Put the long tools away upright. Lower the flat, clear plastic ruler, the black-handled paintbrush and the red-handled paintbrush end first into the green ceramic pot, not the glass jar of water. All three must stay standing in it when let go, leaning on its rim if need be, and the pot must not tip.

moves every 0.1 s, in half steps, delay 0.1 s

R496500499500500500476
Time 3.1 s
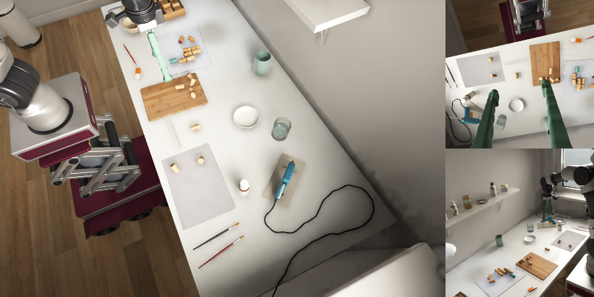C565 R445628382500600500459500591096e359534369

R496506499
R494516498
R491538497
R488562498
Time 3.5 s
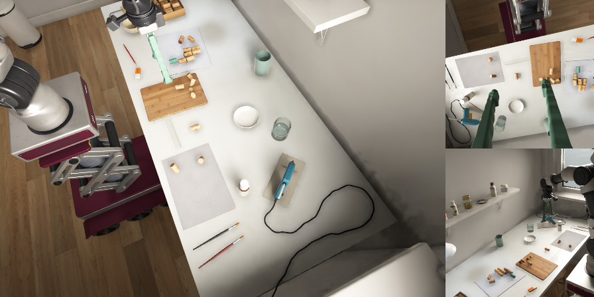C565 R445631382500600500459500591096e360534369

R486582497
R482596496
R480602495
R482602496
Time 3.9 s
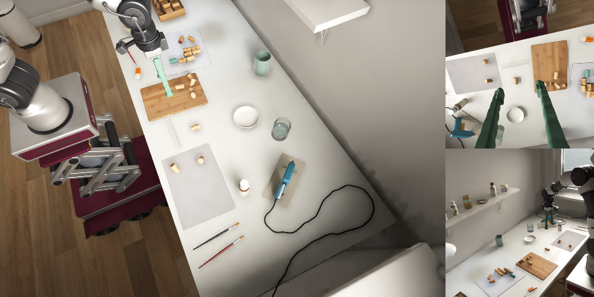C565 R442654381500600500459500591072e367537369

R482604496
R480604495
R480604495
R483604494501498498500
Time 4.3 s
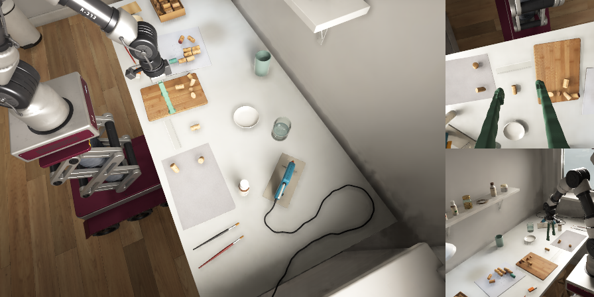C565 R439674380500600500459500591072e375541370

R485596495
R484584497
R486564497
R491540497
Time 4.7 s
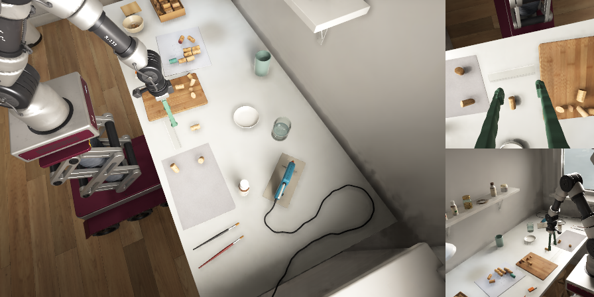C565 R436696380500600500458500591072e391552371

R494520498
hold
hold
hold
hold
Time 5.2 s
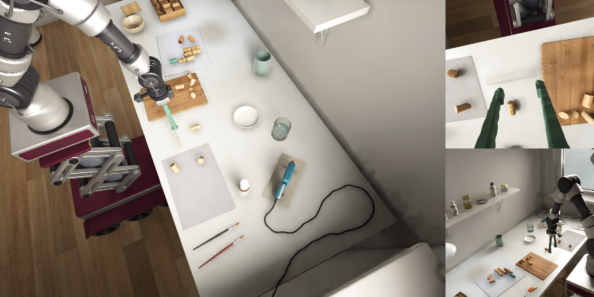C565 R435699380500600500458500591072e392554371

hold
R496498499
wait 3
R495506496
R489518494
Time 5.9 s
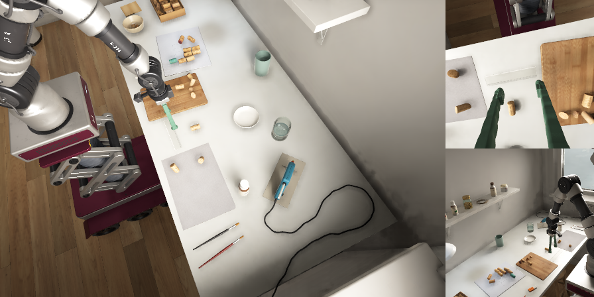C565 R435699380500600500458500591072e392554371

R484536492
R482548492500502500500
R482550492
R484544492
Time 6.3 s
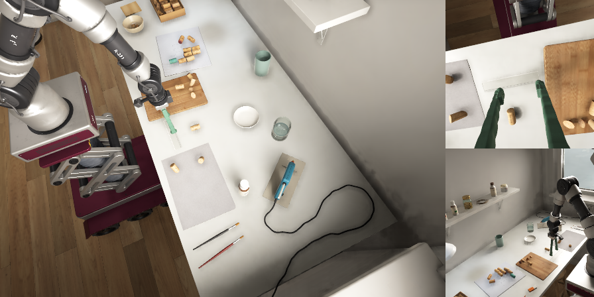C565 R432708378500600500459500591072e398560371

R489532494
R492520497
R496510499
R498506499
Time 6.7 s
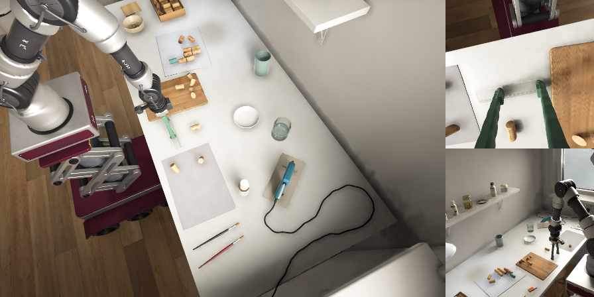C565 R430714377500600500459500591072e401563372

hold
R498506499
hold
hold
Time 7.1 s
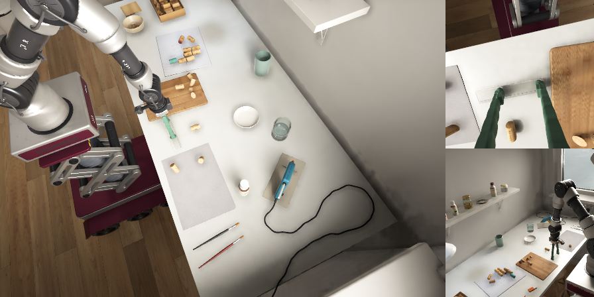C565 R430714377500600500459500591072e401563372

R494506498500504500500
R493506495500508500500
R487508494500516500500
R484508490500526500500
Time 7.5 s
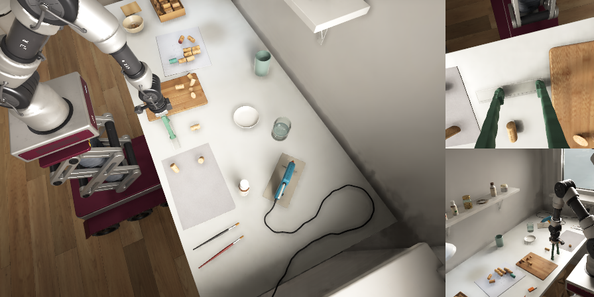C565 R430714377500600500462500593072e401563372

R481508489500532500500
R477508486502536501500
R476508483502536501500
R477508481501536503500
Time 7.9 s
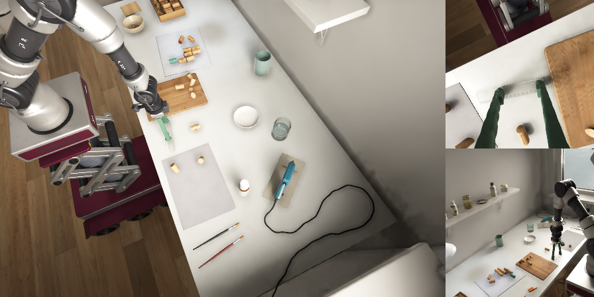C565 R427714375501600500485500599072e400562371

R479508482501538503500
R481508481500538500500
R482508479500538500500
R484508478502538501500
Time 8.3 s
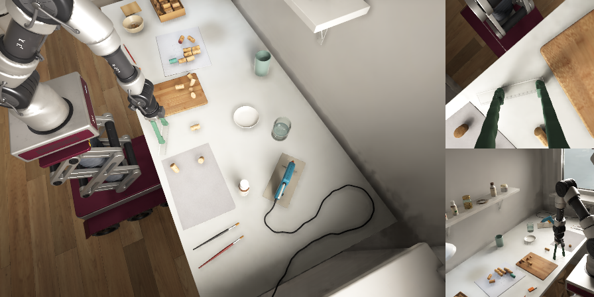C565 R423714372501600500512500599072e400562370

R487508476502538501500
R488508475499538502500
R490508475500536500500
R492508474502536501500
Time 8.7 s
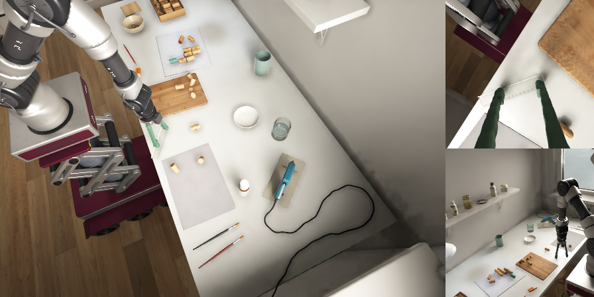C565 R421714367500600499538501592072e400562366

R493508470502538501500
R495508471500538500500
R497508472501538498500
R500508468501536498500
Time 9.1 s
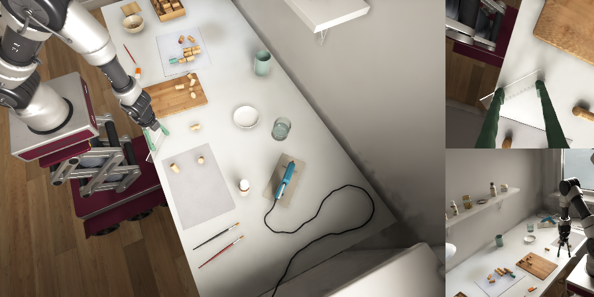C565 R421714362500600500562500579072e400562363

R502508469500532500500
R503508473501528498500
R502506482501520496500
R501504485503512497500
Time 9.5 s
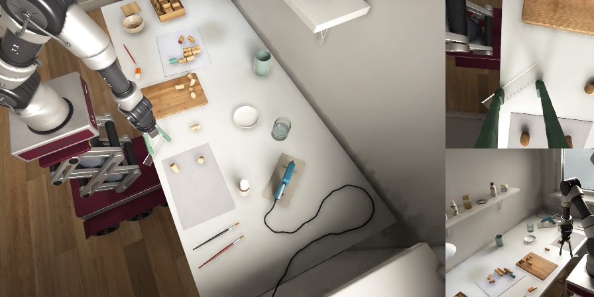C565 R422714356499600499578501563072e400562361

R499498491
R498488495501502498500
R495474496503508497500
R493464495505516498476
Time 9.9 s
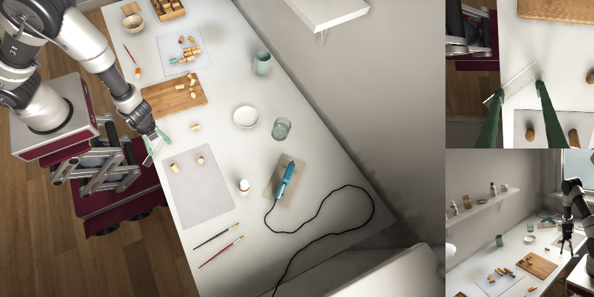C565 R422713355499600500581501559072e398560360

R487472487511530498500
R482484483515544499500
R479492482520552498500
R477496481520558496500
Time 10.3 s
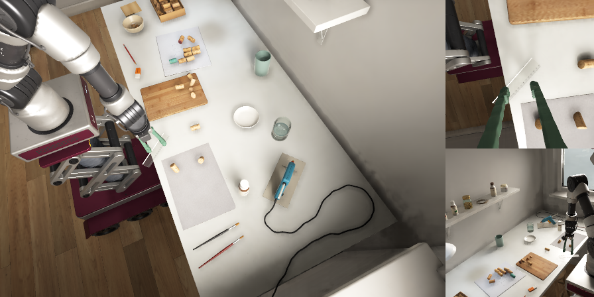C565 R419707352502600508593495536048e391556347

R476498479520560496500
R477498480522558499500
R477498480522558497500
R477498480520558496500
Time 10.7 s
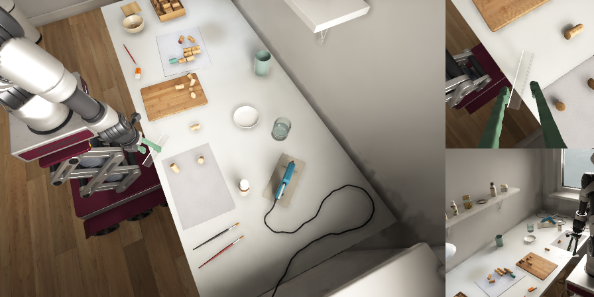C565 R415707348510597520599492490048e381558324

R476498477520560496500
R477498480520558496500
R477498480520556496500
R479498480518552498500
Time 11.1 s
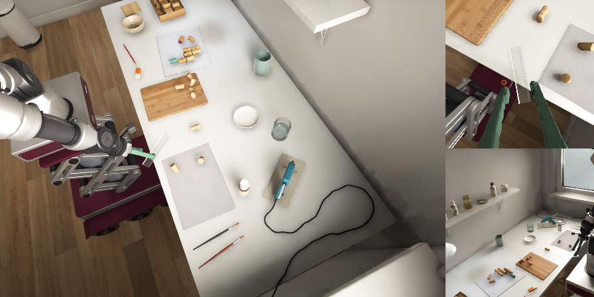C565 R411706344521594527587494452048e366563304

R484498486513538498500
R493498491510522497500
R495498496505512498500
hold
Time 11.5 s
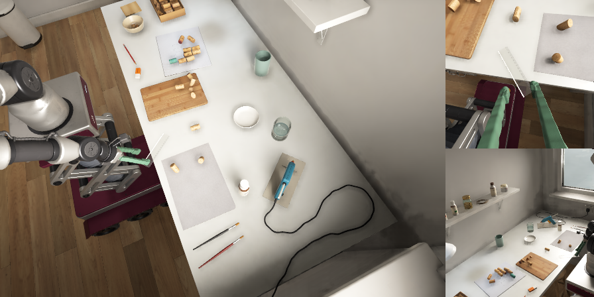C565 R409706341531591529568500427048e347574287

hold
hold
hold
hold
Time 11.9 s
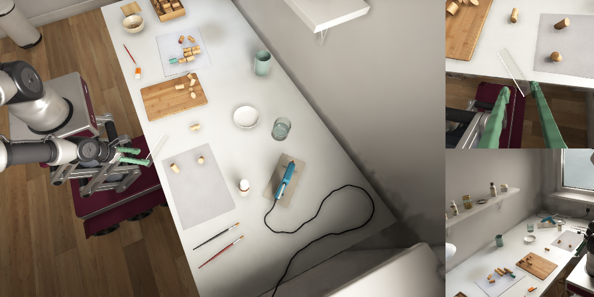C565 R408706341531591529568500426048e347574287

R499500497
R497502497
hold
hold
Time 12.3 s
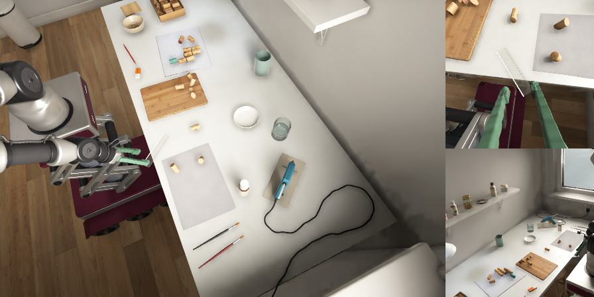C565 R408706341531591529568500426048e347574287

R498498499
R498500499500498500510
R498506495
R498516489500496500500
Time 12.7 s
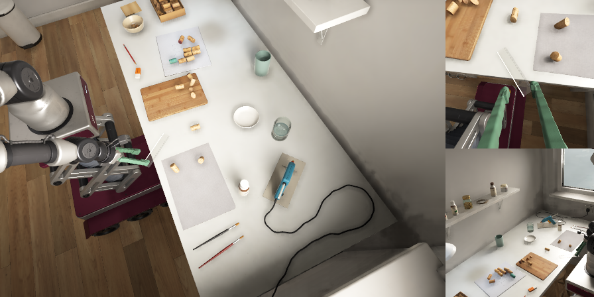C565 R408706341531591529568500427057e347574287

R497528484500492500500
R498536482500492500500
R498536487500494500500
R496532492
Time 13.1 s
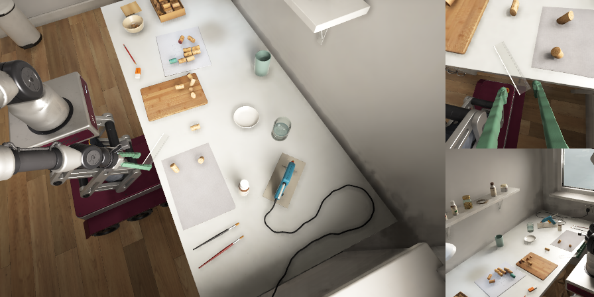C565 R408713337530591531572500430058e350580284

R496524499
R496514499
R493506502
R490502505
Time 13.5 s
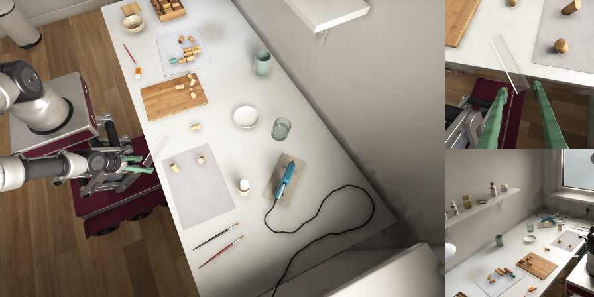C565 R408718337529591531572500431058e350585281

R482500509
R475498512
R472498514
R472500514
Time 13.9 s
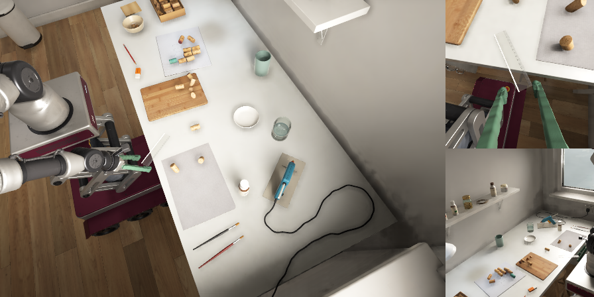C565 R405718339529591530572500431058e347587280

R480500510
R485498506
R491498501
hold
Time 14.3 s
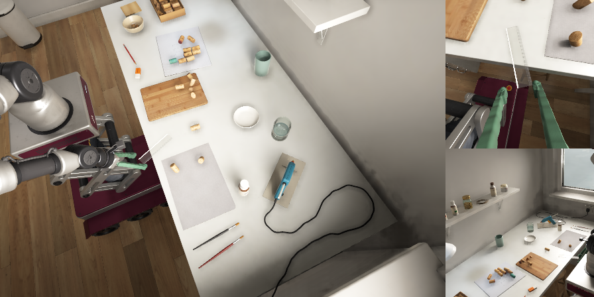C565 R400718342529591530572500431058e342590277

hold
R507500498
R518500498500498500490
R524500504
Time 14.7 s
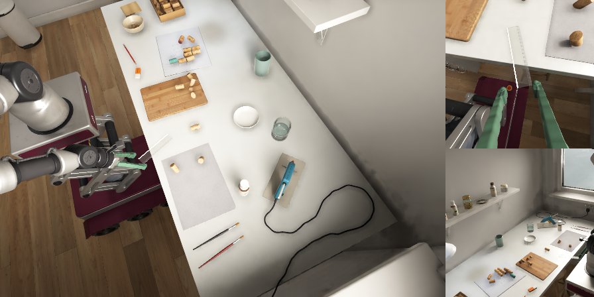C565 R402718342529591531573500431058e345589278

R526500511500498500491
R517498512
R506498506
hold
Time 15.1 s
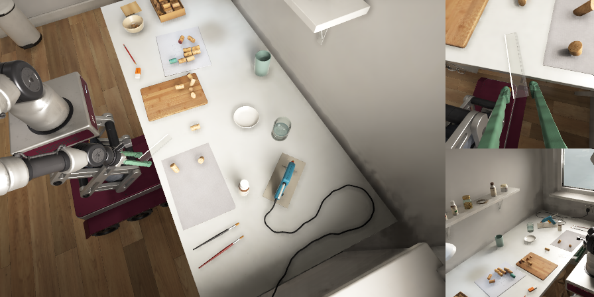C565 R406718343529591531573500432044e350589280

hold
hold
R499500497500500500460
R499500497500500500460
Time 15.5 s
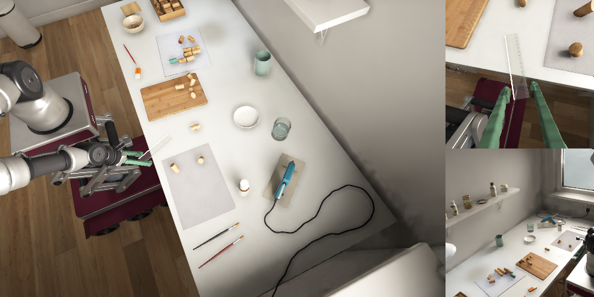C565 R407718344529591531573500432044e350589280

R498498499500500500460
R496498499500500500469
hold
R498500499
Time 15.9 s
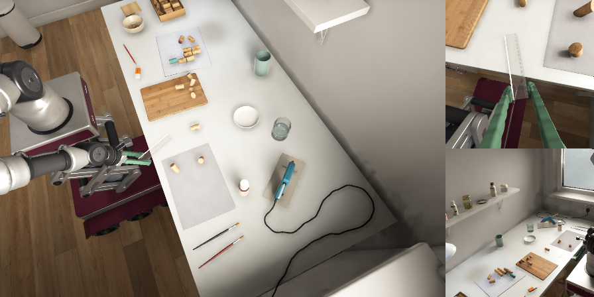C565 R406718344528591531573500432030e350589280

hold
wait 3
R496488499
R496474499
R498458499
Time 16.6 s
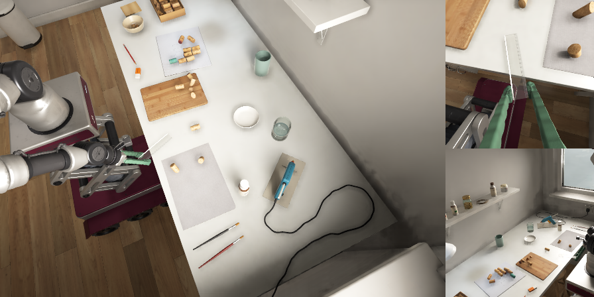C565 R406715344529591531573500432030e350585281

R498448499
R498454499
R498468499
R498484499
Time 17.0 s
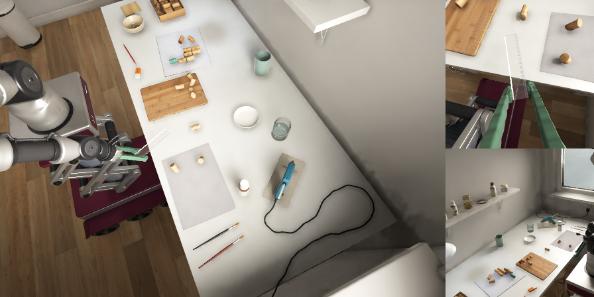C565 R407706344529591530573500432030e350572289

hold
hold
hold
R501490503499498497500
R510476508497494497500
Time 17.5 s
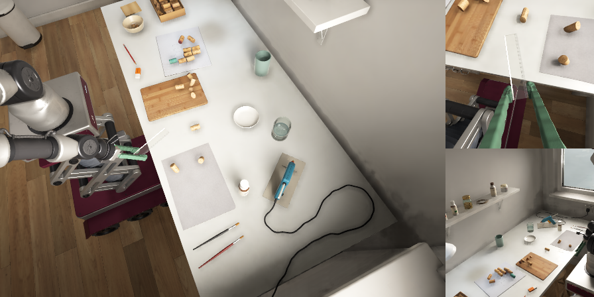C565 R407705344529591531574500432030e350570290

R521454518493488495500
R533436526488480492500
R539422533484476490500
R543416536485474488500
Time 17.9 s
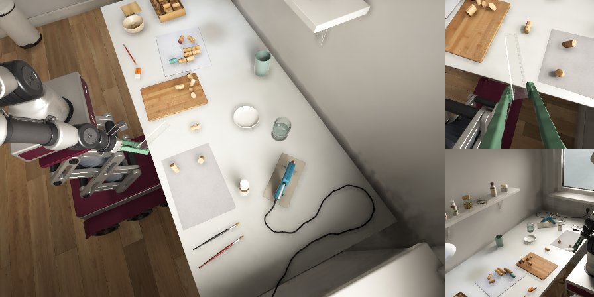C565 R413694348529592527581491441030e356553310

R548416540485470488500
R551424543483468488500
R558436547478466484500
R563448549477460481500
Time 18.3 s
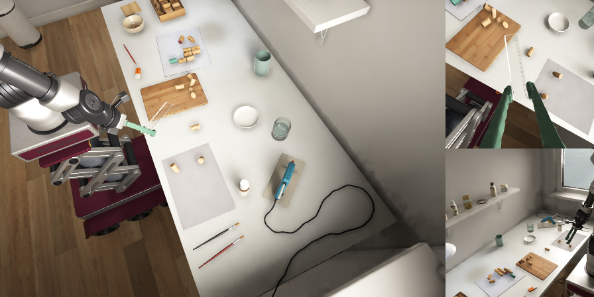C565 R425676358532592522590477464021e357537342

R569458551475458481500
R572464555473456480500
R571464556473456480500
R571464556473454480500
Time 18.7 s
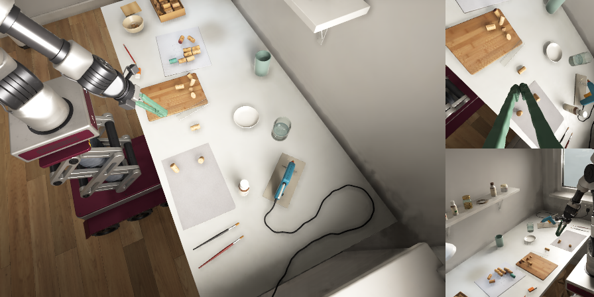C565 R441667371539591515592460501000e360535357

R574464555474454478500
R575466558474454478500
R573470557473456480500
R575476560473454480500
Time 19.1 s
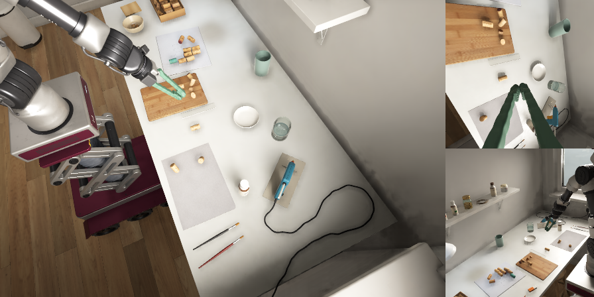C565 R456660382547588512580452536000e363535366

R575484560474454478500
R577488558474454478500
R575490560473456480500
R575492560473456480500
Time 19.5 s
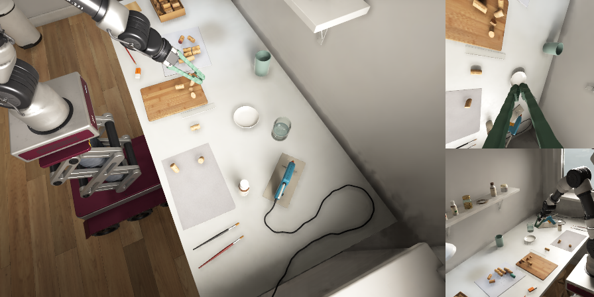C565 R473656396555583512554453570000e371539375

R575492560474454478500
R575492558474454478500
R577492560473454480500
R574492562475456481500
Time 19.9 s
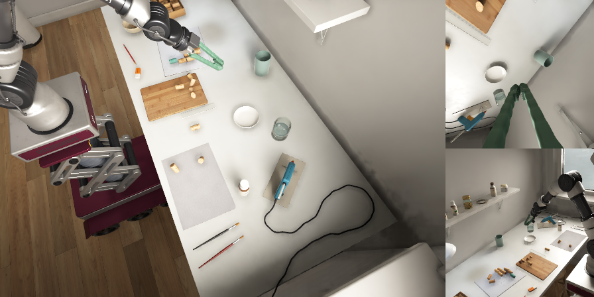C565 R493654412563576517514468594000e383548382

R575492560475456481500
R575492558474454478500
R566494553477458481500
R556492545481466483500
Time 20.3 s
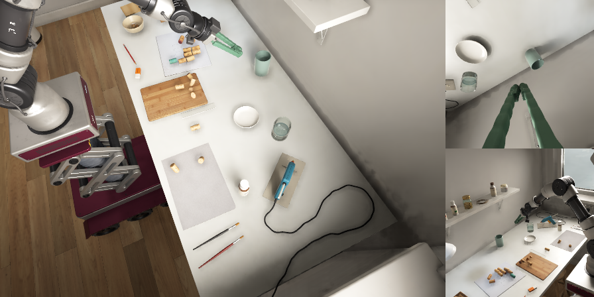C565 R509653426566571524478488597000e394557383

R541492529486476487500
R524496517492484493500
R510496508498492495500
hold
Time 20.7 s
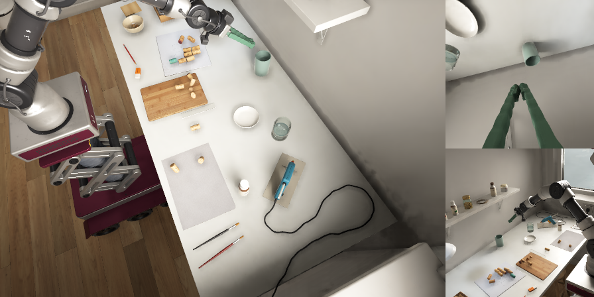C565 R517652432567569528462500592000e398561383

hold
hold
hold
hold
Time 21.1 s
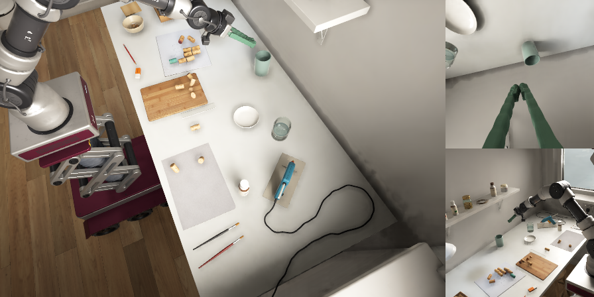C565 R518652432568568528461500592000e399562383

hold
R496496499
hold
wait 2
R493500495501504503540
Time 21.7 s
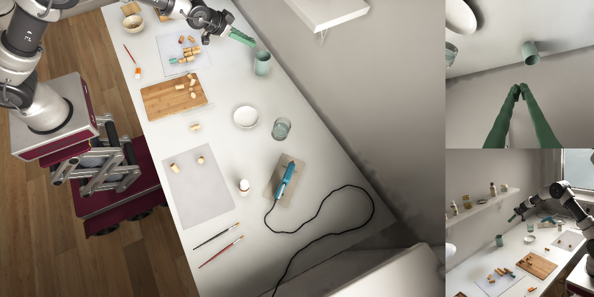C565 R518652432568568528461500592000e399562383

R486502491502508505540
R477506486504514508540
R469510481504522512540
R462514476505528516531
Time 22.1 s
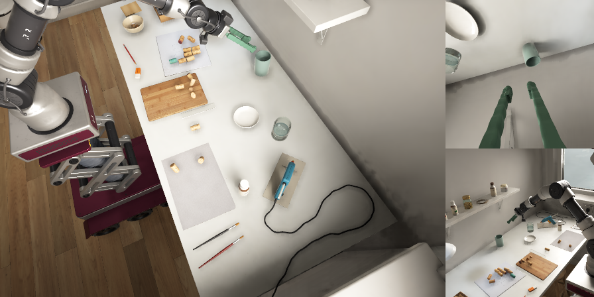C565 R515653430566571524469496595046e396559387

R459514473507532517500
R455516470509534518500
R457516472508534520500
R457516472506532519500
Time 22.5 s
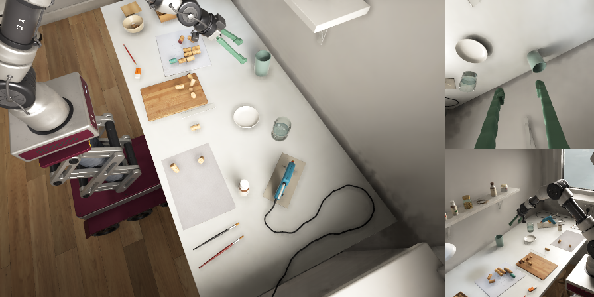C565 R506657424561578514494487599072e390556394

R457518472506532519500
R455518472506534519500
R455516472507534517500
R456516474507532517500
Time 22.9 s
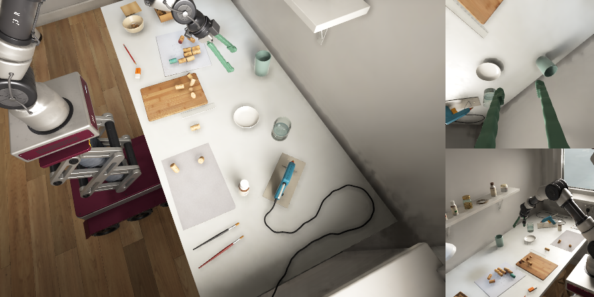C565 R497661419552586504520483596072e387555399

R455516472508532520500
R457516472508532520500
R457516472506534519500
R456516474506534519500
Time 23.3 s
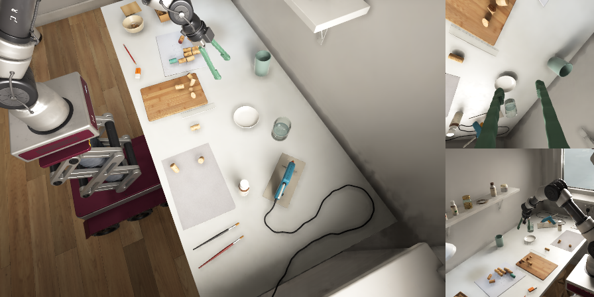C565 R488665413539592498546482587072e386555401

R455516476509532518500
R455518472509532518500
R455520472506532519500
R457534477506532519500
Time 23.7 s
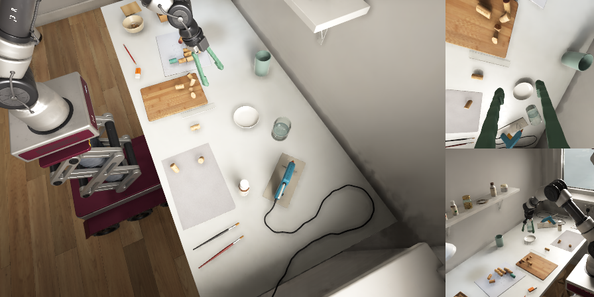C565 R478669407525597496568485572072e386555400

R461550478509532518500
R464570477509532518500
R467586480509532518500
R469586485507528517500
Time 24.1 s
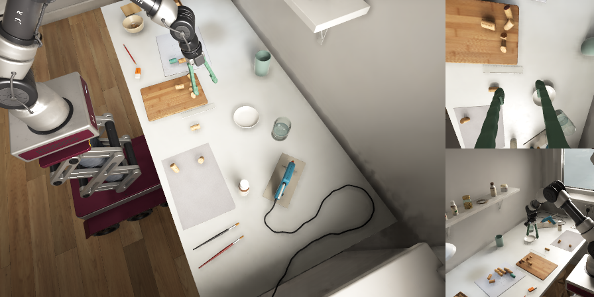C565 R470683402511599497585492552072e393562400

R473576486506526515500e562572498
R481552489505518510500
R488530492502510505500
R492514497
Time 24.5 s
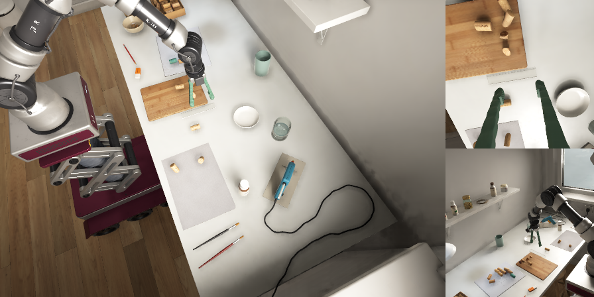C565 R466697400500600500593500537072e400569398

hold
hold
hold
R497506501
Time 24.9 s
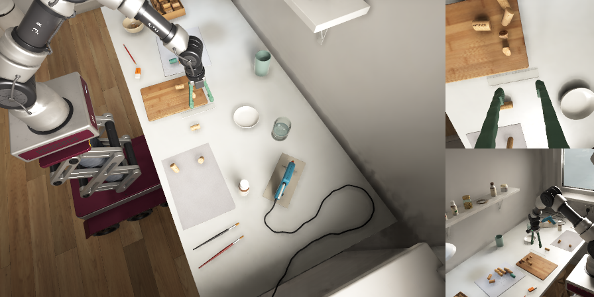C565 R466699400500600500593500536072e401569398

R498518506
R500536513500502500500
R499548515
R497552514
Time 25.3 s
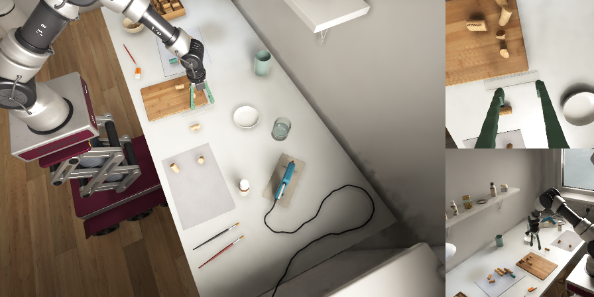C565 R466705402500600500594500535072e402572400

R498544512
R497532508
R499520504
R498510499
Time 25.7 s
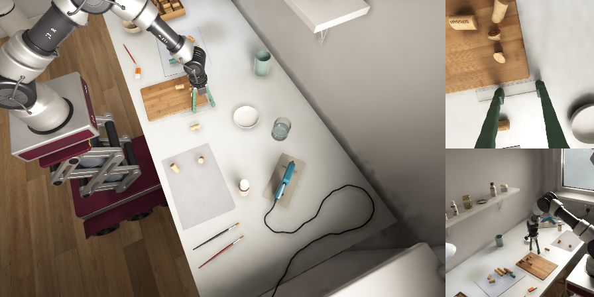C565 R466714404500600499594500535072e406580402

R497508497
R497508497502502501500
hold
hold
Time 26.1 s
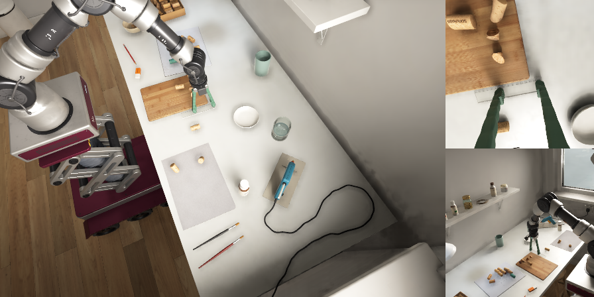C565 R466714404500600500594500535072e407580402

R490506492500498500500
R484506486500494500500
R471506475500488500500
R461506465500480500500
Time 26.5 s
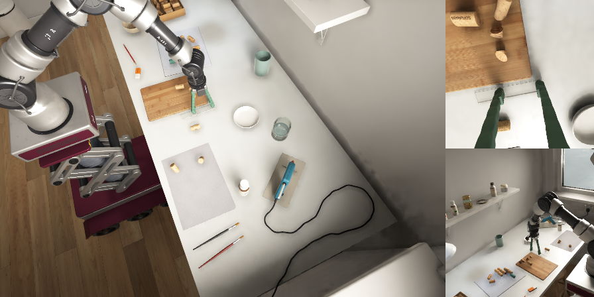C565 R464714402501600500592499539072e406578400

R452508456500476500500
R446506449499472502500
R444506447502470501500
R447506446502470501500
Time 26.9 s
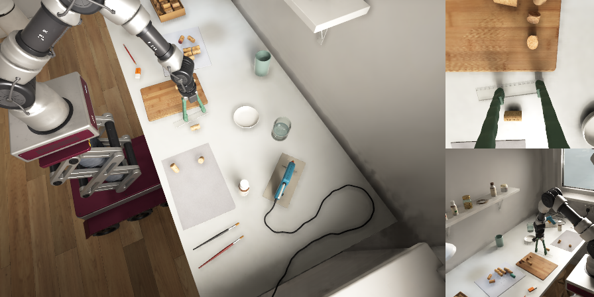C565 R454714392500600500582500557072e405572391

R449508444500474500500
R451506447500480500500
R447506444502486501500
R447506444502492501500
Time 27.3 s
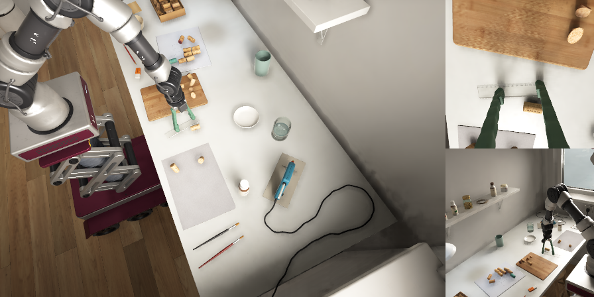C565 R443714381500600500572500569072e404567381

R449506444
R449506446
R451506445
R450506443502500501500
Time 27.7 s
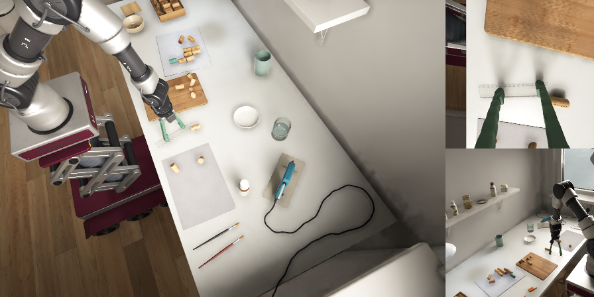C565 R434714371500600499571500570072e402565374

R453506446
R453506446
R456506449
R463506455
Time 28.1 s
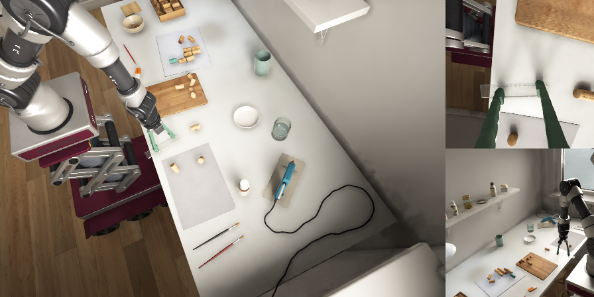C565 R424714358500600500571500571072e400562360

R473506467
R482506479
hold
R495506496
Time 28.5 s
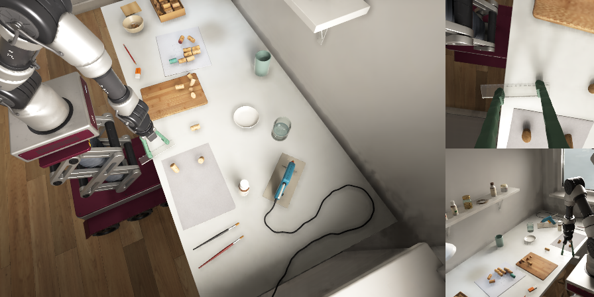C565 R420714353500600500571500570072e399562355

hold
hold
R497498497
R497488497
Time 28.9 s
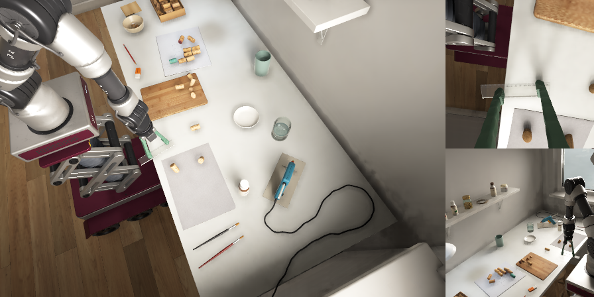C565 R420714353500600500571500570072e399562355

R498472499503506499500
R494462498503514499476
R490470492507528498500
R487484489511544499500
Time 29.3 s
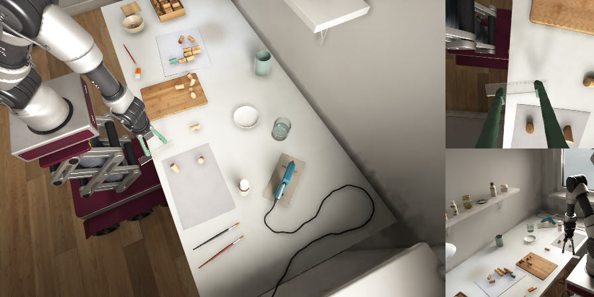C565 R419708353501600501576499565055e395558355

R485492488513554498500
R483496488515560499500
R481498487515562499500
R481500487515562499500
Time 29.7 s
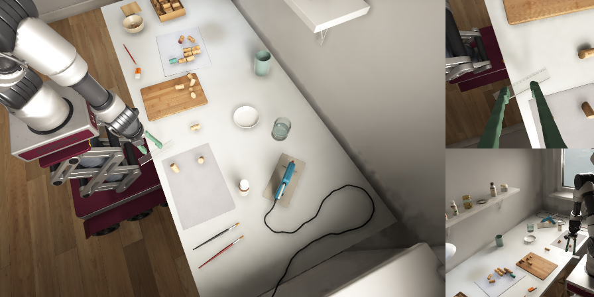C565 R416707350504599511597493521048e388556340

R481500487516562497500
R481500487516562497500
R479500486515560499500
R481500487515562499500
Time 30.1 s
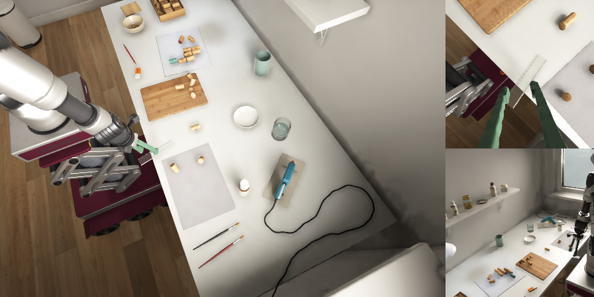C565 R412707347513598518596493474048e379558322

R481500487516562497500
R480500485514560496500
R479500486513558498500
R483500488513552498500
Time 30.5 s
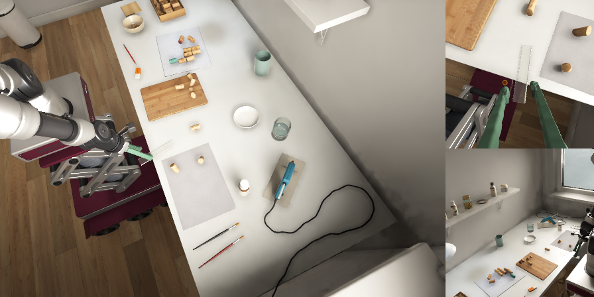C565 R409707344523595520573497432048e364565302

R489500490510538497500
R491500495507524498500
R494500498503512499500
hold
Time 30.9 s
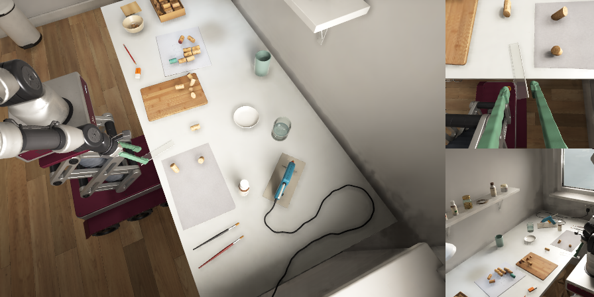C565 R407707343528594519558500418048e356570293

hold
hold
hold
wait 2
R499500497
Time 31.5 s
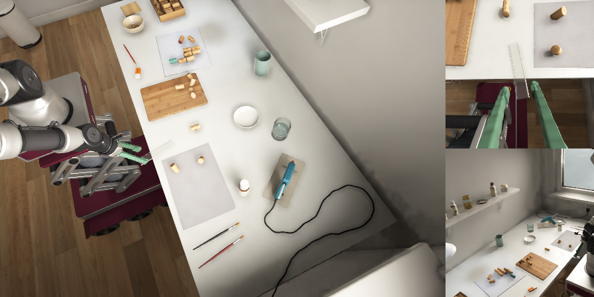C565 R407707343528594519558500418048e356570293

hold
R496500499
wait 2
R498508499
R497518497
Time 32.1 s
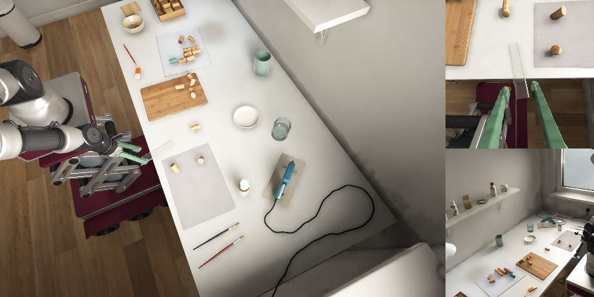C565 R407707343528594519558499418048e356571292

R497526497
R497532497
R496534499
R497530497
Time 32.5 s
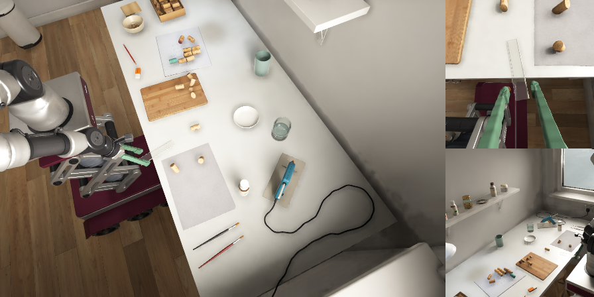C565 R407714343528594519558500418048e358580287

R498520499
R498512499
hold
hold
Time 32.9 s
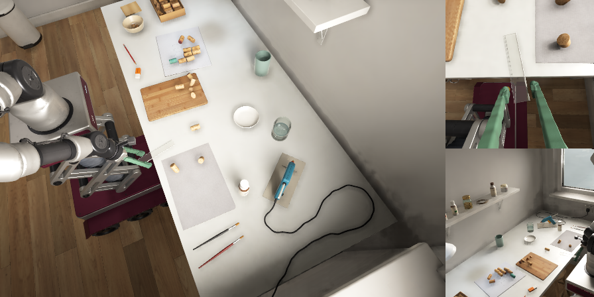C565 R407718343528594519558500418048e359585285

R496500499500500500460
R496500499502500501460
R498500499502500501460
hold
hold
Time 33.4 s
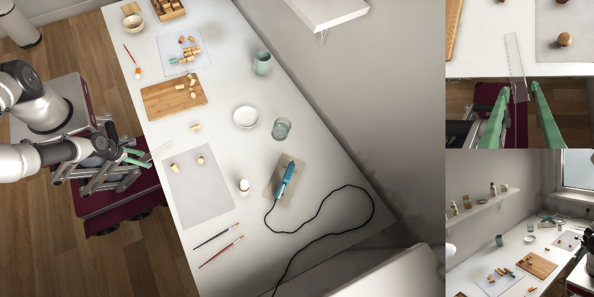C565 R407718343528594520558500418048e359584285

hold
R496498499500500500460
hold
hold
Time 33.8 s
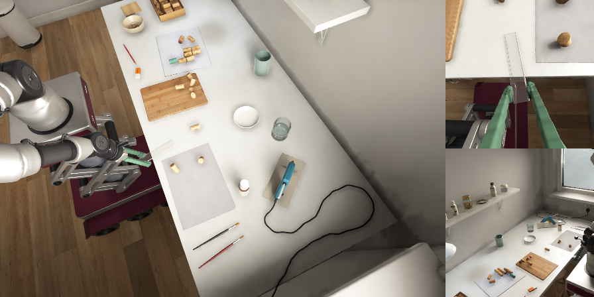C565 R407718343528594520558500418030e359584285

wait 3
R497490497
R497478497
R498464499
R497456501
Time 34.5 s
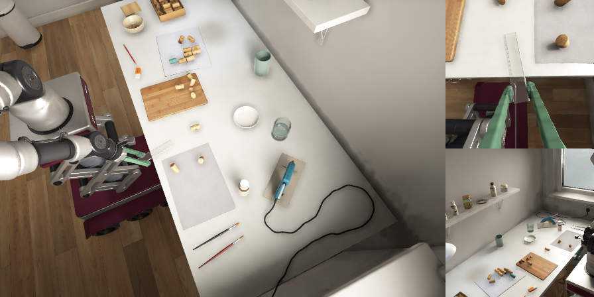C565 R407715343528594520557500418030e358578288

R498462499
R498472499
R496486499
R496496499
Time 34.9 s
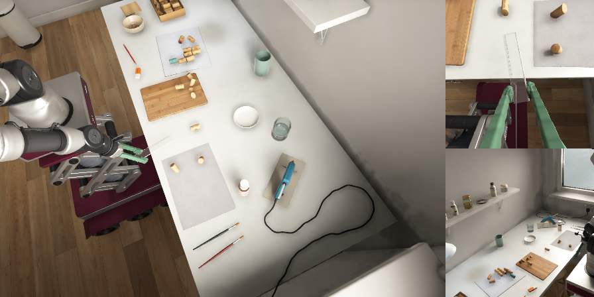C565 R407707343528594520557500418030e356570293

hold
hold
R503490503499496497500
R510476508495492496500
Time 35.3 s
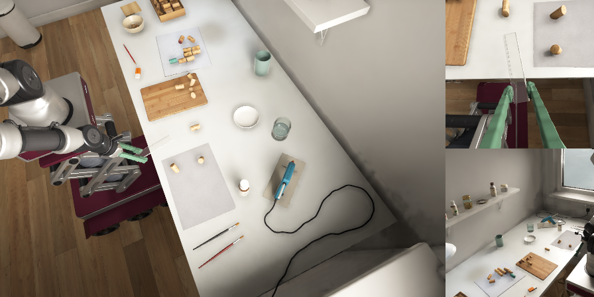C565 R408706343528594520558500419030e356569294

R518456517491486495500
R529438525489482494500
R536422529487476494500
R540416531486474493500
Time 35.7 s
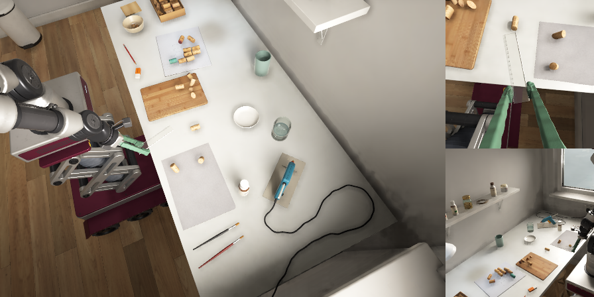C565 R414694348529594516569491428030e359553312

R539420533484472492500
R539430535484472490500
R546438537482470490500
R553446542481464489500e529478624
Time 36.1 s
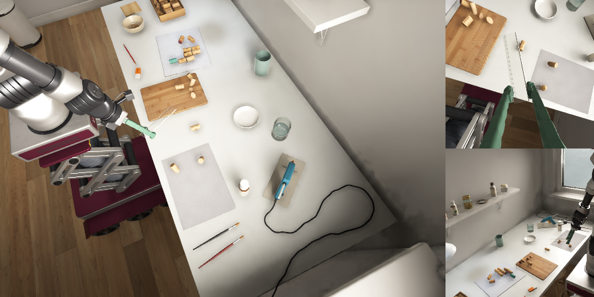C565 R424677356533594511581478446030e359537344

R563454549475458485500
R565466550474456485500
R566470553474454483500
R570470556474452483500
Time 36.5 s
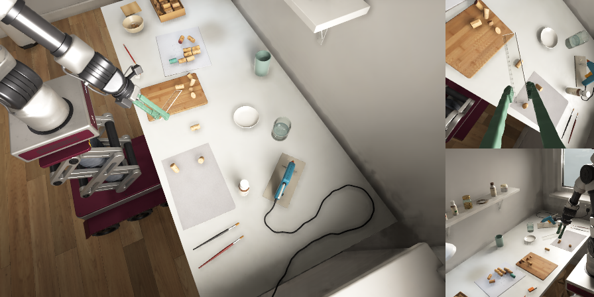C565 R439668368540591505590461482030e360534362

R570470556474452483500
R570472556474452485500
R570472556474452485500
R571472558472452482500
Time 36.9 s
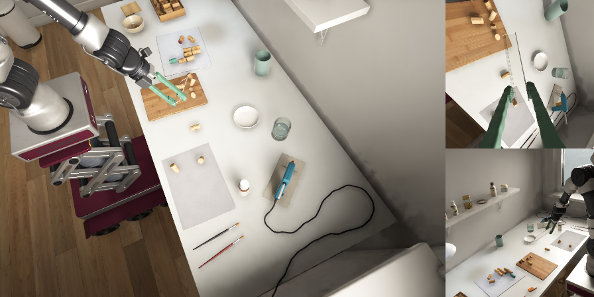C565 R456662381549587503584452524030e363536374

R569478558474454483500
R571482556474454485500
R570488556474454485500
R570492556474454483500
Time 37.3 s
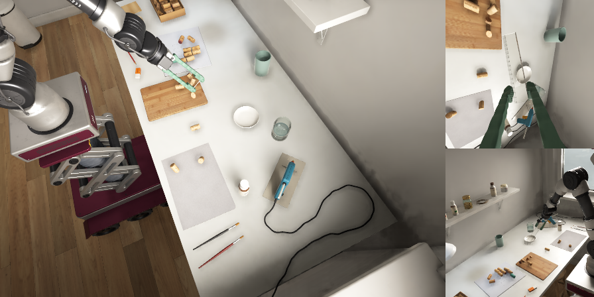C565 R472658394558581505563452561030e370539382

R570492556474454483500
R571492558474454485500
R571492558474454485500
R571492558474452483500
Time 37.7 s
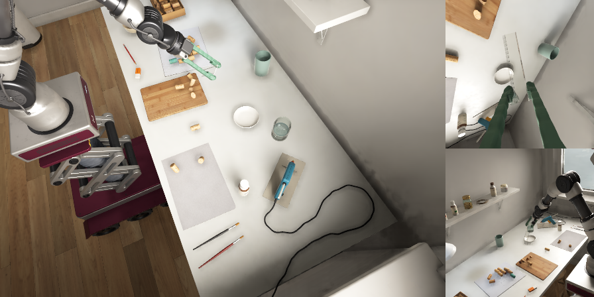C565 R488657407564576510532462587030e378545387

R571492558474452483500
R570492556475454485500
R569492558475454485500
R570492556474454485500
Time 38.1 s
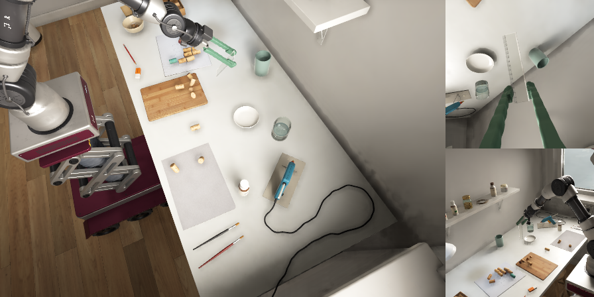C565 R504656421567572519494480598030e389553387

R565492552476456483500
R556492547479460486500
R541492533485470488500
R527494520492482493500
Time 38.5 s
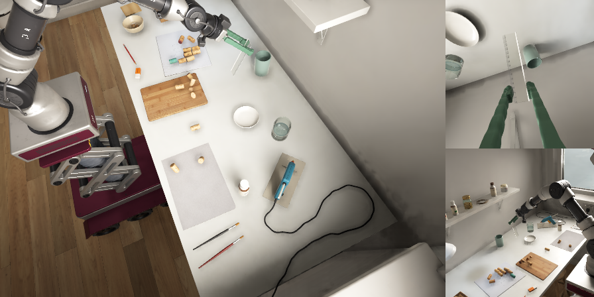C565 R517655431567569527465498594030e399562383

R509496510497490497500
hold
R496498499
hold
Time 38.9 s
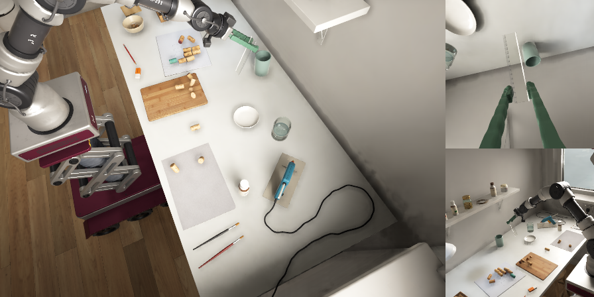C565 R519654432567568529461500592030e400564382

hold
hold
hold
R496496499
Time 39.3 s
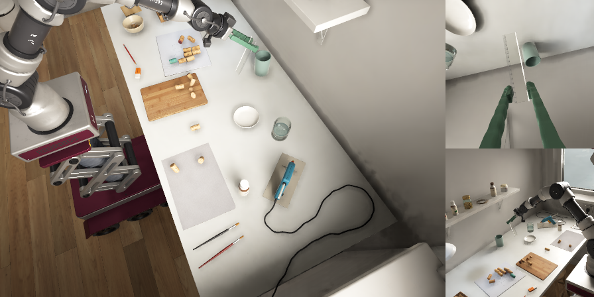C565 R519654433567568529461500592030e401564382

hold
hold
hold
R503496510501500498500
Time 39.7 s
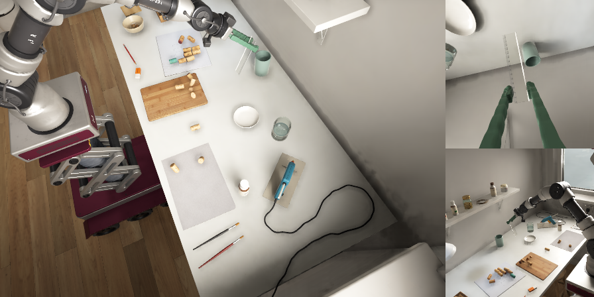C565 R519654433567568529461500592030e400563381

R512494519502500494500
R527492537503500491500
R541490552505500487500
R552490563505500485500
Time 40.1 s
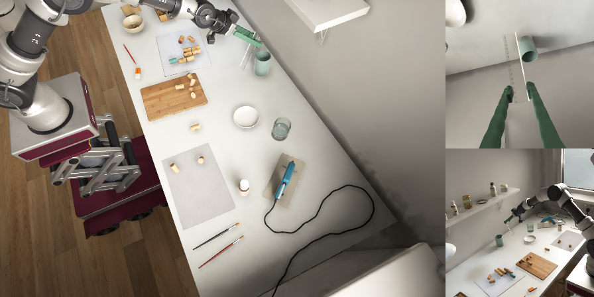C565 R525653440571564530461500592030e403568387

R556490570506500483500
R554492570506500483500
R549496568506500483500
R535508552505500487500
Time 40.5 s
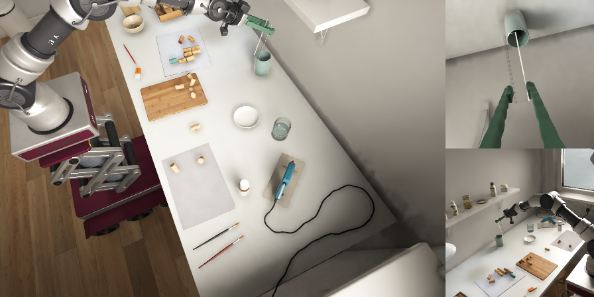C565 R536652454576556533460500592030e407578396

R522522535504500489500
R507540517
R494556506
R489568501
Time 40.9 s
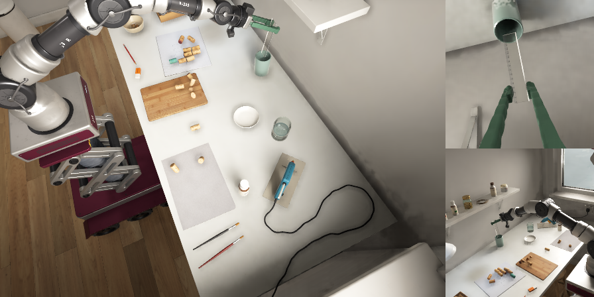C565 R541661461579550534461500592030e411591405

R487572500
R487568500
R487560500
R488548498
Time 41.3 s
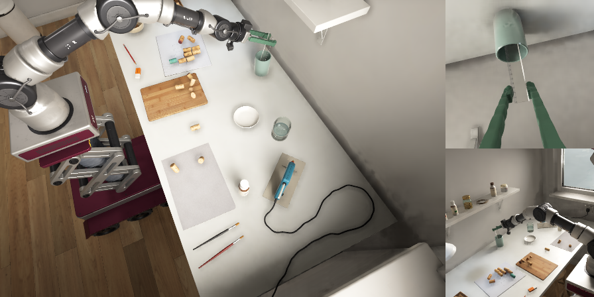C565 R540676460580550534461500592030e413599408

R489534501500500500500
R489518501
R491508501
R491502501
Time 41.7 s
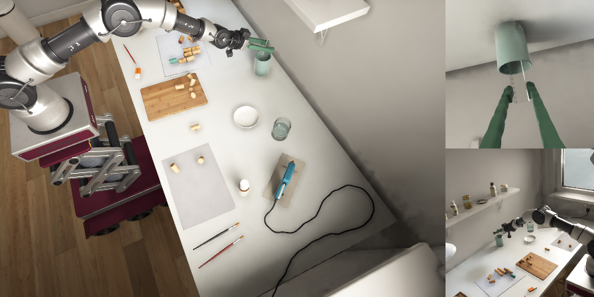C565 R540681460580550534461500592030e413602409

hold
hold
R493498502500500500522
hold
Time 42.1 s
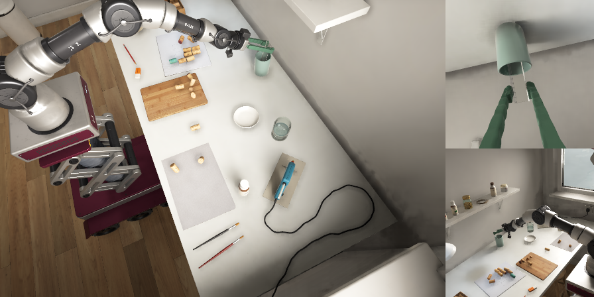C565 R540681460580550534461500592030e413602409

hold
hold
hold
hold
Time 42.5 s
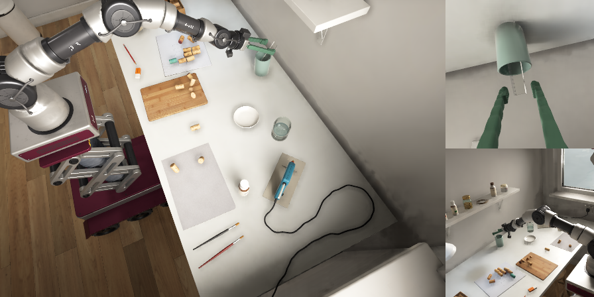C565 R540681460580550533461500592052e413602410

hold
hold
hold
R494498500
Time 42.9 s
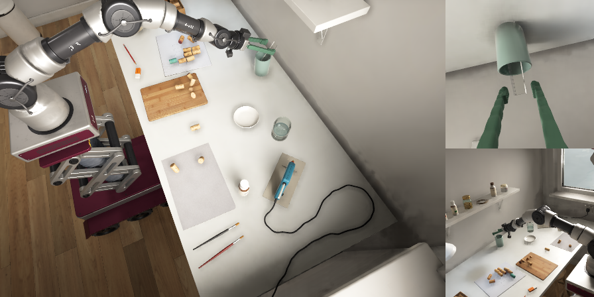C565 R540681460580550533461500592052e413602410

hold
hold
hold
R487492502
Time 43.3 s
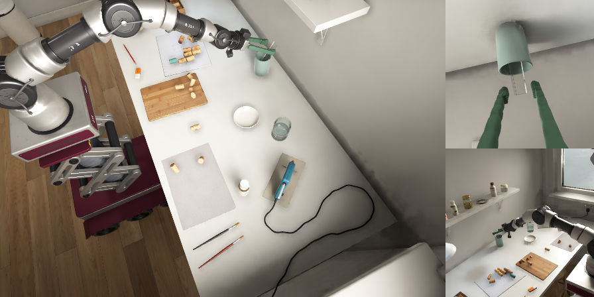C565 R540681460580550533461500592052e413602409

R478484497
R466468488
R458456479
R455450465498498506500
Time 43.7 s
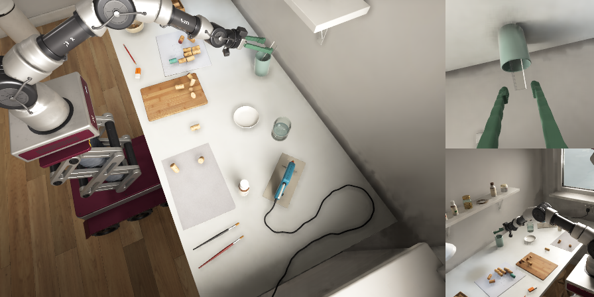C565 R535675457580550534461500592052e409592409

R454448450496498511476
R461452429493498514500
R467460417492498516500
R471470405492498516500
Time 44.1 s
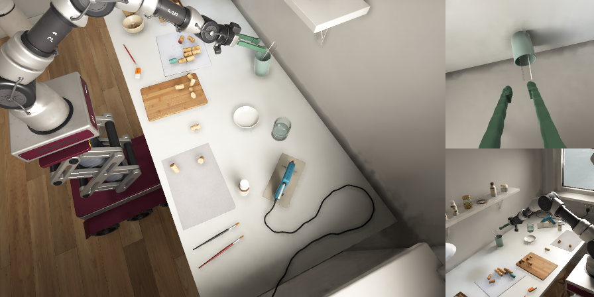C565 R527666442575559532461501592028e406575394

R471482399495498515500
R470492397495498513500
R471496395495498513500
R471498393496498511500
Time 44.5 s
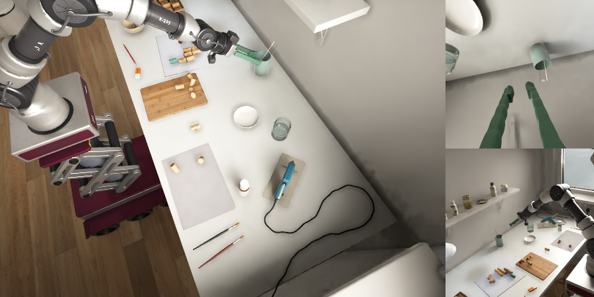C565 R521664420568567529460501592028e405568372

R472500391496498511500
R473500393496498511500
R471498393494498511500
R471498393496498511500e506536409
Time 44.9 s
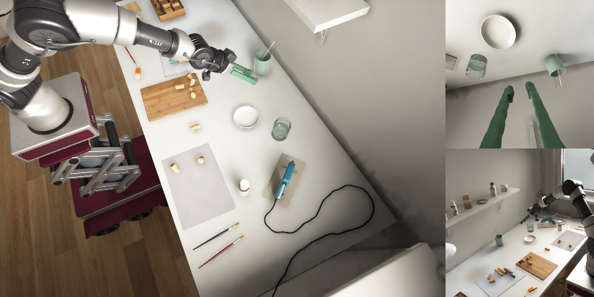C565 R516664396563573527459501591028e401566351

R471498393496498511500e504542410
R472500391496498511500
R471502395496498511500
R473498395497498509500
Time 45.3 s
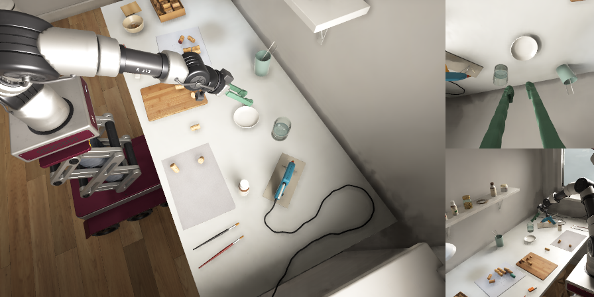C565 R510664373556579525458501591028e396569331

R473500393497498509500
R473502393496500511500
R471504395494500511500
R473508395494498511500
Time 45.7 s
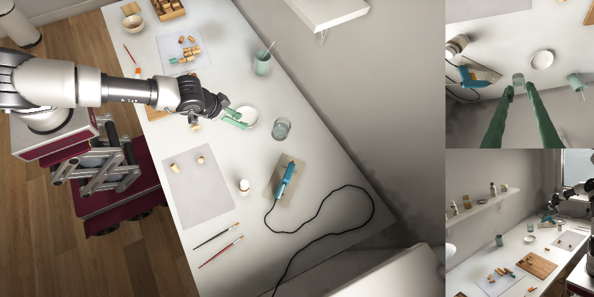C565 R505665349549584522457501590028e390572317

R473508395495498513500
R471510393495500513500
R471508393494500511500
R471508395494498511500e519550477
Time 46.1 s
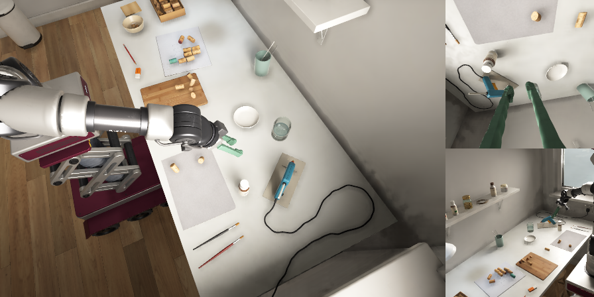C565 R499667325541589519456501590028e386577308

R471510395494498513500e522554480
R470512392494500513500
R471510395494500513500
R472514397494500513500
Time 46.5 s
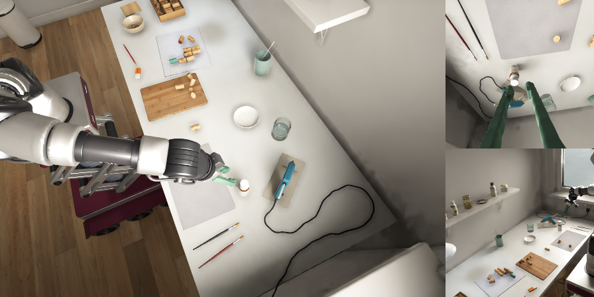C565 R494669305534593516455500589028e385583302

R474524404494500511500
R477542418494498511500
R479560427494498513500
R480578440493500514500
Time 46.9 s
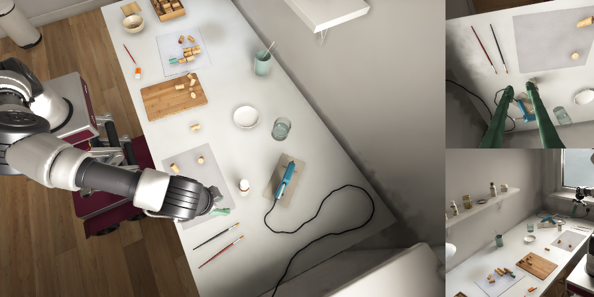C565 R489678283524596513454499589028e389596299

R481586451491500514500
R482582460492498512500
R484572467494498511500
R487552476495500507500
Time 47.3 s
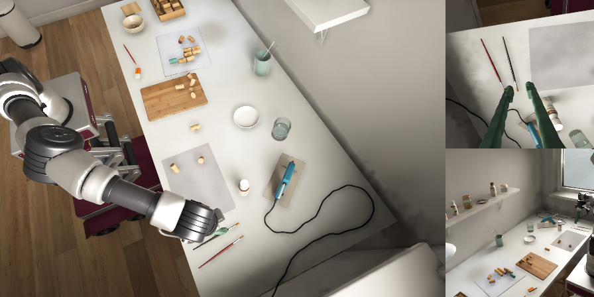C565 R486696273514599509453499588028e397612300

R489532488496500505500
R492512493
hold
hold
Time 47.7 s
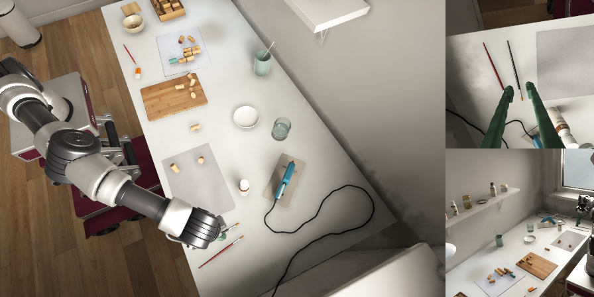C565 R486701271512599507453499588028e399618302

hold
hold
R492498504
hold
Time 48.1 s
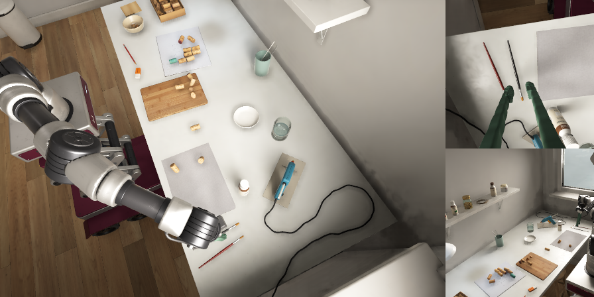C565 R486701271512599507453499588028e399617302

hold
hold
R492514504501500498500
R493532502501500496500
R492550497501500496500
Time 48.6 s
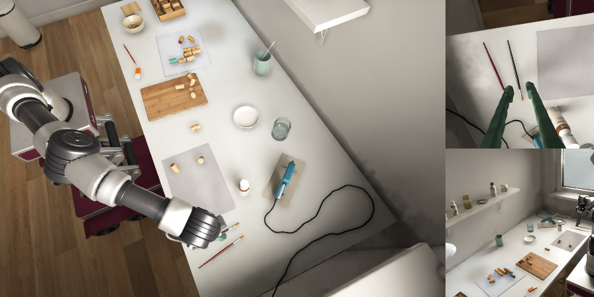C565 R486703271512599507453499588028e399619301

R492556497501498496500
R493548502501498496500
R493532502
R493518502
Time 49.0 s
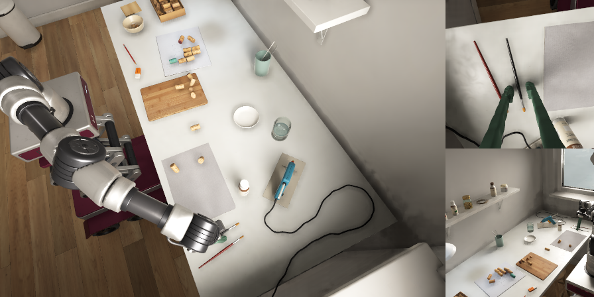C565 R486713270515599509452499588027e399625301

R492520504
hold
R492520504500500500490
R492520504500500500490
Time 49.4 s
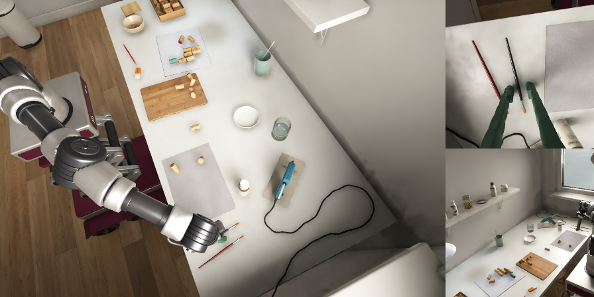C565 R486714270515599508452500588027e399626301

R492520504502500501490
R492522504502500501490
R492520504500500500490
R489520509500500500493
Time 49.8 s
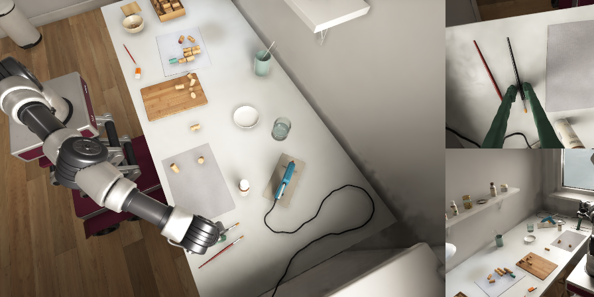C565 R486713269515598509453500588013e400626302

hold
hold
hold
R491520507
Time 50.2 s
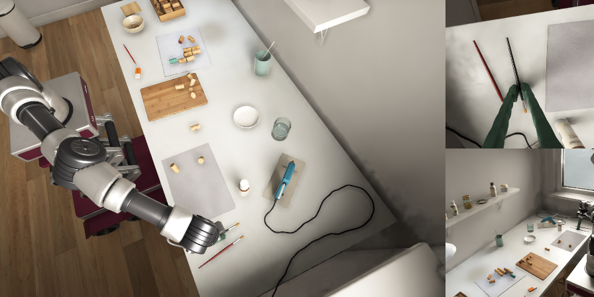C565 R486714270516598508453500588005e399626301

hold
hold
R491514507
R491508507
R491500507
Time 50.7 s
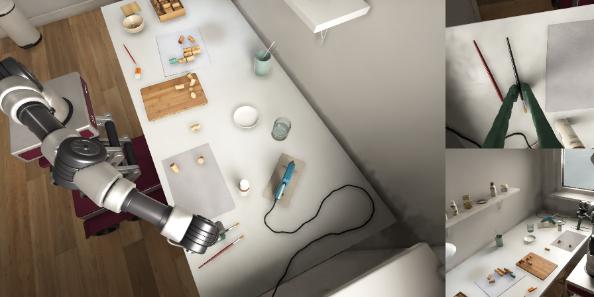C565 R486714270515598508453500588005e399625301

R492492506
R492478506
R492468504
R493470502
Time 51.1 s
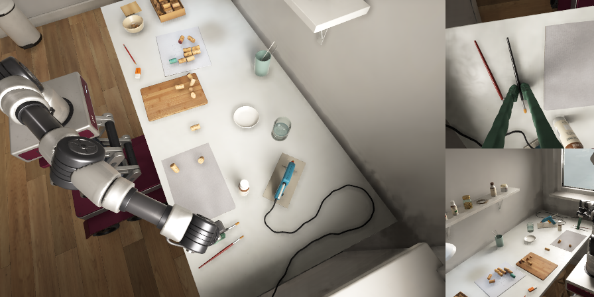C565 R486710270515598509453500588005e398622300

R493478502
R492488504
R492494504
hold
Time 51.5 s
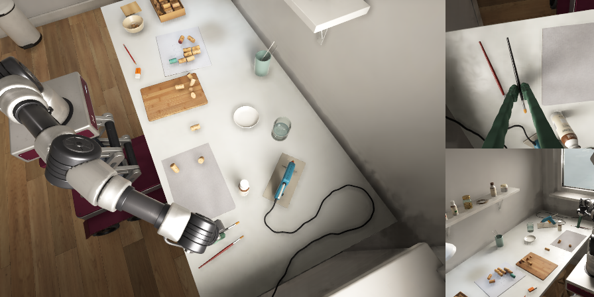C565 R486707270515598509453500588005e398621300

hold
R494488511
R497476520501500498500e513502513
R502456532501500496500e505480510
R504440544502500494500
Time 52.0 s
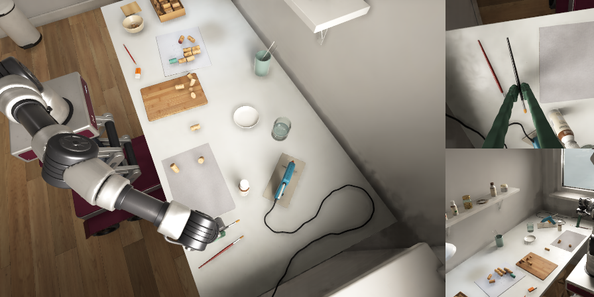C565 R487705272516598509453500588005e397618299

R508422556502500494500
R509414565505502493500
R510414569505502493500
R511418572505500493500
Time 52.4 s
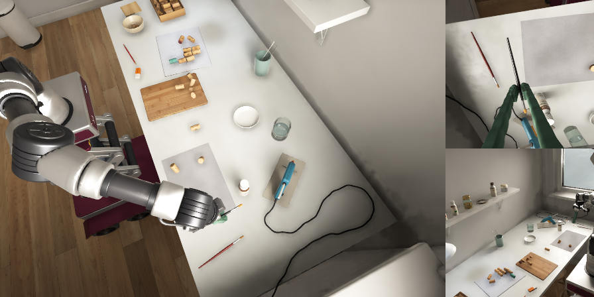C565 R489687286521597510454501589005e391597300

R513432579505500493500
R515444586505502491500
R516456594506502489500
R516466601506500489500e522482535
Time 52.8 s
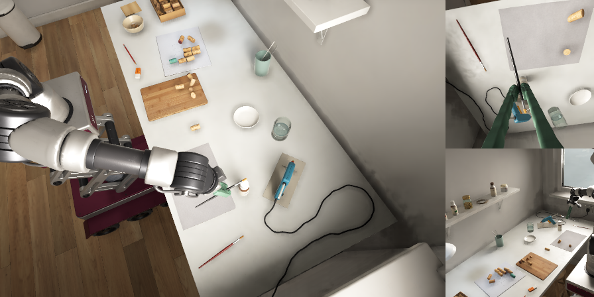C565 R493673304527596512455501589005e388583305

R518472606508500488500
R518472606508502488500
R518472606506502489500
R517472603506500489500
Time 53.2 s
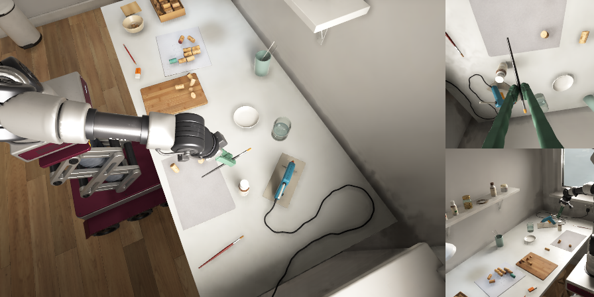C565 R497667327535592516456501590005e388575312

R517474603506502487500
R517474603506502487500
R518478608506500487500
R518486606506502489500e546508558
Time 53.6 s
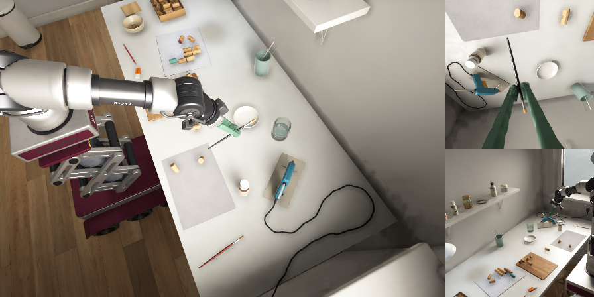C565 R501662348542589519457501590005e390569319

R520490606506502489500
R520492608506502487500
R518492608506502487500
R517492605506500487500
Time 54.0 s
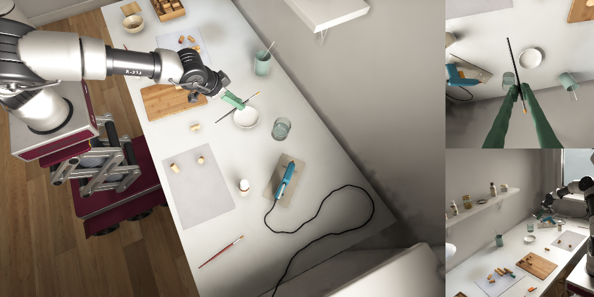C565 R506660375550583522458501591005e395565335

R518492606506500489500
R518492606506502489500
R518492608505502487500
R518492606505502487500
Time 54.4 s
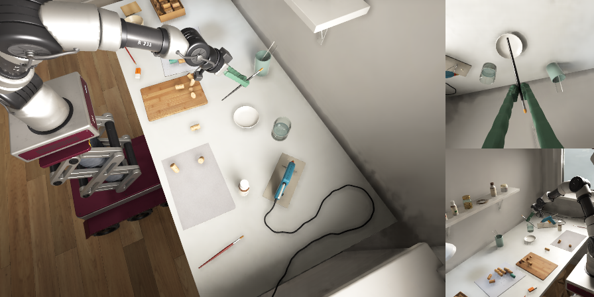C565 R511659399557578526459500591005e399563353

R518492606505502487500
R518494606506502489500
R515494596506502489500
R512494580503502491500
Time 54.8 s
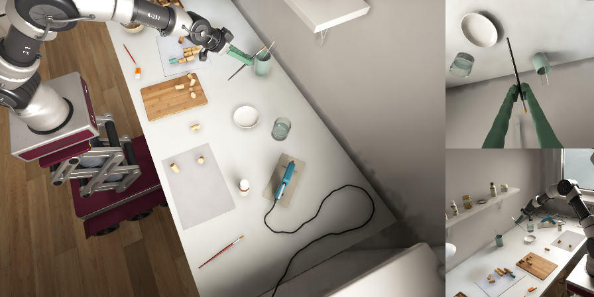C565 R516658423564572528460499592005e402564373

R508494558503502492500
R503496535
R499498515501500496500
hold
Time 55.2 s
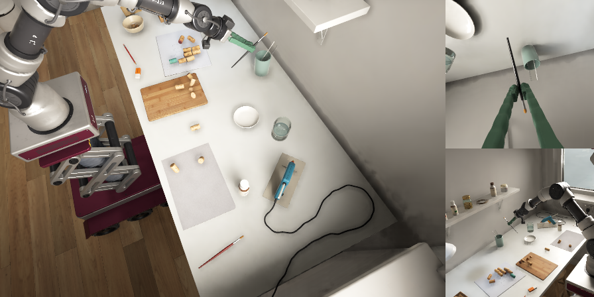C565 R518657434567569529461499592005e401565383

hold
hold
hold
R502498505501500496500
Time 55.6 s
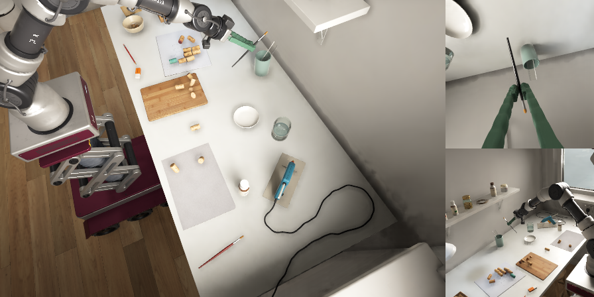C565 R518658434567568529461500592005e401565383

R510498514503500492500
R520500528505500485500
R531500540508500477500
R540500550512500472500
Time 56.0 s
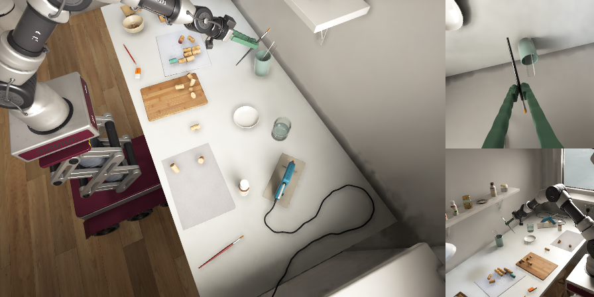C565 R523658440574559532461500592005e402568393

R549498555513500469500e525592606
R553496556512502464500e522608607
R549496561512502464500e526620589
R543500553514502467500e530628572
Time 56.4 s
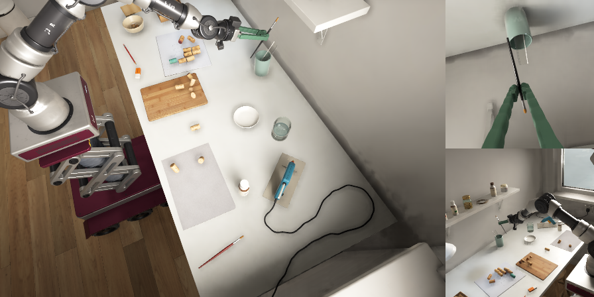C565 R534658453585537536461500592005e403583412

R537506545512500470500e528628554
R523520531508500477500
R511534518505502485500
R500546506503502491500
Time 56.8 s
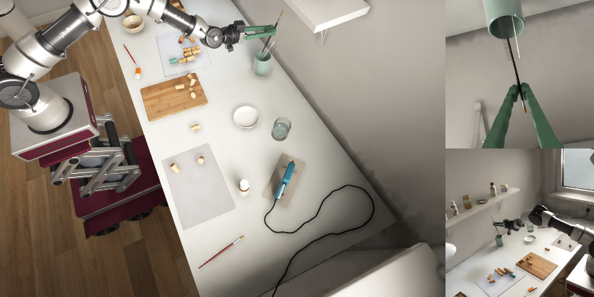C565 R541662461590521538461500592005e405599422

R492554499
R486562493
R484564492
R485558495
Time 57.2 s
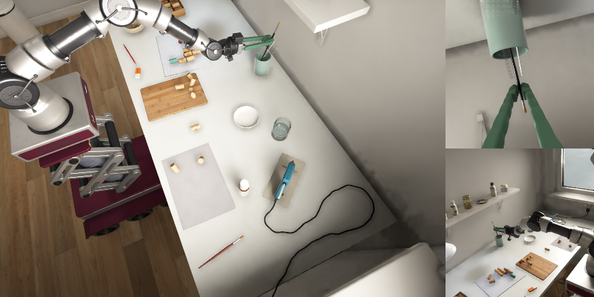C565 R539676460591519538461500592005e407609424

R487550495
R487538495
R491524497
R492512497
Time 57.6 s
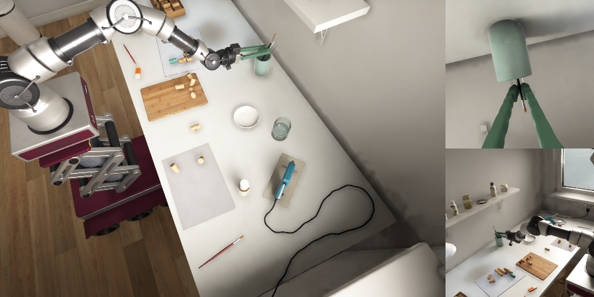C565 R537685460591519538461500592005e407615425

R495504496
hold
hold
hold
hold
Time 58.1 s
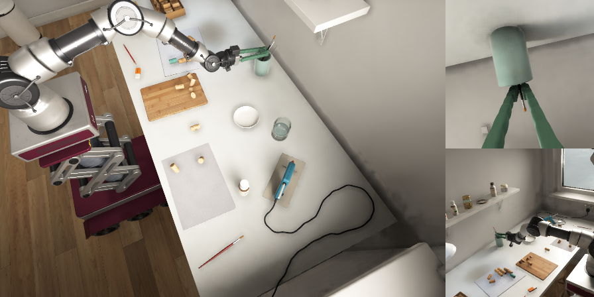C565 R537686460591519538461500592005e408616425

hold
hold
R497496497
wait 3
R496496499500500500512
hold
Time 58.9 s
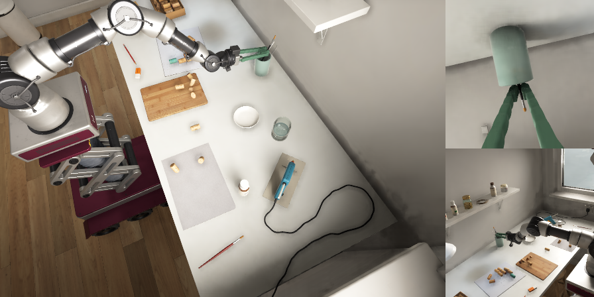C565 R537686460591519538461500592005e408616425

hold
hold
hold
hold
R489490494
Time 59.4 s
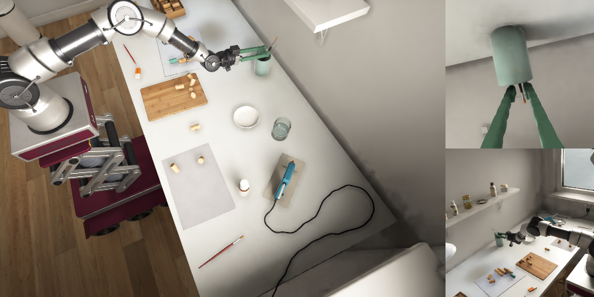C565 R537686460591519538461500592018e408616425

R480482491
R469468487
R458456479499500502500
R457442466499500504500
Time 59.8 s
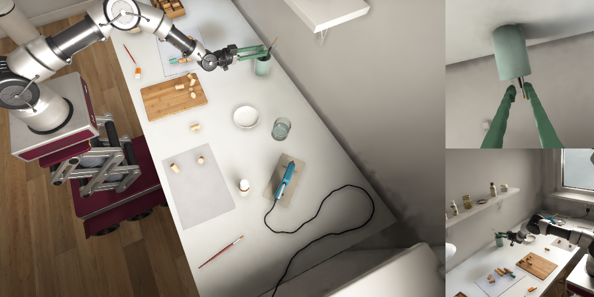C565 R532681457591519538461500592018e405606426

R460434450497500508512e491440484
R468432434495500513500
R476438424493500514500
R479450408493500514500
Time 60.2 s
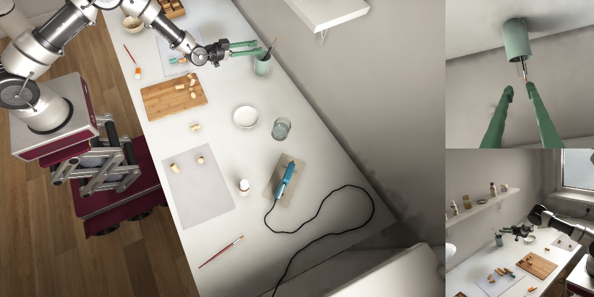C565 R525668446589526537462500592030e400585420

R479468402495500515500
R479482395495500513500
R478494391496500511500
R477500390497500509500e524496443
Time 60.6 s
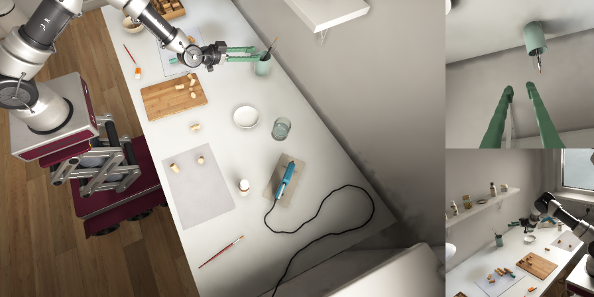C565 R521662427587535536462500593030e400575409

R476500392497500509500e523500446
R475500390497500509500e522500442
R475498388497500509500
R475500388497500509500
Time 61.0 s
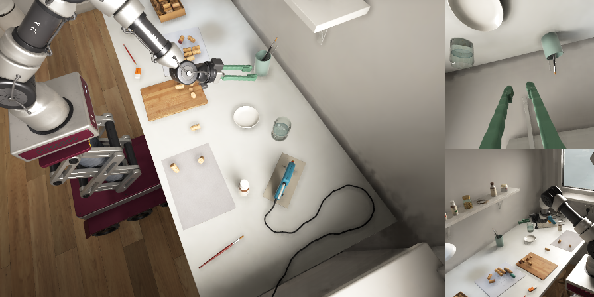C565 R517663403584542534463500593030e401569395

R476500392496500511500
R476500392496500511500
R476498392497500509500e518514449
R477500390497500509500e519518452
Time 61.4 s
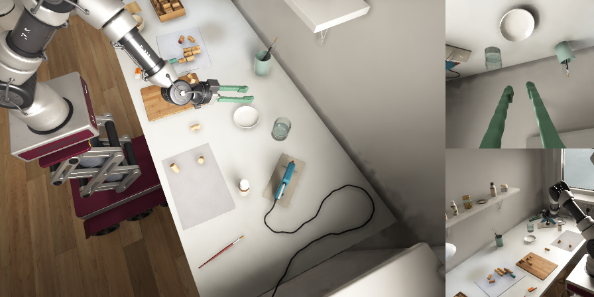C565 R512663376580550532463500593030e402564378

R476500392497500509500e519520452
R477500390497500509500
R475502390497500509500
R476506392496500511500
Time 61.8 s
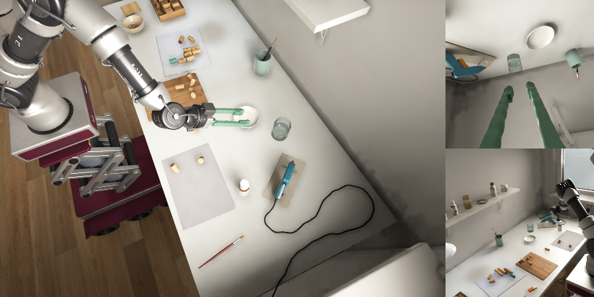C565 R508663355577556531463500593030e402564368

R474508392496500511500
R475508394497500509500
R476506392497502509500
R476508392494502511500e526546462
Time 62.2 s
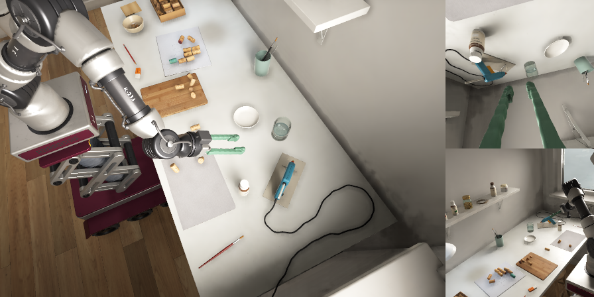C565 R503665328572563529463499593030e404568353

R476510392494500511500
R476510392496500511500
R476508392497502509500
R476508392497502509500
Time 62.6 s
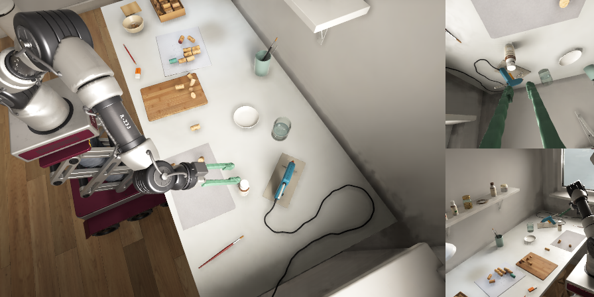C565 R498667304566570526464499593030e406576341

R475510390494502511500
R476516397494500511500
R476522403497500509500
R479538412497502509500
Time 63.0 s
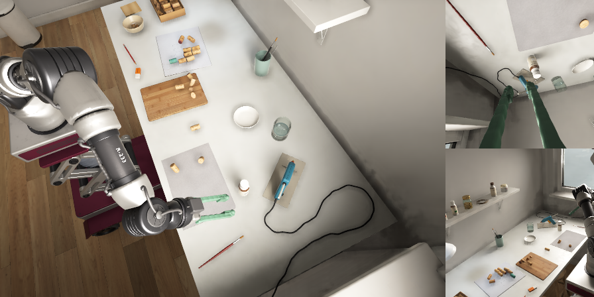C565 R494670280560576524464499593030e406587327

R482558424494502511500
R485576440494502511500
R486588449494502511500
R486586455494502511500
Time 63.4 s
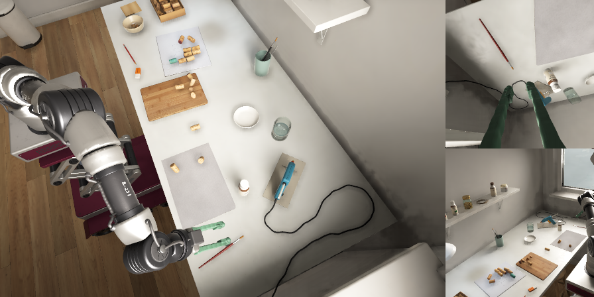C565 R490684265553582521464499593030e407605316

R488574462494502511500
R490552473495502507500
R493530485
R494512494
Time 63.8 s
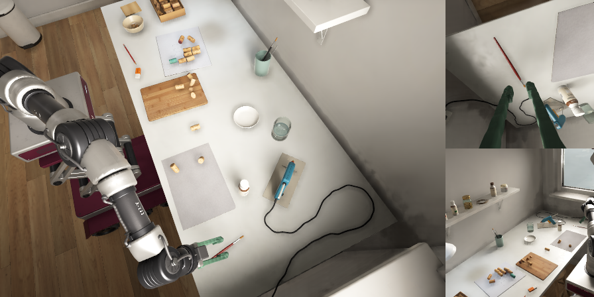C565 R489698258547586518465499594030e406616310

R494502498498500499500
hold
hold
hold
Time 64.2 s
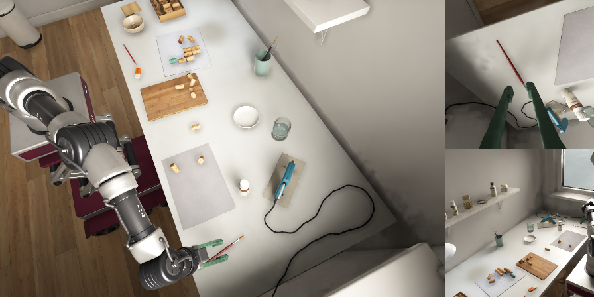C565 R489700257547587517465500594030e405618310

hold
R497498503
hold
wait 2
R496510501
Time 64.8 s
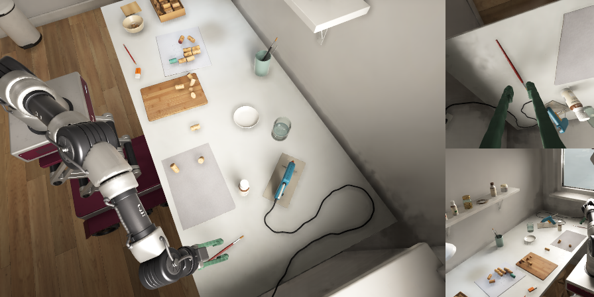C565 R489700257547587517465500594030e406618310

R497522501
R499538502
R499548502
R499546504500500500500
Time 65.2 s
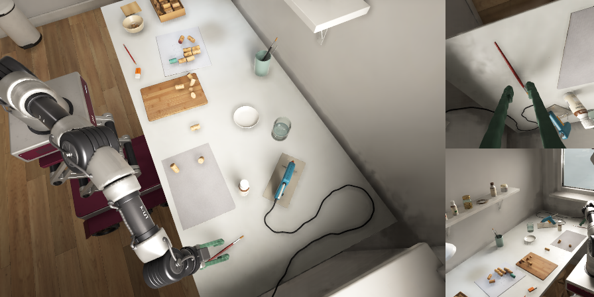C565 R490708257547587517465500594030e405624309

R497534503
R495520502
R495508502
R495506502
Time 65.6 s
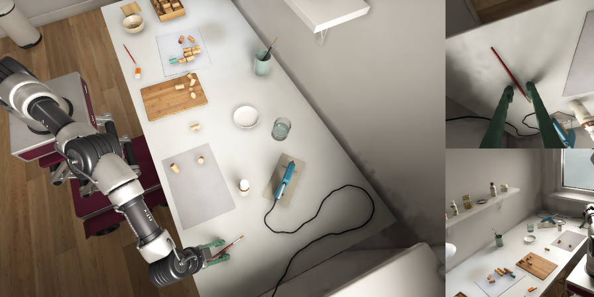C565 R490713257547587517465500594030e405628308

R495506502500500500490
R495506502500500500490
R495506502502500501490
R495506502502500501491
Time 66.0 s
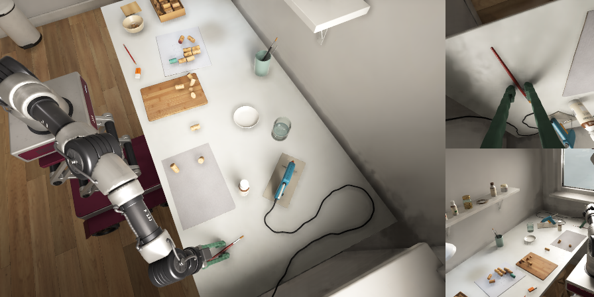C565 R490713257547587518465500594019e404629307

R494506504500500500493
hold
hold
R490506511501498504500
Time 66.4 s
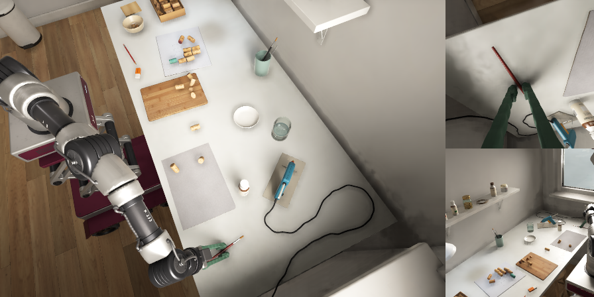C565 R490713257547586517465500594012e404629307

R487506519500496506500
R481506530496490511500
R477506536493486519503
R476508540490484522497
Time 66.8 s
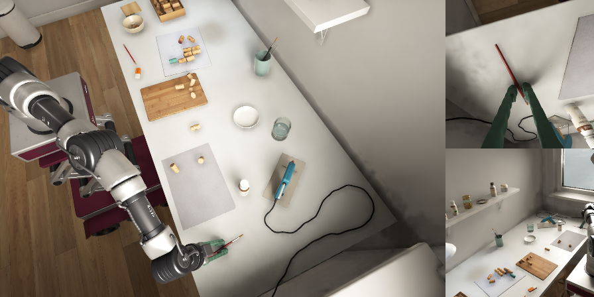C565 R488713261538591517459500591016e407627311

R475508542490484524500
R473508541489484526500
R476506534487486525500
R479506529491488520500
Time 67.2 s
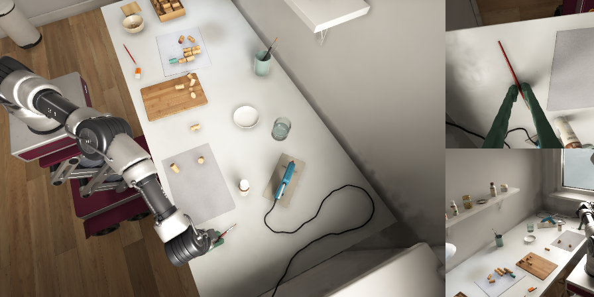C565 R484713268520597511449501586008e413624321

R483506518495492513500
R489506509
hold
R490504505
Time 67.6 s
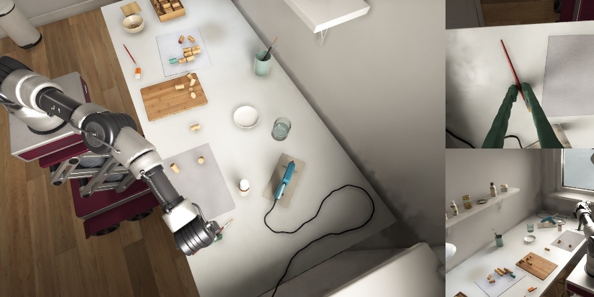C565 R483714270515598509446500584010e414625322

hold
hold
R492512504500488500500
R492518504502478501500
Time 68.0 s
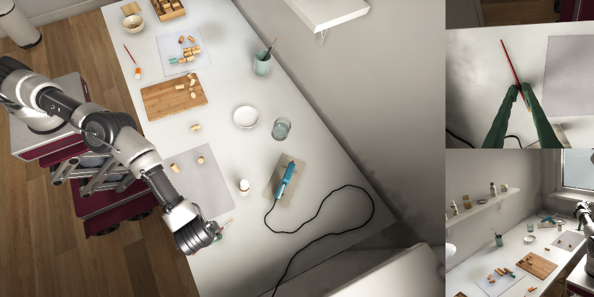C565 R483713270515598510443500582009e414625322

R492520504502484501500
R492520504500494500497
hold
hold
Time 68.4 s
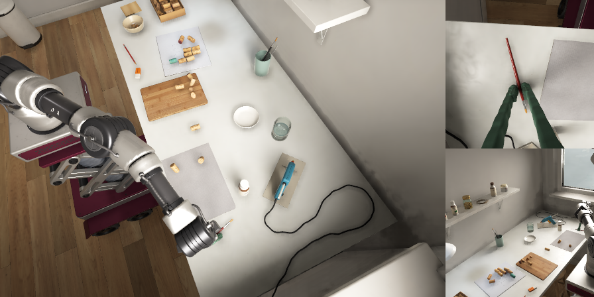C565 R483714270514599511437500578006e413626320

hold
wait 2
R492514504
R492508504
R492500504
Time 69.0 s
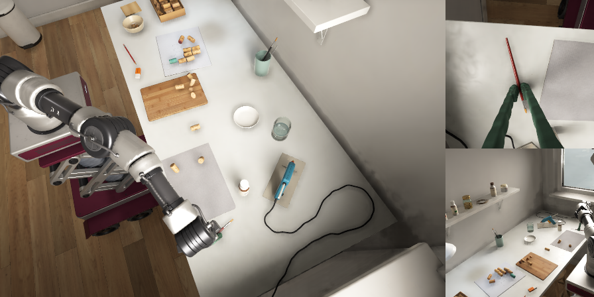C565 R483714270514598511437500577005e413626320

R492490504
R493478502
R494468500
R493470502
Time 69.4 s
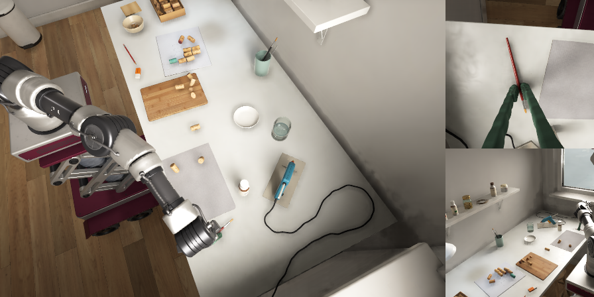C565 R483711270513598511437500578005e413624321

R492476504
R493486502
hold
hold
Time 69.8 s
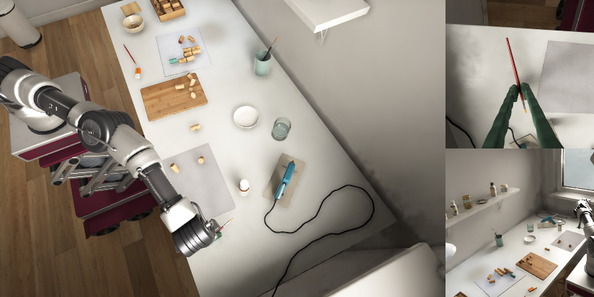C565 R483707270513598511437500578005e413622321

hold
R494488511
R498476518501500498500
R503454533501502496500
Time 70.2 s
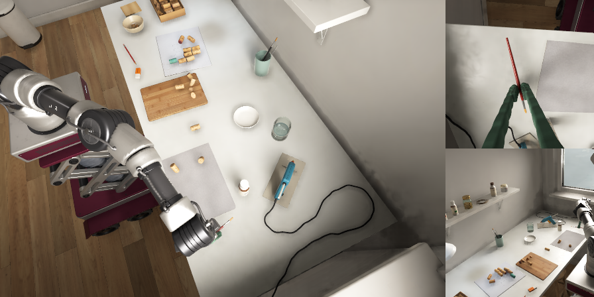C565 R483706271514598511437500578005e414621322

R507438547503502497500
R509422558504502495500
R509416565504504495500
R511414567504504495500
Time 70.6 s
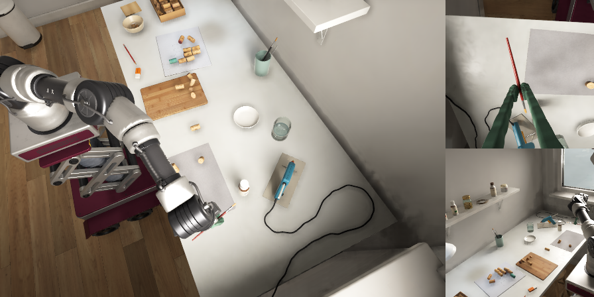C565 R486691282518597513438501579005e416607333

R512420570504502495500
R514432577505502493500
R517444586505504493500
R517456597507504492500e500468568
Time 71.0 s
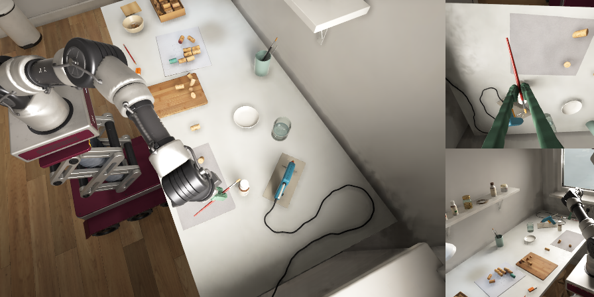C565 R490674301524596516441502581005e415588352

R519466604508504490500e497472569
R520472602506506489500e497478571
R520474606505506491500
R521472605507504492500
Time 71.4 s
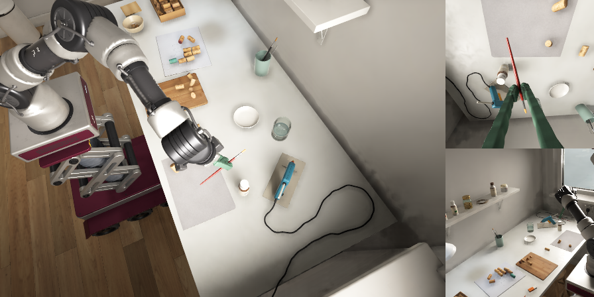C565 R495668325533593519445503583005e411577367

R521472605508504490500
R519472604508504490500
R521474605508506490500
R520480606506506489500
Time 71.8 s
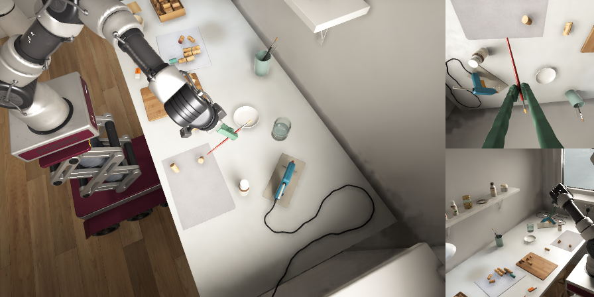C565 R500662348540589523448502585005e406570381

R518486606506504489500
R522490609506504487500
R521492605506506489500
R521492605506506489500
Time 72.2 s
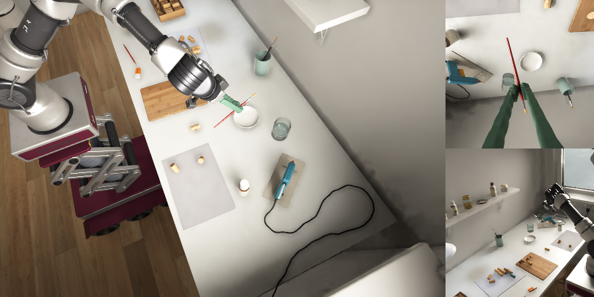C565 R505660372548584525452502587005e401567393

R520492606506504487500
R520494606508504488500
R521494605508506490500
R521494605506506489500
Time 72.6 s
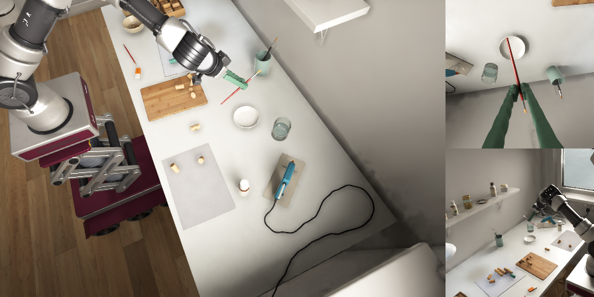C565 R509659393555579527455501589005e397566401

R520492608506504487500
R520492606506504487500
R519492604506506489500
R518494595506506489500
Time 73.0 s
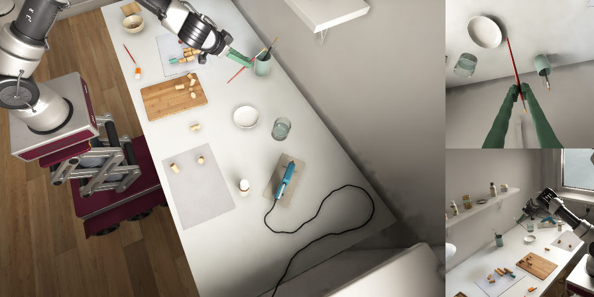C565 R514658417562573528458500591005e393568411

R514494581506504489500e513556549
R509494554503502492500e515552537
R503498533502502494500
R499498515
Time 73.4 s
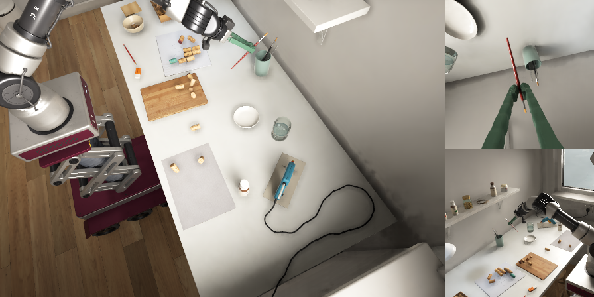C565 R517657433567569528461500592005e391572420

hold
hold
hold
hold
hold
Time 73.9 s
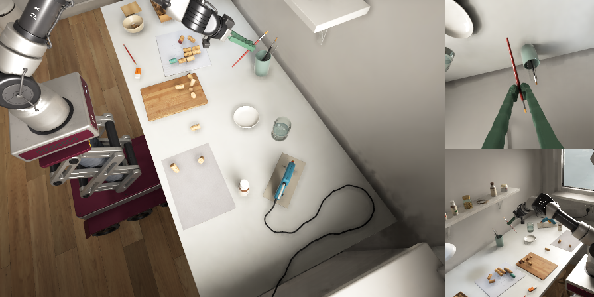C565 R518657435567568528461500592005e391573420

R495496496
hold
hold
R497500497
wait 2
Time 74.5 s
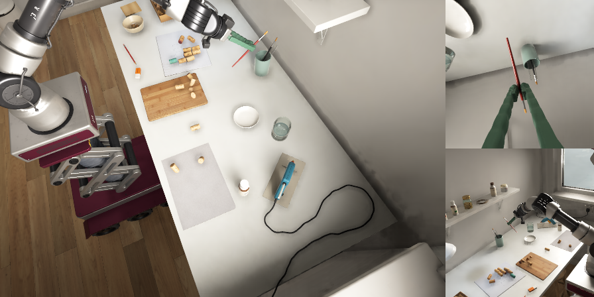C565 R518657434567568528461500592005e391573420

R501496504501500496500
R509498511503500492500
R519500524505500485500
R530502536510498478500
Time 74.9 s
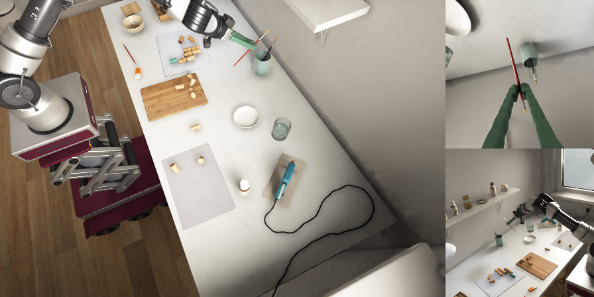C565 R519657436569566529461500592005e391573420

R540502543512500472500e536582529
R549500549514500467500e535606546
R551500556514500465500e534622548
R551500554514500465500e532634541
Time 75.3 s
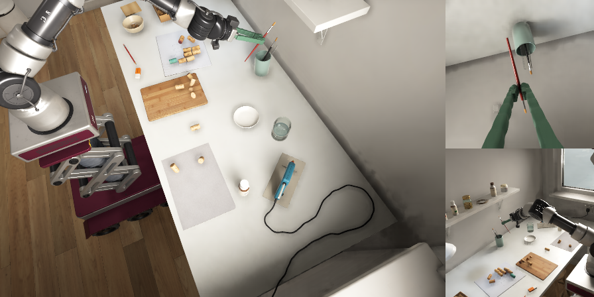C565 R530657447582546535461500592005e395589429

R544502551512500466500
R536508544510500470500
R524520534510500476500
R512532519508500484500
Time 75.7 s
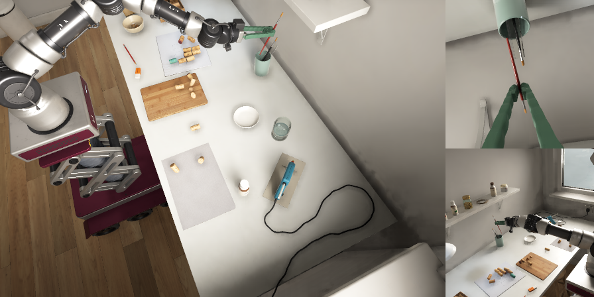C565 R540658457589526537461500592005e397605435

R500544506503500491500
R491554497
R486562491
R486564491501500498500
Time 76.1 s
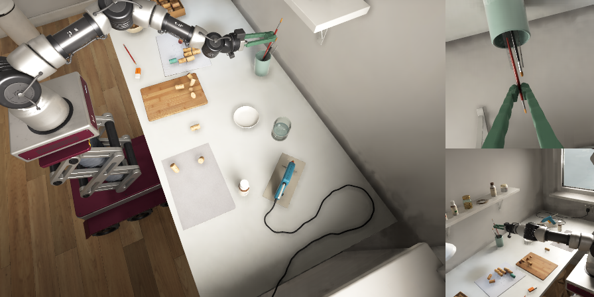C565 R541670459590519538461500592005e398622437

R486560491
R486550493e514572484
R489538494e513562481
R491526497e518552479
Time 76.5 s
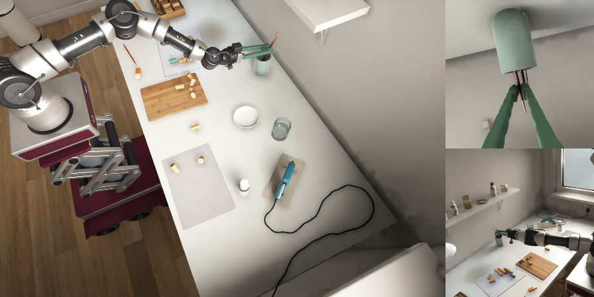C565 R539683457591518538461500592005e398631438

R495510496e516540478
R494506498
hold
hold
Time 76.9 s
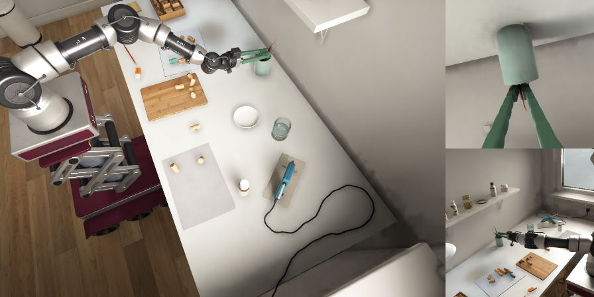C565 R538687457591518538461500592005e398633438

hold
hold
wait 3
R496494499500500500512
hold
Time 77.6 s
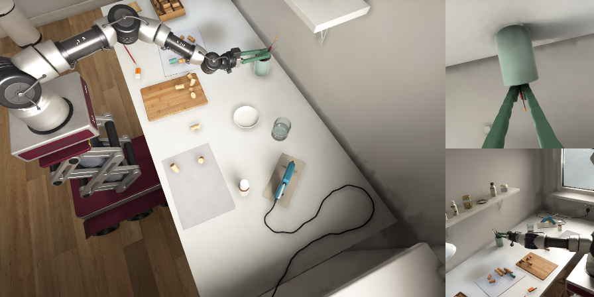C565 R538687457591518538461500592005e398633438

hold
R497498497
hold
hold
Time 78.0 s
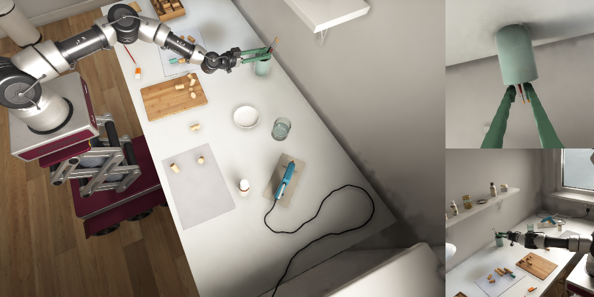C565 R538686457591518538461500592018e398633438

hold
R491492497
R483484494
R472472488
R462460483
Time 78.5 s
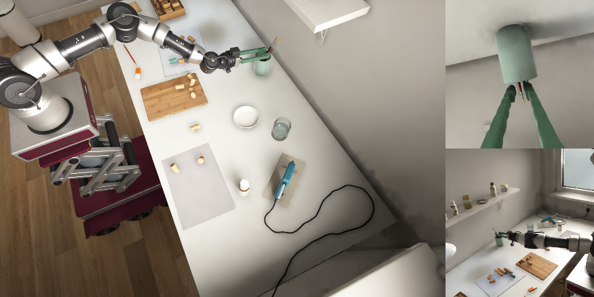C565 R536684456591518538461500592018e396629441

R450450479
R439446475
R431442472e472460520
R428442471e470462519
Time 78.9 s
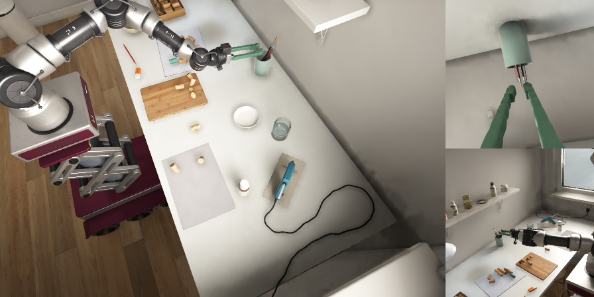C565 R526676452591518538461500592018e390620445

R433450473e476468513
R445456477e483472507
R462470483e493488502
R476480490
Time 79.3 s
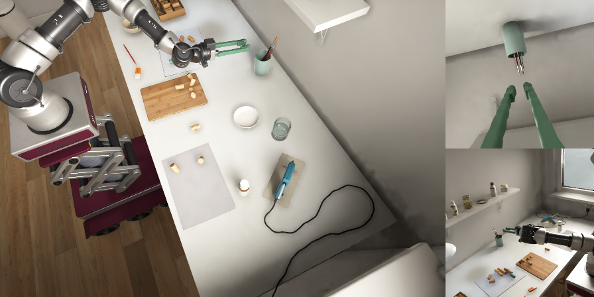C565 R511664446591518538461500592018e380606451

R487490495
hold
hold
hold
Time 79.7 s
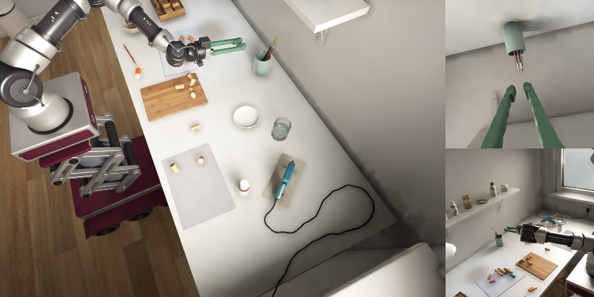C565 R509663445591518538461500592018e379605451

hold
hold
hold
hold
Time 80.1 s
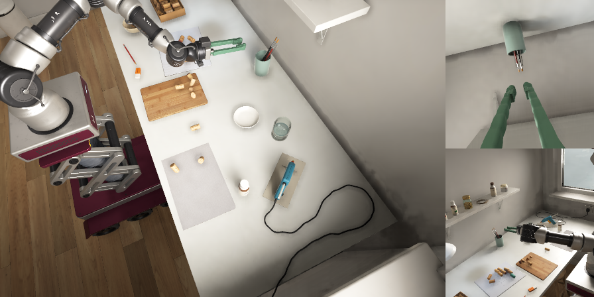C565 R509663445591518538461500592018e379605451

hold
hold
hold
hold
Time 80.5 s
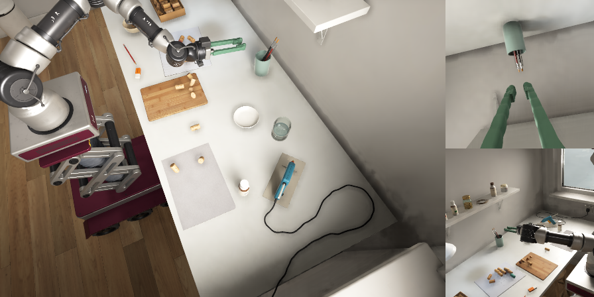C565 R509663445591518538461500592018e379605451

done
